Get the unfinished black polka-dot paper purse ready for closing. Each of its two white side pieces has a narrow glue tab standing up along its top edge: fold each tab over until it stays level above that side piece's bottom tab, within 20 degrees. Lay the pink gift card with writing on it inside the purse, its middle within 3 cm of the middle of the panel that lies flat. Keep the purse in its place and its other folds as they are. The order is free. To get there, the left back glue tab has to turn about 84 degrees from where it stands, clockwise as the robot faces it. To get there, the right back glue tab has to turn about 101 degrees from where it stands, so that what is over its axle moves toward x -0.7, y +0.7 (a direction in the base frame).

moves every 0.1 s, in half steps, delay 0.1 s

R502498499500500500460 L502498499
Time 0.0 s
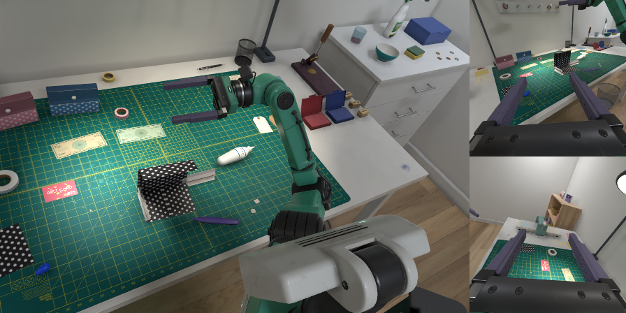C547 R491631399406511469467479592080e589676383 L456679289509507599600500491080e518705225

R490514500499508496460
R474540501498522487460
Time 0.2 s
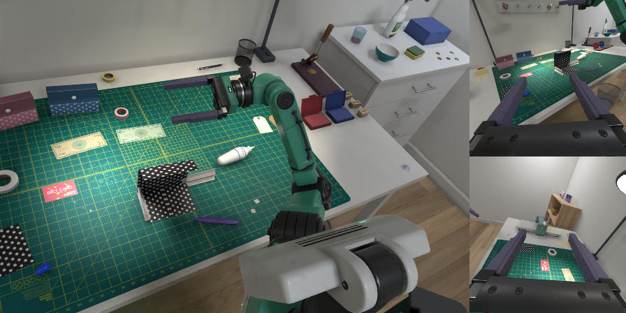C547 R491631400405511470468479592080e589676383 L456679290509507599600499491080e518705225

R457560501497530482460
R442572501497532482480
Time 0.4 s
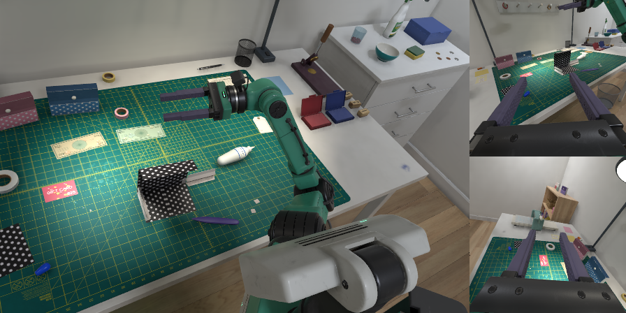C547 R487637400404517479476482595035e591676382 L456679290509507599600499491080e518705225

R447564501497524485500
R463544499498516490500
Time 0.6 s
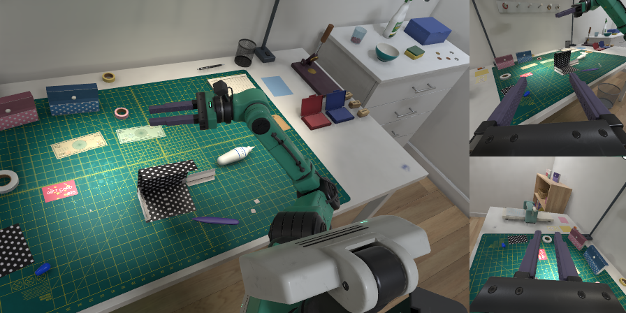C547 R480646400403523489485485598024e593675382 L456679289509507599600499491080e518705225

R476530500498512494500
R482528503498512494500e477526499
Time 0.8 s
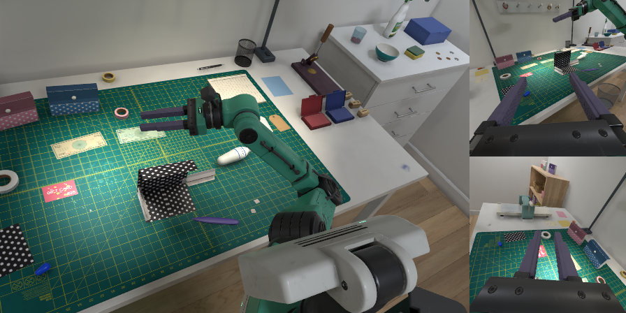C547 R476650400404527494490486598024e594673382 L456679290509507599600499491080e518705225

R482528505498512494500e432576487
R474528501498510494500e390604472
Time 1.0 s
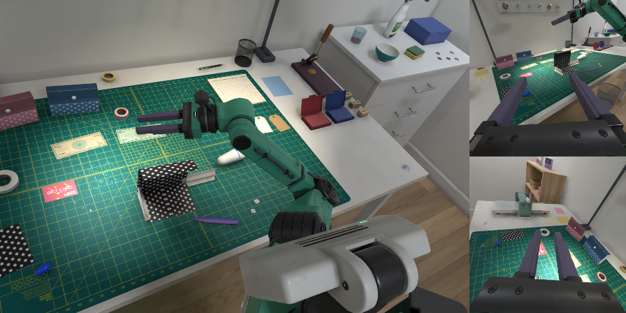C547 R474653401404529498494487599024e592675382 L456679289509507599600499491080e518705225

R452546497496512488500e362598457
R433564496496518483500e360574447
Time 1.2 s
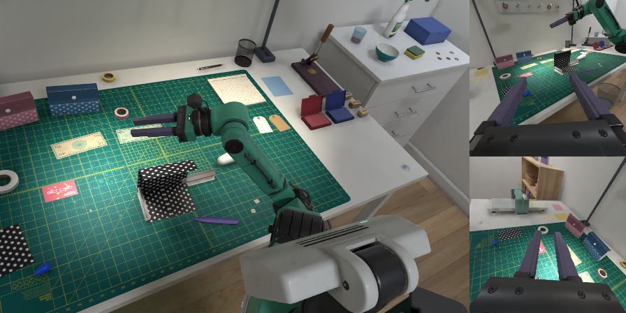C547 R471657402405532501497488599024e580687379 L456679290508507599600499492080e518705225

R425570494495518482500e380546445
R426574496493516480500e404526450
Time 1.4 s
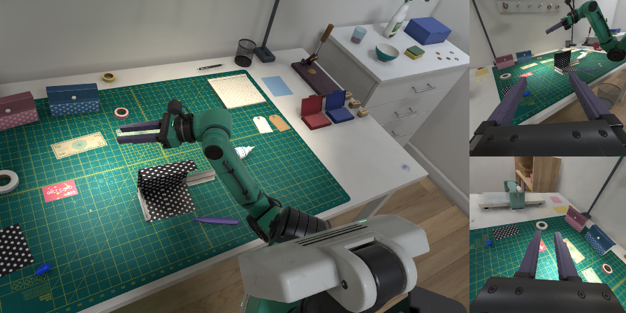C547 R462665401408538506503491600024e565695373 L455679290508507599600499492080e518705225

R428576499493514480500e424512461
R430578501495512482500e434504468
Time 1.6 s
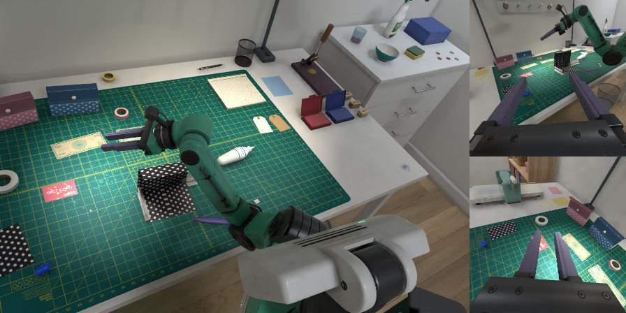C547 R454673400411545510507493599024e553698368 L455679289508507599600499492080e518705225

R431580502495508482500e432498462
R431582502493504480500e423492454
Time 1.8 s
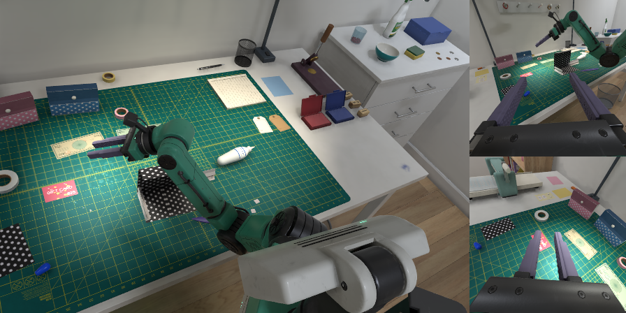C547 R445682400415551512510495599024e546699364 L456679289508507599600499492080e519705225

R434584500493502480500e422484452
R437586500495500479500e427474459
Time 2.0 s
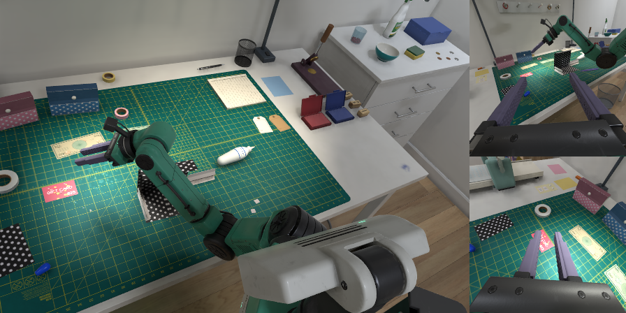C547 R437691400419558510510497599024e537698359 L456679289508507599600499492080e519705225

R440590501495496479500e432466469
R446592499495492479500e447462491
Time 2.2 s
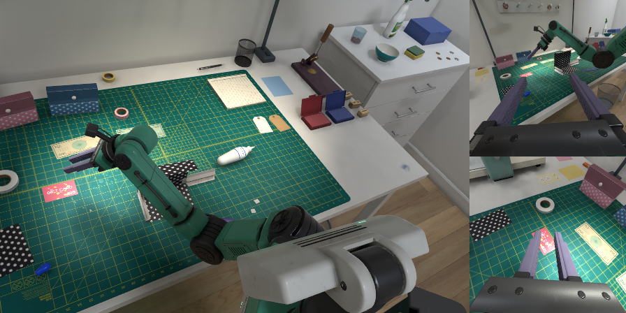C547 R430700400424565508509498600024e529695355 L456679289508507599600499492080e519705225

R458590500498492480500
R472584505498492480500
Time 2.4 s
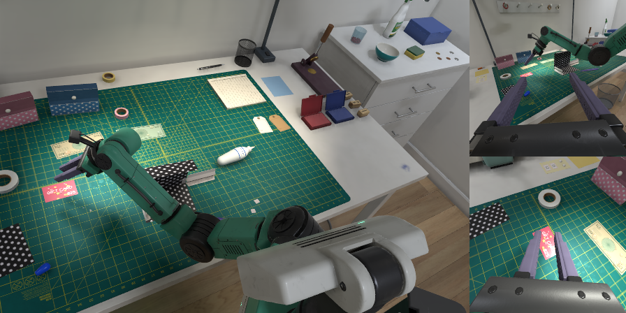C547 R423710399430571504505499600024e522690354 L456679289508507599600499492080e519705225

R487570506497490482500
R501552504498492484500
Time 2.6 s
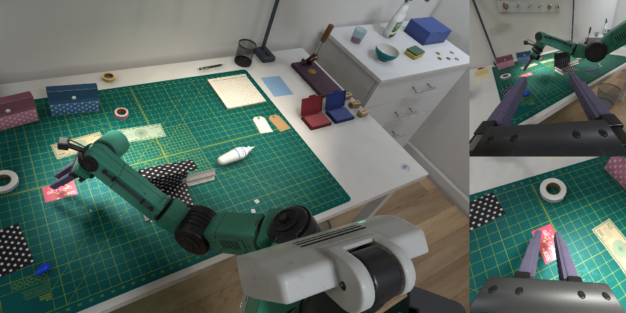C547 R420718400435576501501499600024e519686356 L456679289508507599600499492080e519705225

R508530504
R507510503499500498500
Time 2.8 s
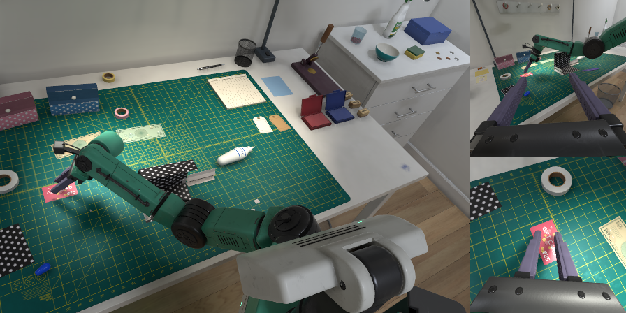C547 R420723400440580499498500600024e517682358 L456679289508507599600499492080e519705225

hold
hold
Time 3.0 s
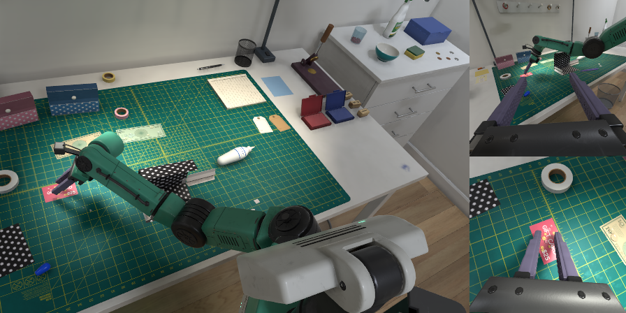C547 R420724400440580499498500600024e517682358 L456679289509507599600499491080e519705225

hold
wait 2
R504498499
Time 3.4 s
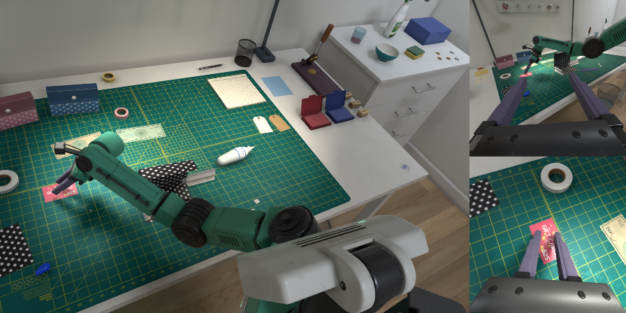C547 R420724400440580499498500600024e517682358 L456679289509507599600499491080e519705225

hold
R503498500
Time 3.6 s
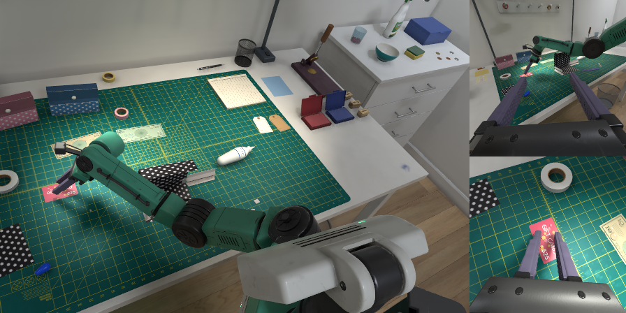C547 R421724400440580499498500600024e517682358 L456679289509507599600499491080e519705225

hold
hold
R501508502
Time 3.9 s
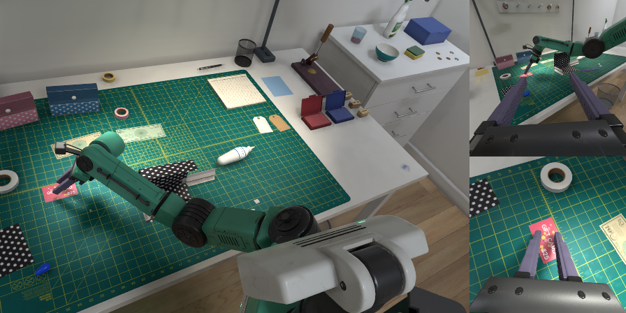C547 R421724400440580499498500600024e517682358 L456679289509507599600499491080e519705225

R500518503
R500516500
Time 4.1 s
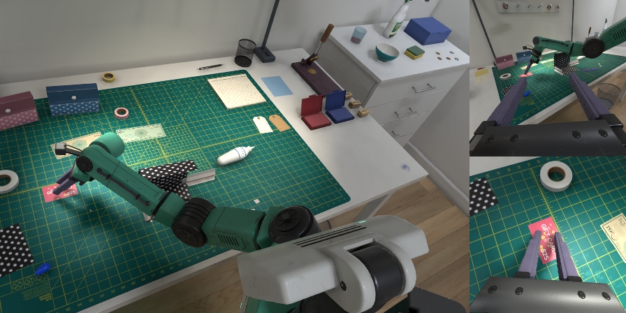C547 R420726401440580499498500600024e517682358 L456679289509507599600499491080e519705225

R502510496
R511506478502500499500
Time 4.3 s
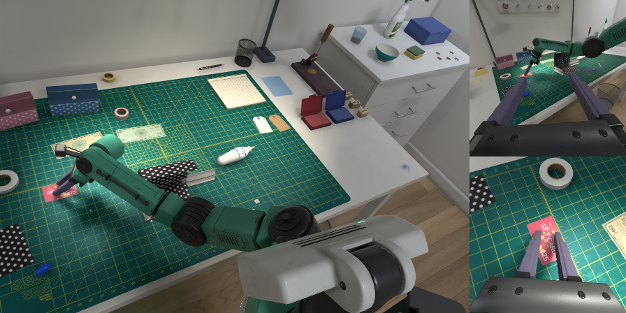C547 R420727401440580499498500600024e516681358 L456679289509507599600499491080e519705225

R519502457500500497500
R521502446
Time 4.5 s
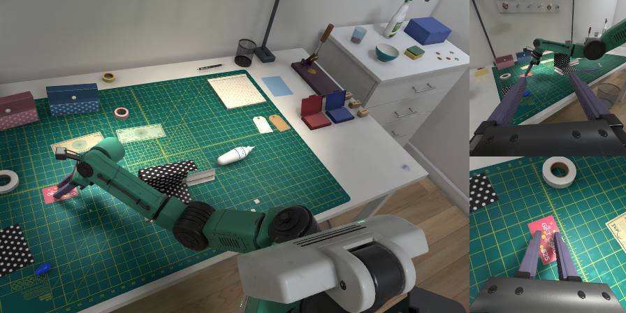C547 R422727398440580499498499600024e517684357 L456679289509507599600499491080e519705225

R521502446500500497500
R521502446499500496500
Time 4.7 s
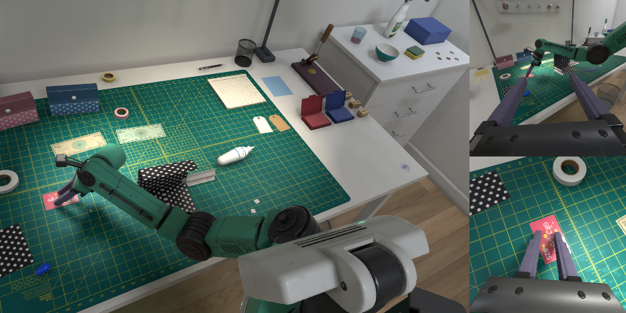C547 R424728392440580499498499600024e520688353 L456679289509507599600499491080e518705225

R521502446
R519502447
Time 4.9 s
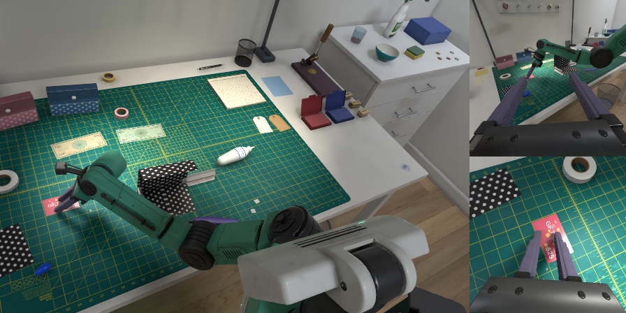C547 R426728386441581499498500600024e522692349 L456679289509507599600499491080e518705225

R519500450500498497500e508514460
R513492469e498504470
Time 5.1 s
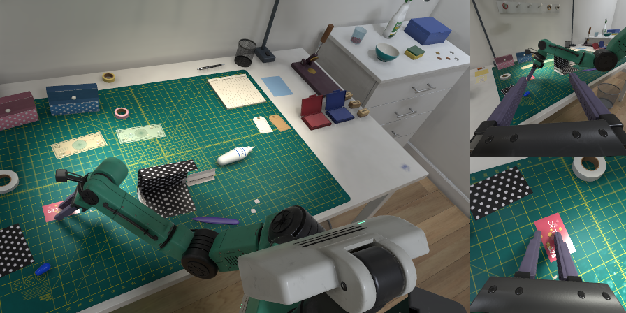C547 R428728381442581499498499600024e524694345 L456679289509507599600499491080e518705225

R505482489499498498540 L502500499
R502484499499486498540
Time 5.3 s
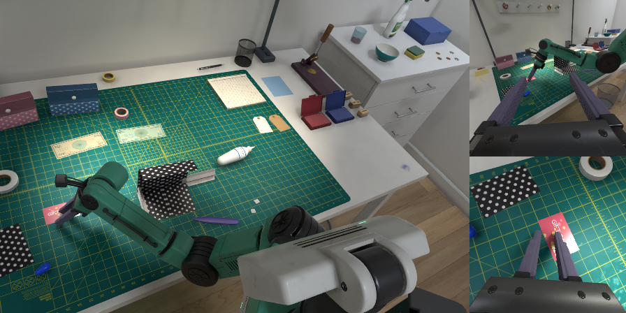C547 R429727378442582499498499600024e524695341 L456679289509507599600499491080e518705225

R501490502499472498540
R501494504500468500500
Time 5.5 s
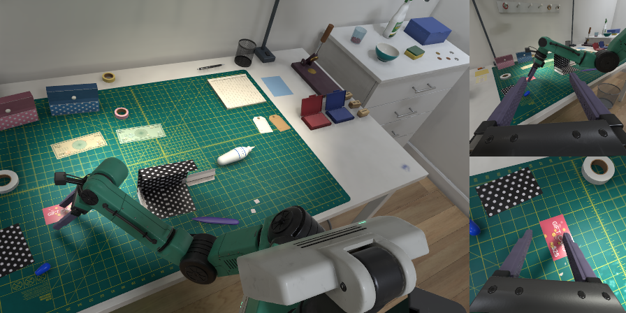C547 R429725378443582495490500600064e523694342 L456679289509507599600499491080e519705225

R500496503500468500500
R501496502498468501500
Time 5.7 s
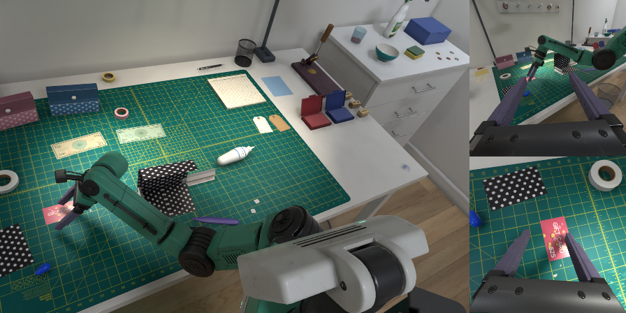C547 R428725379444582488478500598066e522693346 L456679289509507599600499491080e519705225

R503496500500468500500
R503496500500470500500
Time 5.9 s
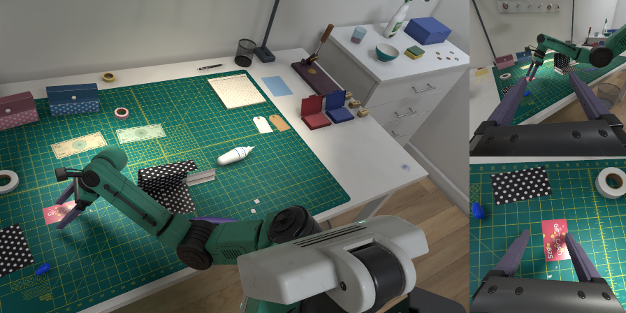C547 R428725379446582481466500594066e521691349 L456679289509507599600499492080e519705225

R503496500500476500500
R501496502500488500500
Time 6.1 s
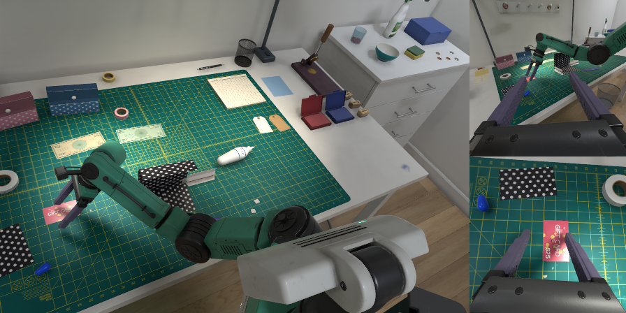C547 R428725379449582475456500590066e520688352 L456679289509507599600499492080e519705225

R502498499500496500500
hold
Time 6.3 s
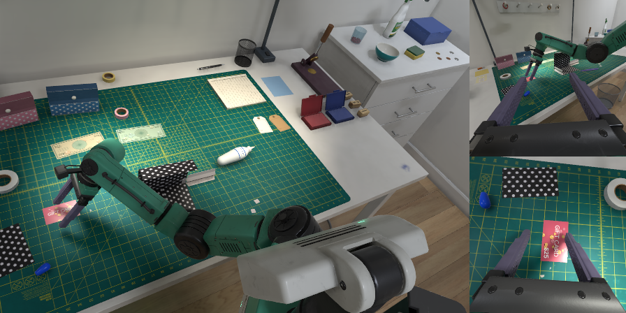C547 R428724379450582473453500588066e519687353 L456679289509507599600499491080e519705225

hold
R494502516
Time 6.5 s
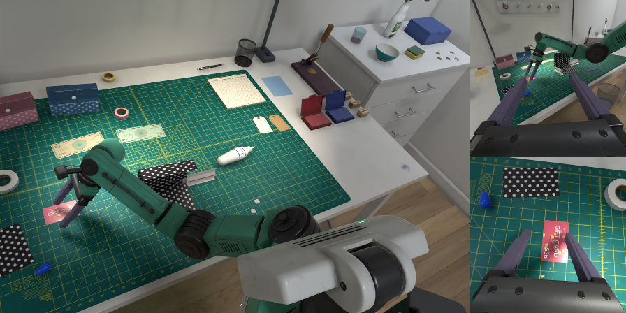C547 R428724379450582473453500588066e519687353 L456679289509507599600499491080e519705225

R488506528
R492510520
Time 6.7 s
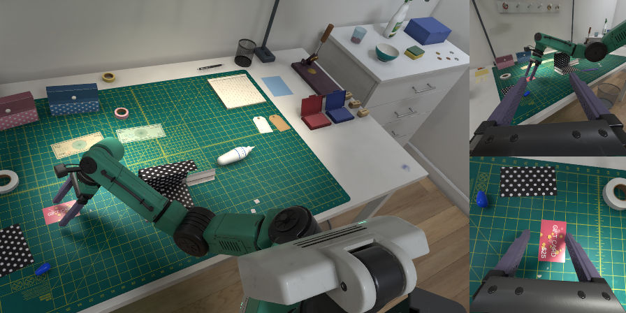C547 R427725381450582473453500588066e518686355 L456679289509507599600499491080e519705225

R499510506
R503510500
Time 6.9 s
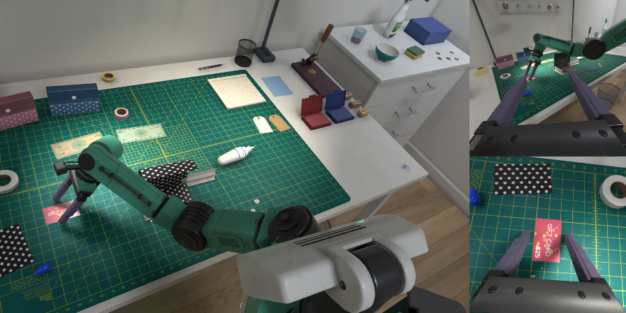C547 R426727383450582473453500588066e517683356 L455679289509507599600499492080e519705225

R502508499
R502504499
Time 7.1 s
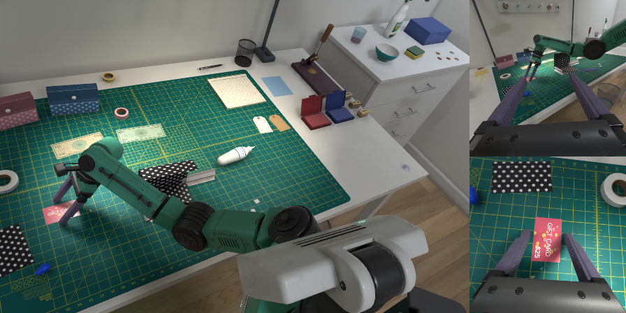C547 R426728383450582473453500588066e517683356 L456679289509507599600499491080e519705225

R502504499
R502504499500500500485
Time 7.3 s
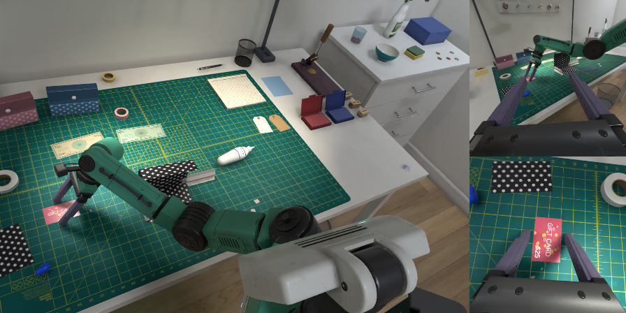C547 R426728383449582473453500588066e517683356 L456679289509507599600499491080e519705225

hold
hold
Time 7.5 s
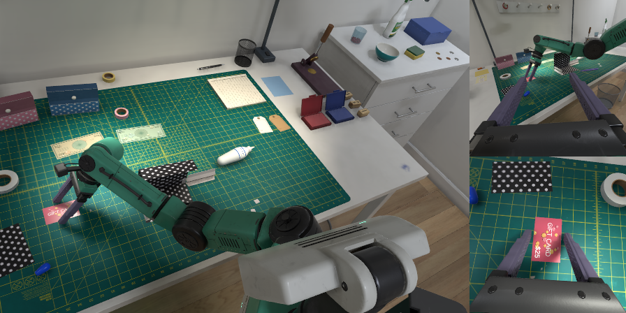C547 R426728383449582473453500588053e517683356 L456679289509507599600499491080e519705225

R502504499500500500496
R503502500
R503490500
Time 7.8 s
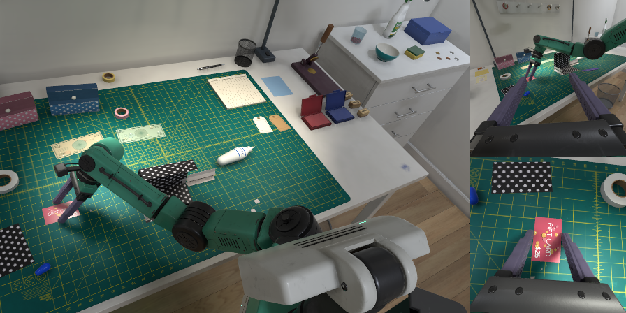C547 R426728383449582473453500588053e517683356 L456679289509507599600499491080e519705225

R504476499
R509460496
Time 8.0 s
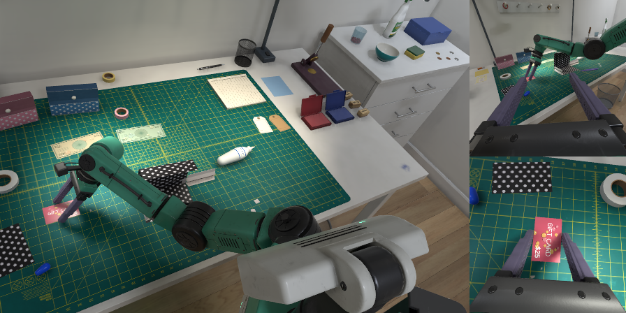C547 R426727383449582473453500588053e517683356 L455679289509507599600499491080e519705225

R519454492
R515470494
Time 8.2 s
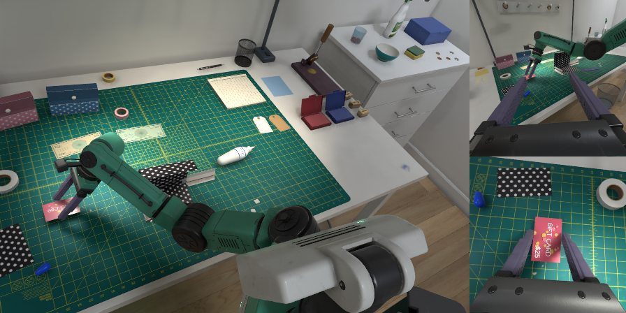C547 R427722383449582473453500588053e517684356 L455679289509507599600499491080e519705225

R506488498
hold
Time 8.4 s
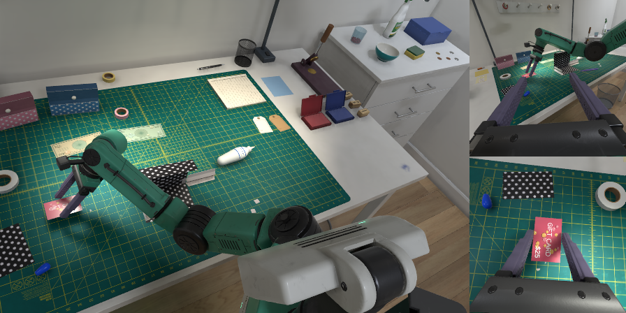C547 R429720382449582473453500588053e518685355 L456679289509507599600499491080e519705225

hold
hold
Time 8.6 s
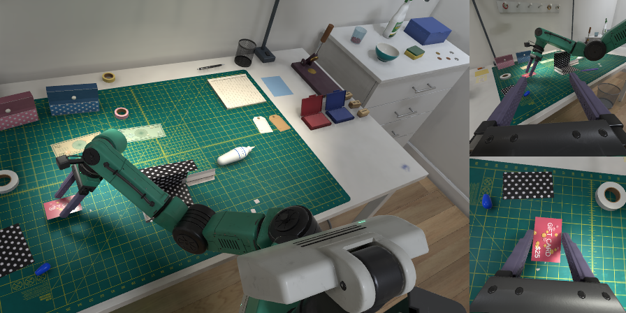C547 R429720382450582473453500588053e518684355 L456679289509507599600499491080e519705225

hold
hold
R502498499
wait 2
R520490483505514494500
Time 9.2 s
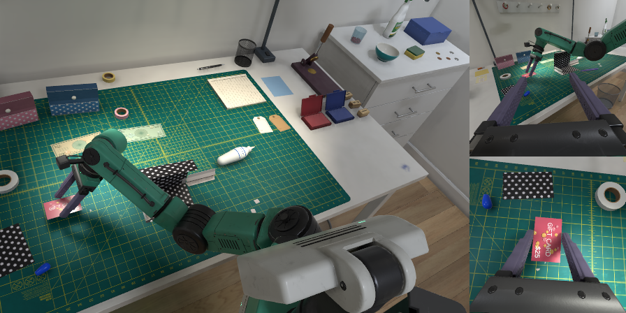C547 R429719382449582473453500588053e518685355 L456679289509507599600499491080e519705225

R541480471509528489500e526544460
R562474466509532489500e535550453
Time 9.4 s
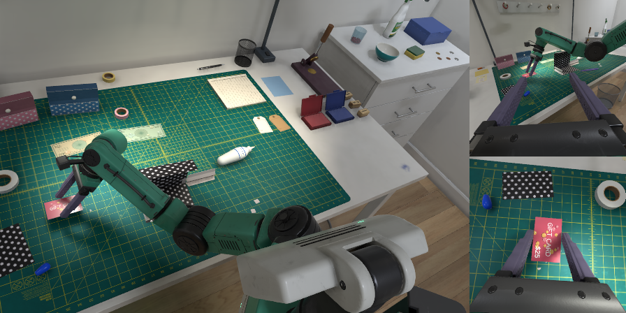C547 R430719381450583476457500590053e519687353 L455679290509507599600499491080e519705225

R577474468509532489500e537544452
R586476476509532489500e538538456
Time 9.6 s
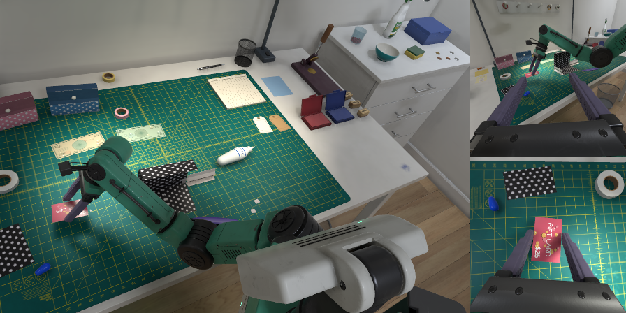C547 R436716378450586486468497595053e523693348 L456679289509507599600499491080e519705225

R588478487509532489500
R590482496509532491500
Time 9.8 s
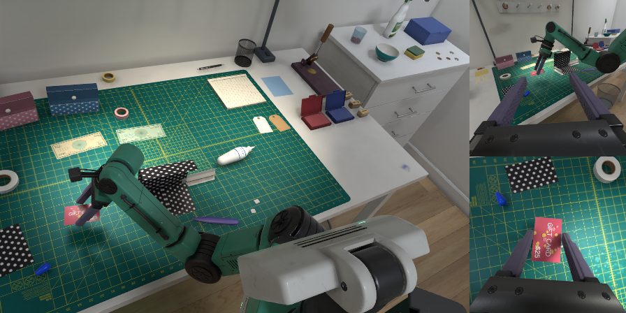C547 R446713375452588495480494598053e528697343 L456679289509507599600499491080e519705225

R590484503508530494500e531520454
R593486510507530495500e529516455
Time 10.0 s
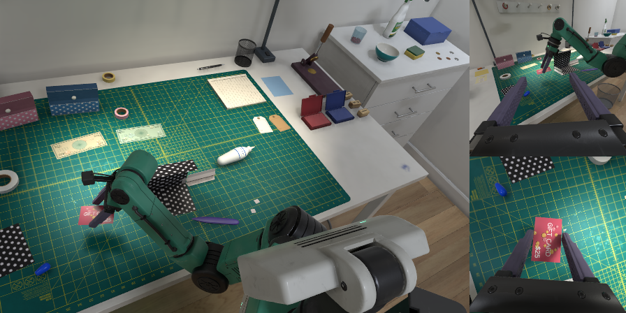C547 R455711374454589504492491599053e532701338 L456679289509507599600499491080e518705225

R593490518503530498500e537518469
R592496523503528500500e544518479
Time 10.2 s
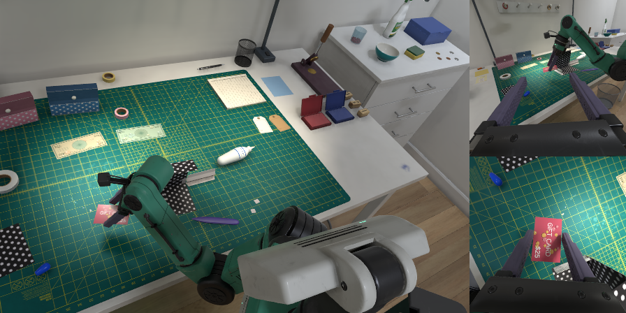C547 R465709375456589512503489599053e536703333 L456679289509507599600499491080e518705225

R591500532502528503500e546516482
R586506539501528504500
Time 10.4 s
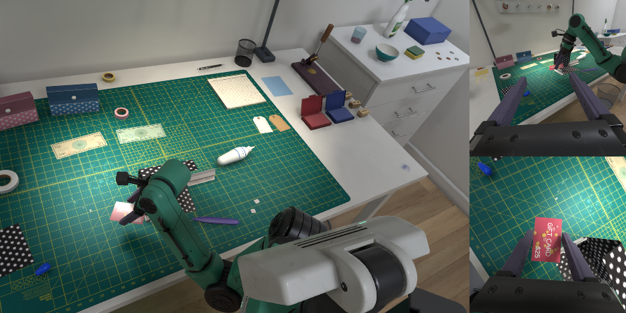C547 R475709378457588517514488598053e541705330 L456679289509507599600499491080e518705225

R583514545499526506500
R573526551497526507500e551510489
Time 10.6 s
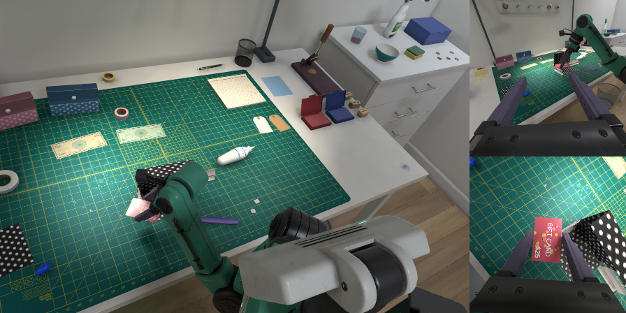C547 R484709382456587522525488596053e546706328 L456679289509507599600499491080e518705225

R562536557497524510500e549508493
R543544558496524512500e540506494
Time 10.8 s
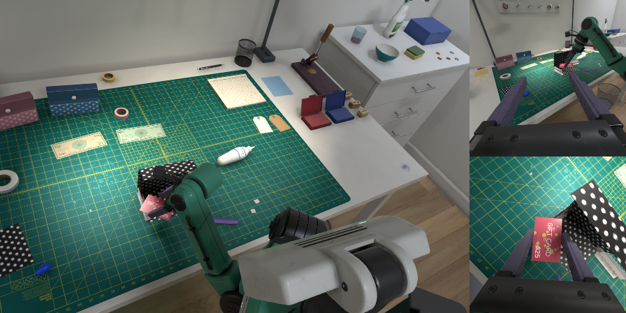C547 R492712387456586525534490594053e551707327 L456679289509507599600499491080e518705225

R525550553495524511500e529504497
R509544545495522511500e514500495
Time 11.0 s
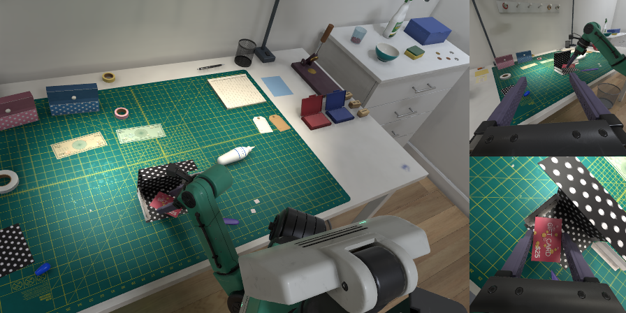C547 R497717394455585527543494590053e555708326 L456679289509507599600499491080e518705225

R500534532495518511500e503498493
R498524518
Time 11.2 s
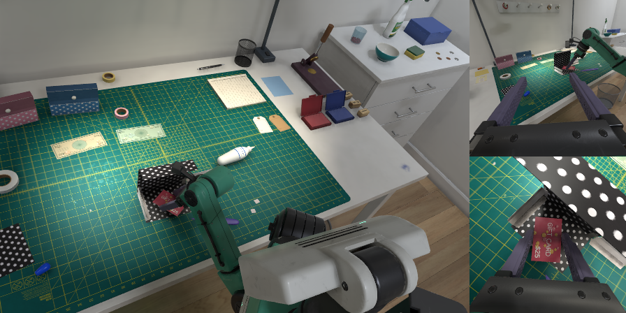C547 R498722399454584529550498587053e557708326 L456679289509507599600499491080e518705225

R499516508
hold
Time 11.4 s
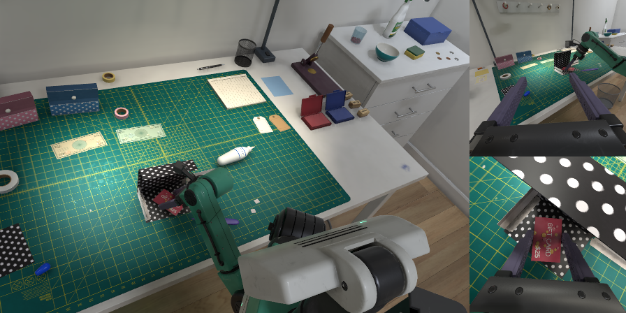C547 R498725401453583530554500584053e557708326 L456679289509507599600499491080e518705225

R500502500
hold
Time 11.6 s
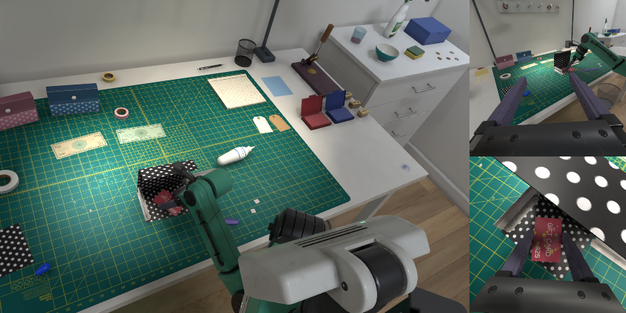C547 R498726402453583530554500584053e557708325 L456679289509507599600499491080e518705225

hold
hold
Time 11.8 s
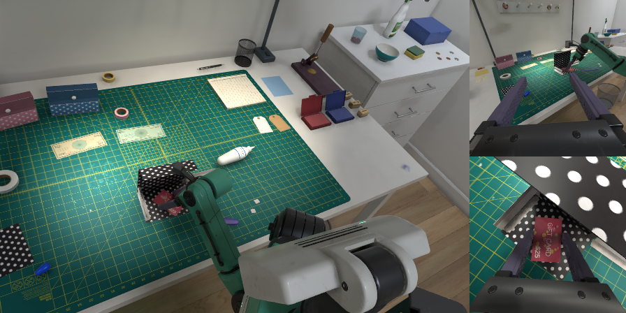C547 R498727402453583530554500584053e557708325 L456679289509507599600499491080e518705225

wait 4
R500502500
R500504500500500500514
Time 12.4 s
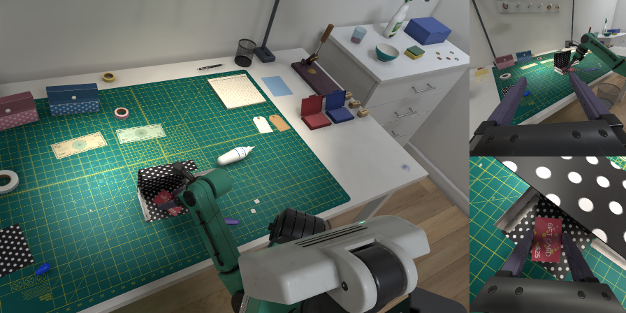C547 R498727402453583530554500584053e557708325 L456679289509507599600499491080e518705225

R502502499500502500508
hold
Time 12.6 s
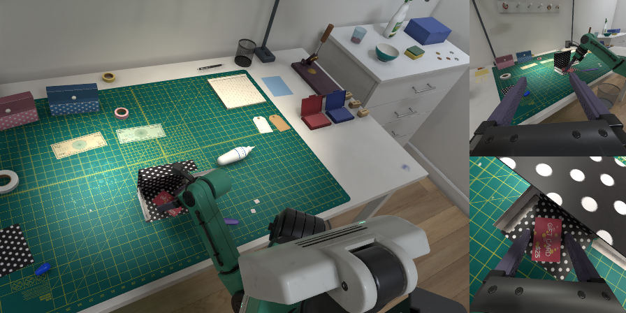C547 R497727402453583530554500584067e557708325 L456679289509507599600499491080e518705225

R503498500500500500500
R503496500
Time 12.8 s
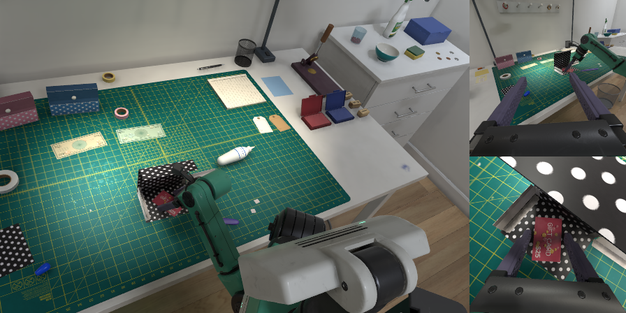C547 R497727402453583530554500584061e557708325 L456679289509507599600499491080e518705225

R504486492
R507474483500498500460e510502503
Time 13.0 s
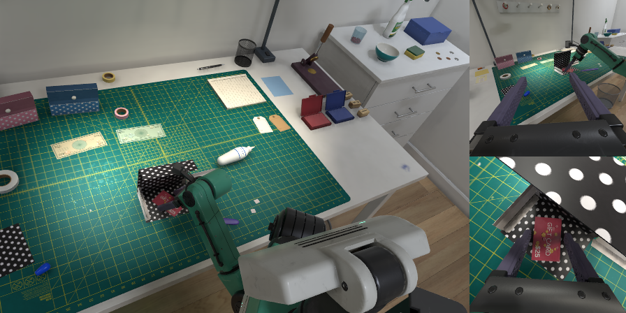C547 R498727402453583530554500584061e557708325 L456679289509507599600499491080e518705225

R507468468497488500460e514502510
R500466458496478498468e505502511
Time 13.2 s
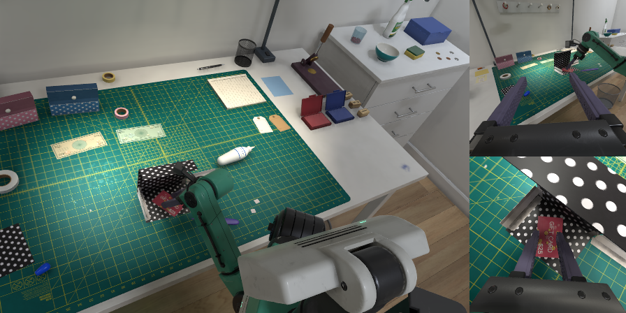C547 R498724399453583529553500585022e558708325 L456679289509507599600499491080e518705225

R475466454496478498500e488500511
R450468457498482501500e474500511
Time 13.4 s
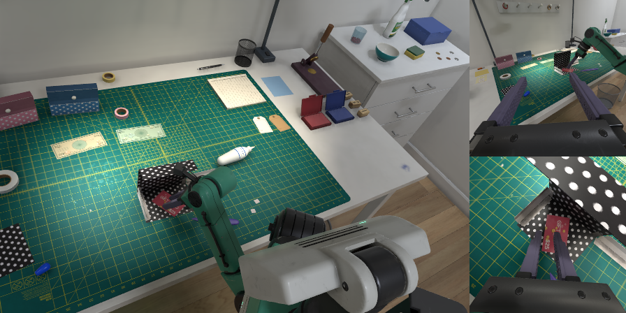C547 R498720394451584524545500589010e559708326 L456679289509507599600499491080e518705225

R439476472502490506500e473498507
R438486488504496509500e478498503
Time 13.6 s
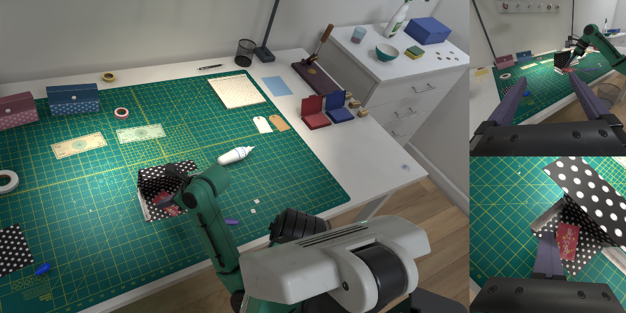C547 R491717390449584521540501592000e556708327 L456679289509507599600499491080e518705225

R451494500504500509500
R467498509505504511500
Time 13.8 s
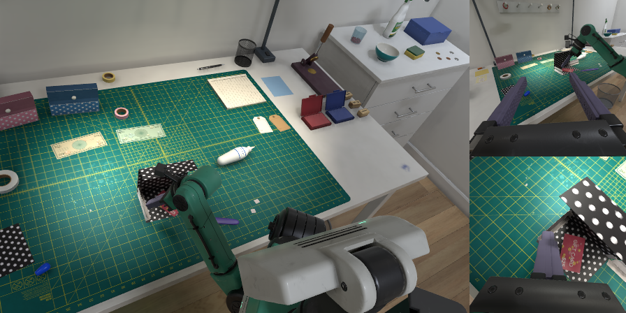C547 R484716389447581523539500592000e554708328 L455679289509507599600499491080e518705225

R482500505
hold
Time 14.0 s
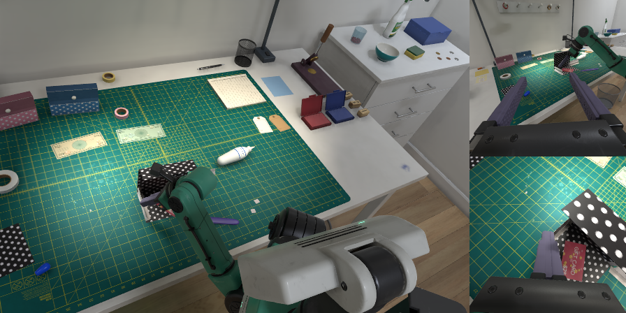C547 R481716390444579525541500591000e553708327 L456679289509507599600499491080e518705225

hold
hold
hold
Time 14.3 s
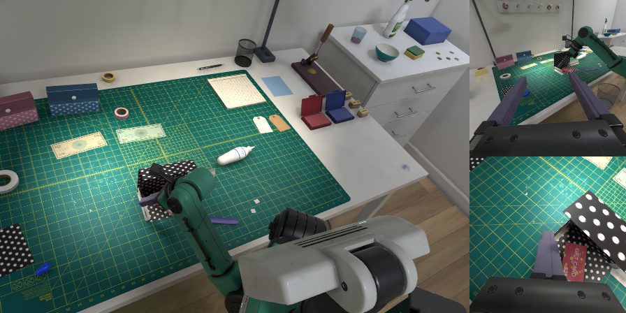C547 R481716390444579525541500591000e553708327 L456679289509507599600499491080e518705225

R503508500
R503518500501498502500
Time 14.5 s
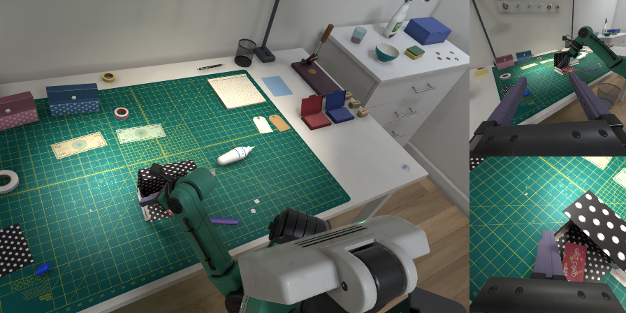C547 R481716390444579525541500591000e553708327 L456679289509507599600499491080e518705225

R506514501
R508506501
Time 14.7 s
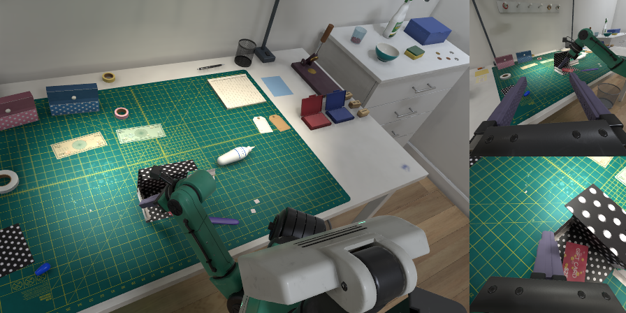C547 R481718390443579525540500592000e554708326 L456679289509507599600499491080e518705225

R511506502
R510508503
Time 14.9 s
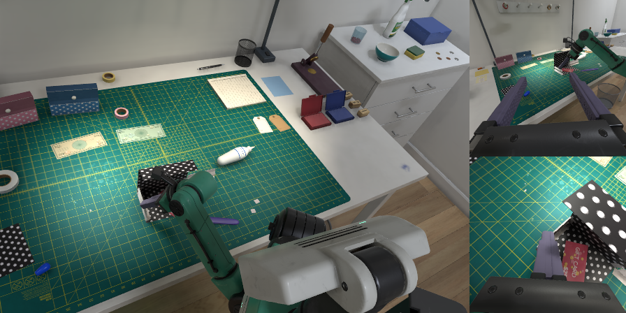C547 R482719390443578525540500592000e555708325 L456679289509507599600499491080e518705225

R508506504
R507506503
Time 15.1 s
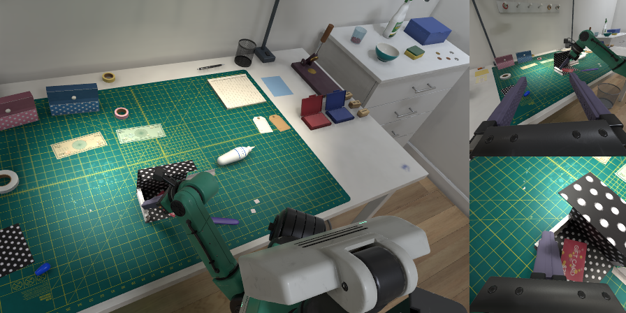C547 R483720391443578525540500592000e556708325 L456679289509507599600499491080e518705225

R504506499
R503504500
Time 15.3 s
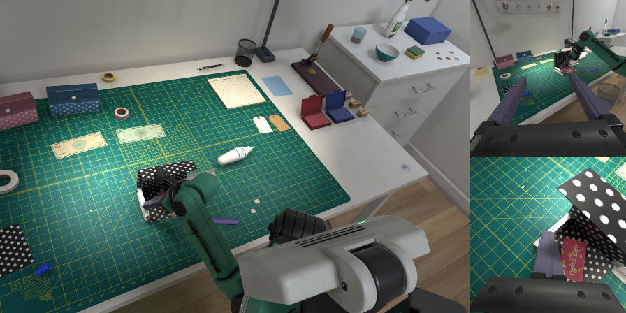C547 R483721391443578525540500592000e556708325 L456679289509507599600499491080e518705225

hold
hold
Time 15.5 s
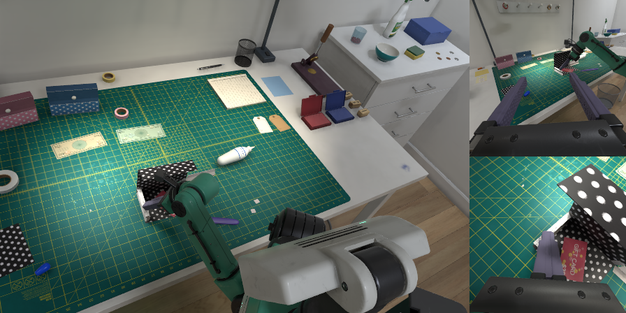C547 R483721391443579525540500592000e557708324 L456679289509507599600499491080e518705225

hold
R507486493
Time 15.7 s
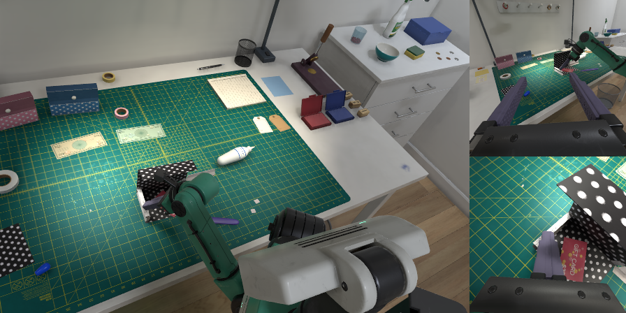C547 R483721391443579525540500592000e557708325 L456679289509507599600499491080e518705225

R517474486500500497500
R535480490504492488500e509504516
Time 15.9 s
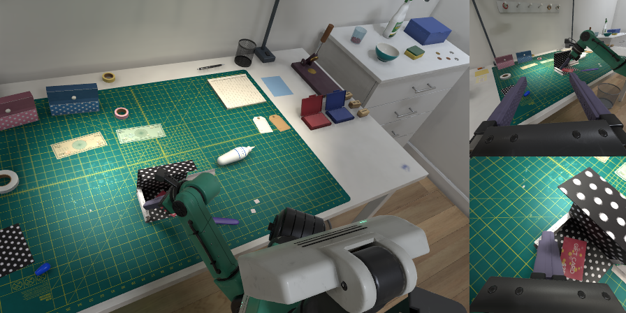C547 R484719390443579525540500592000e557708324 L456679289509507599600499491080e518705225

R551492503507484478525e513506532
R562496515506482474500e498502528
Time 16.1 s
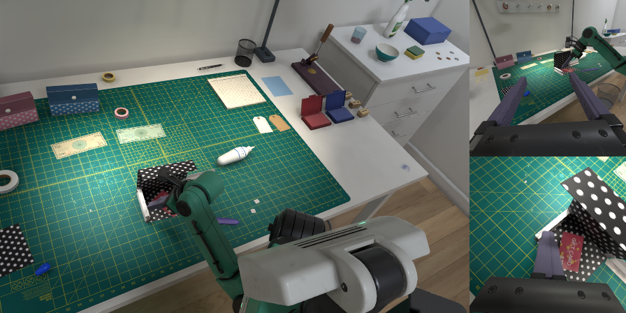C547 R489717389447581524536496593000e558708325 L456679289509507599600499491080e518705225

R568498523506480474500e492500527
R567500526507478475500
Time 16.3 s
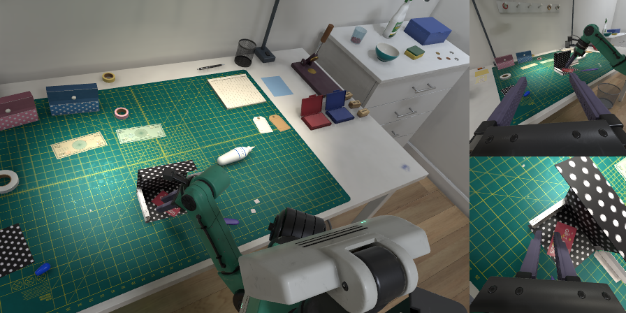C547 R496717391454586523529490595025e558708328 L456679289509507599600499491080e518705225

R565500530507478478500
R566500534507478483500
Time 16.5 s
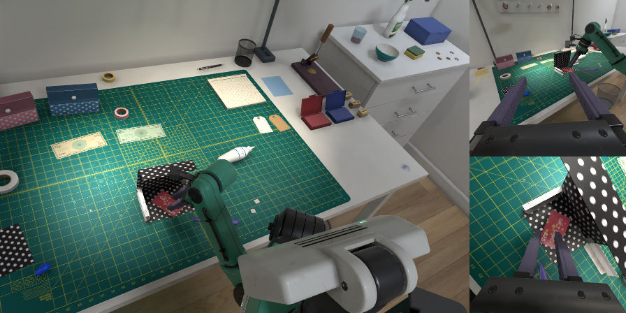C547 R503717394460589522519485597025e559709332 L456679289509507599600499491080e518705225

R565500537508476487500
R562500540508474490500e538498537
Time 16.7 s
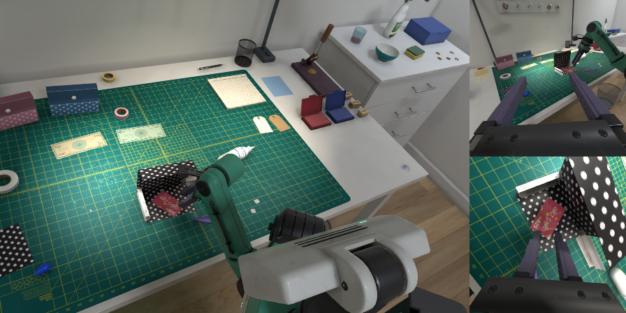C547 R510718398463591521510481598025e561709336 L456679289509507599600499491080e518705225

R559498542510474493500e545496537
R555498544510474498500e538496527
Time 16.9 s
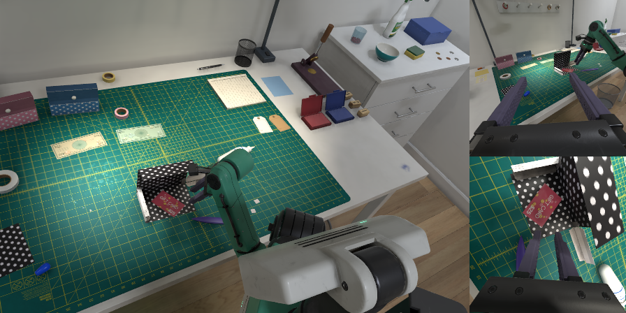C547 R516718403464591520499478598025e565709339 L456679289509507599600499491080e518705225

R553498548511472502500e531494523
R544496555513470505500
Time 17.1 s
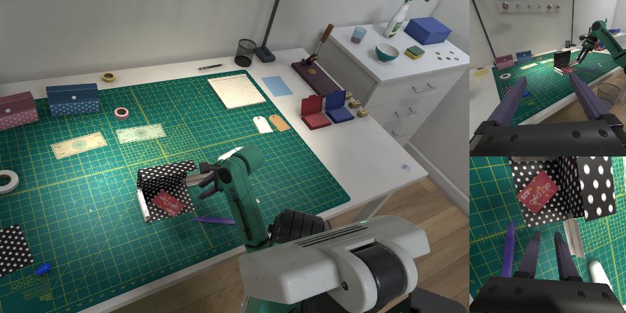C547 R522718408462590520488474596025e569708343 L456679289509507599600499491080e518705225

R531496559515470507500e531488530
R509496555516472508500e528488529
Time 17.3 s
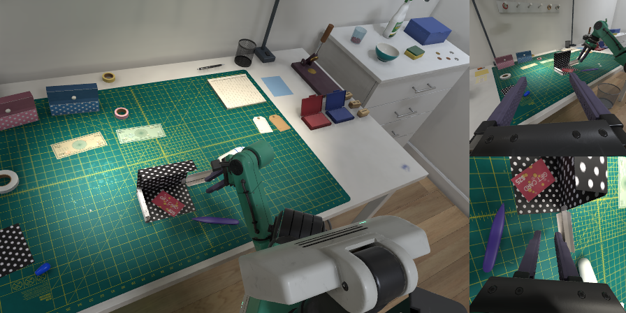C547 R527717414458588519478469592025e572707345 L456679289509507599600499491080e518705225

R489496547518472512500
R479496532518474512500
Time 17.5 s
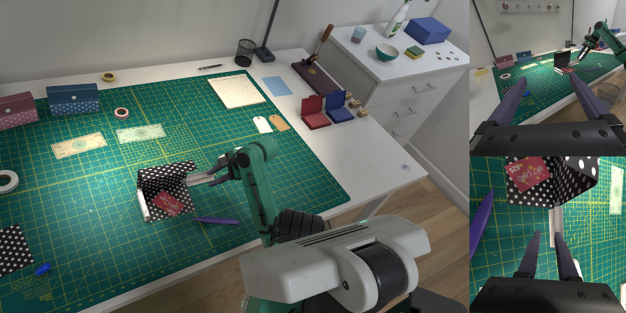C547 R527717420452586519469463588025e575706349 L456679289509507599600499491080e518705225

R478496518516480508500
R487496506509488506500
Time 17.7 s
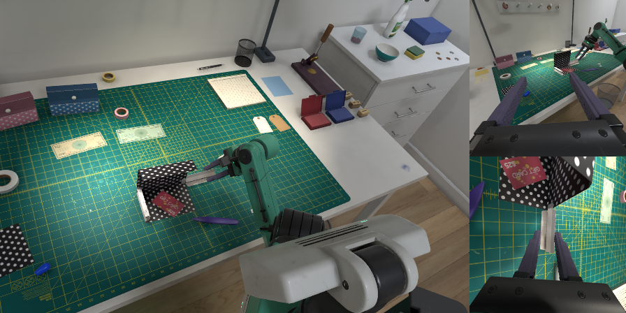C547 R524717424447582520462456582025e576705351 L456679290509507599600499491080e518705225

hold
hold
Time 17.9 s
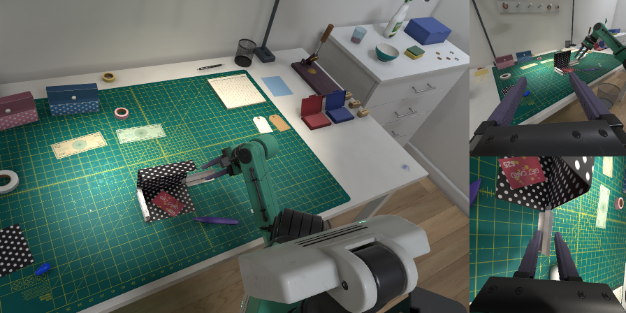C547 R523717424445581520460454579025e576705351 L456679289509507599600499491080e518705225

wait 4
R500500497
hold
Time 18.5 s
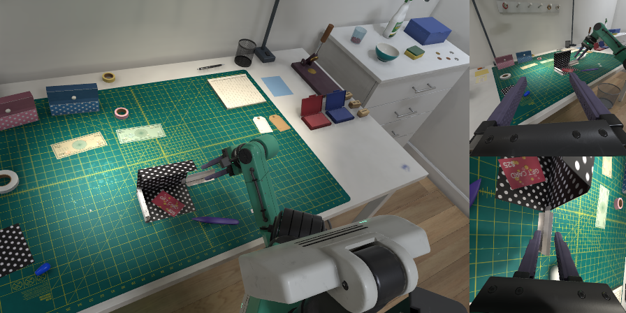C547 R523717424445581520460453579025e576705351 L456679289509507599600499491080e518705225

hold
hold
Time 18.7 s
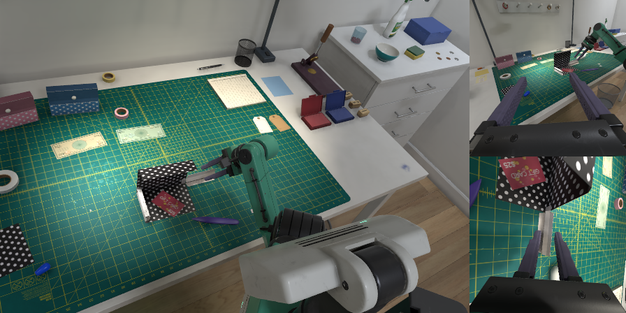C547 R523717424445581520460453579025e576705351 L456679289509507599600499491080e518705225

R497516510
R493532517501500502500
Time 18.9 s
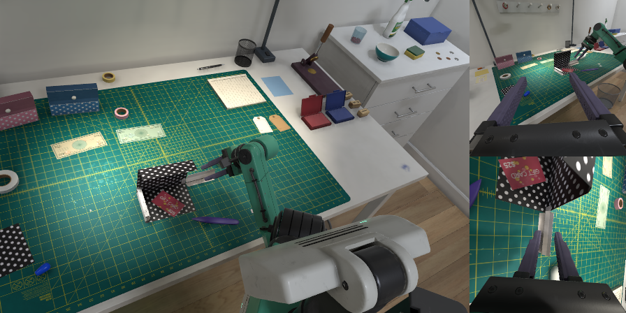C547 R523717424445581520460453579025e576705351 L456679289509507599600499491080e518705225

R493530515
R497520510502500499491
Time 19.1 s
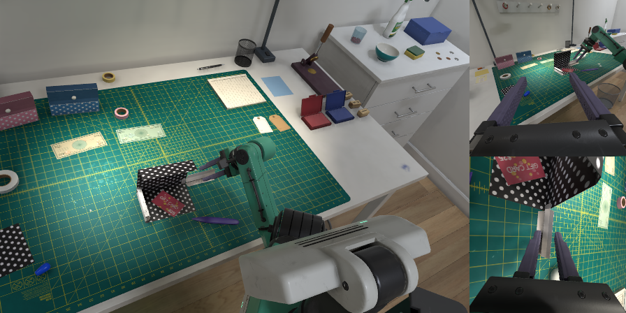C547 R522721426444581520461453579025e575705351 L456679289509507599600499491080e518705225

R500510503
R503504498501502502486
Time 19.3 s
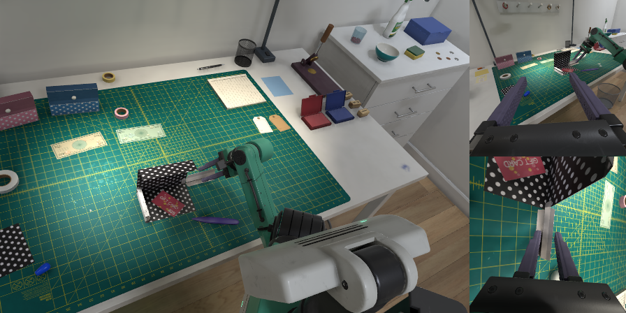C547 R521723427445581520460453579016e575705351 L456679289509507599600499491080e518705225

R504500495
R502498496500500500500
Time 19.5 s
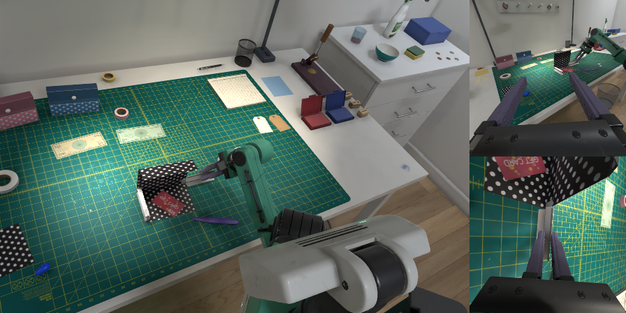C547 R522724427444580521461453579011e575706350 L456679289509507599600499491080e518705225

hold
R502496499
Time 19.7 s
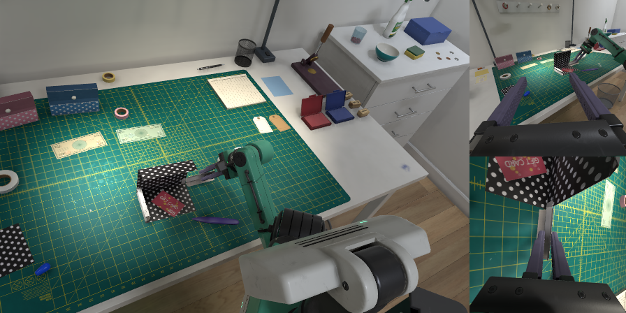C547 R522724427445581521461453579011e575706350 L456679289509507599600499491080e518705225

R506478491
R510464483
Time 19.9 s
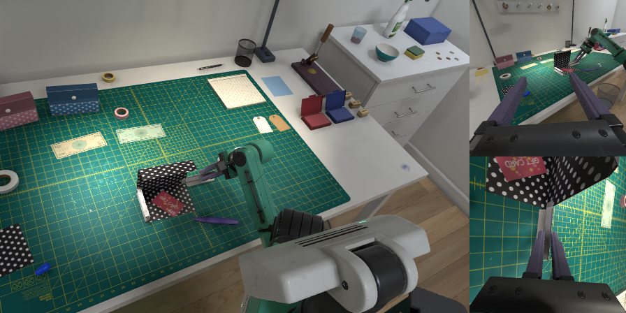C547 R522723426445581521461453579011e575706350 L456679289509507599600499491080e518705225

R508476484
R505496489
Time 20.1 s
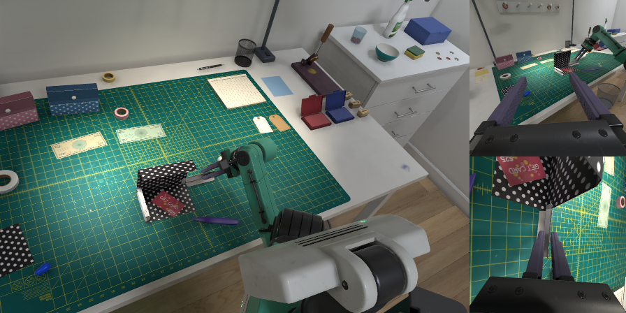C547 R523719425445581521461453579011e576706350 L456679289509507599600499491080e518705225

R502506496
R502508496
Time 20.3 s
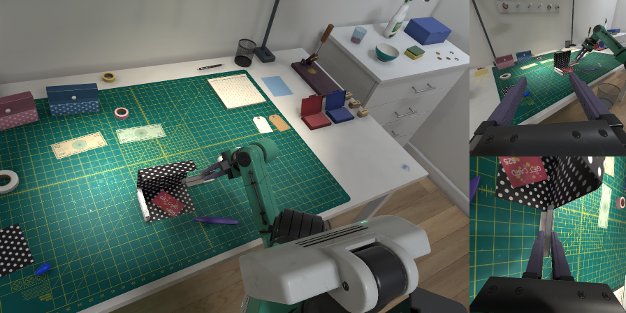C547 R523719424445581521461453579011e576706349 L456679289509507599600499491080e518705225

R504512492
R506514488
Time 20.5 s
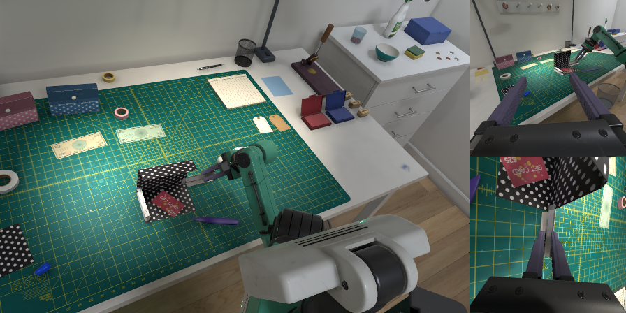C547 R523721423445581521461453579011e576706348 L456679289509507599600499491080e518705225

R506510491
R502506496
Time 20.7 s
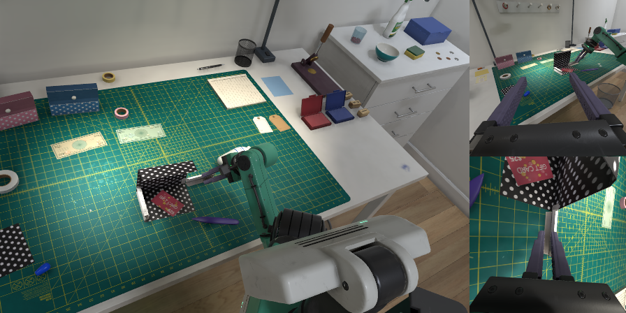C547 R524722422445581521461453579011e576706346 L456679289509507599600499491080e518705225

hold
hold
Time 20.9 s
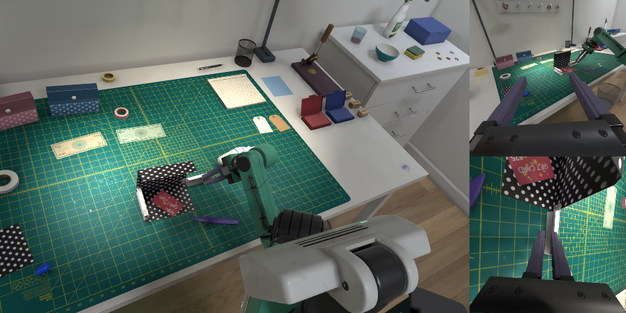C547 R524723422445581521461453579011e576706346 L456679289509507599600499491080e518705225

hold
hold
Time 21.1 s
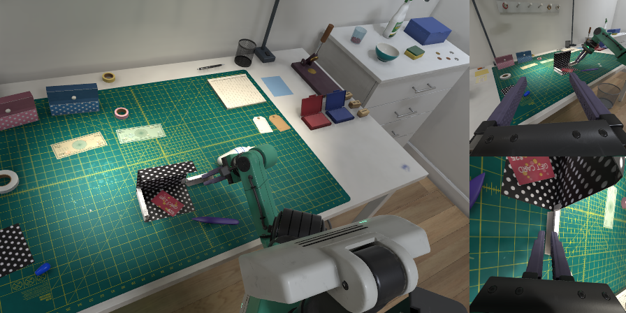C547 R524723422445581521461453579011e576706346 L456679289509507599600499491080e518705225

hold
hold
R503498500
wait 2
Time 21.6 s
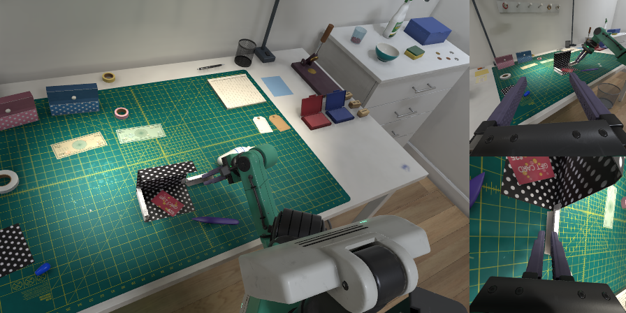C547 R524723422445581521461453579011e576706346 L456679289509507599600499491080e518705225

hold
R508484497
R519470492500500500540
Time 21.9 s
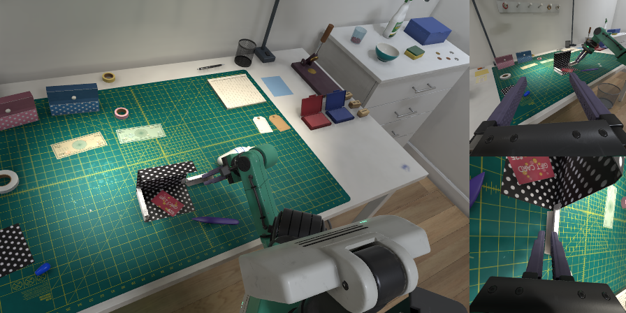C547 R524723422445581521461453579011e576706346 L456679289509507599600499491080e518705225

R531464485500500500540
R541460478500500500540e521496495
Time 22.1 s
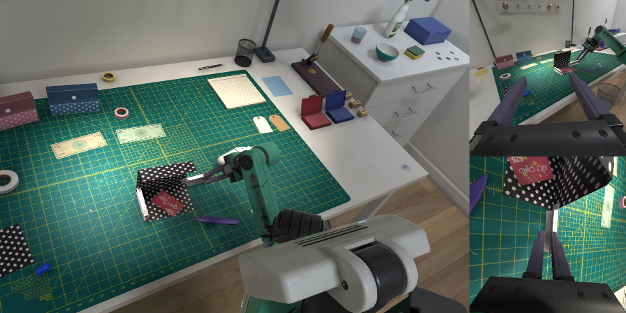C547 R526720422445581521461453579019e577706346 L456679289509507599600499491080e518705225

R552460473500500500531e542490490
R558464471e557484487
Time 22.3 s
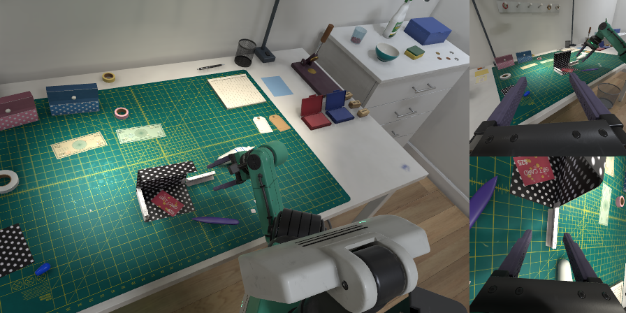C547 R530715419445581521461453579059e579706345 L456679289509507599600499491080e518705225

R555468474e557480487
R544472479e545480488
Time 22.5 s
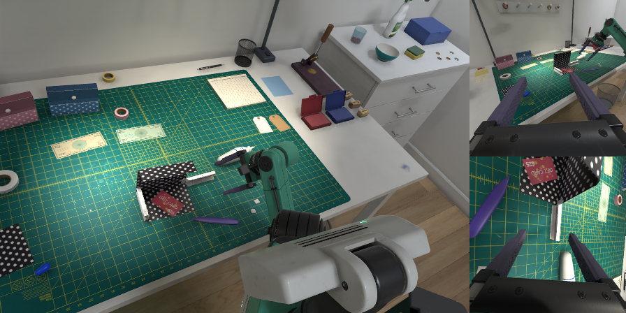C547 R536712416445581521461452579080e585704344 L456679289509507599600499491080e518705225

R525482487e525488494
hold
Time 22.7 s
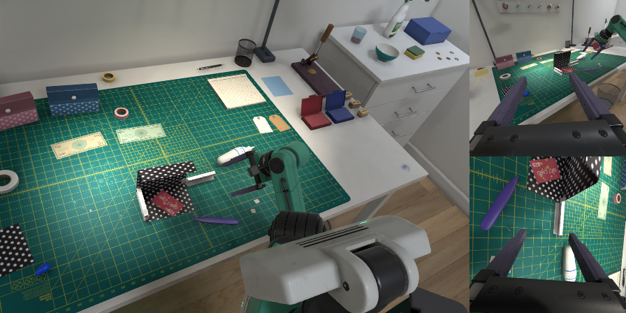C547 R541708414445581521461452579080e590702342 L456679289509507599600499491080e518705225

hold
hold
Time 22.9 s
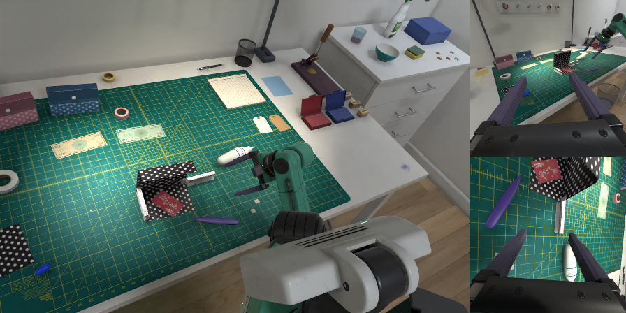C547 R542708413445581521461453579080e591702342 L456679289509507599600499491080e518705225

hold
hold
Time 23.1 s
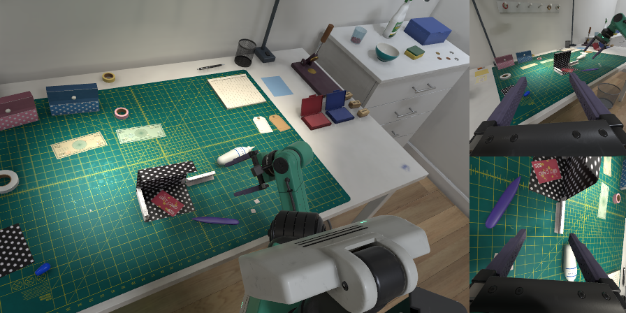C547 R542708414445581521461453579080e591702342 L456679289509507599600499491080e518705225

hold
hold
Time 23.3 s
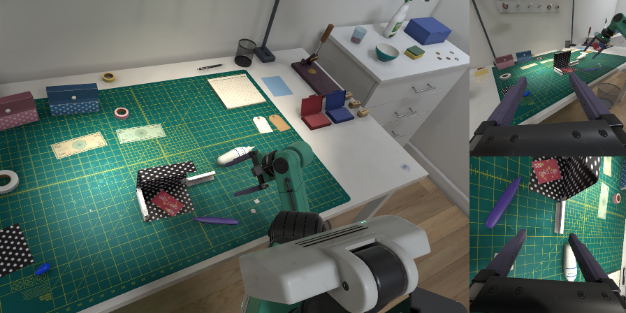C547 R542708414445581521461453579080e591702342 L456679289509507599600499491080e518705225

hold
hold
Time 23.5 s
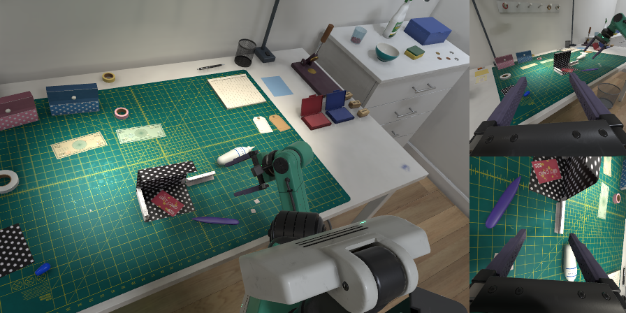C547 R542708414445581521461453579080e591702342 L456679289509507599600499491080e518705225

hold
hold
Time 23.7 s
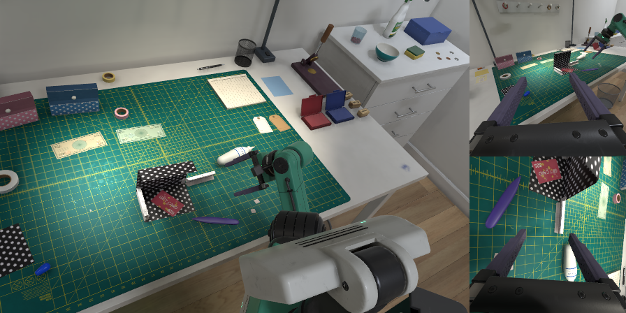C547 R542708414445581521461453579080e591702342 L456679289509507599600499491080e518705225

done
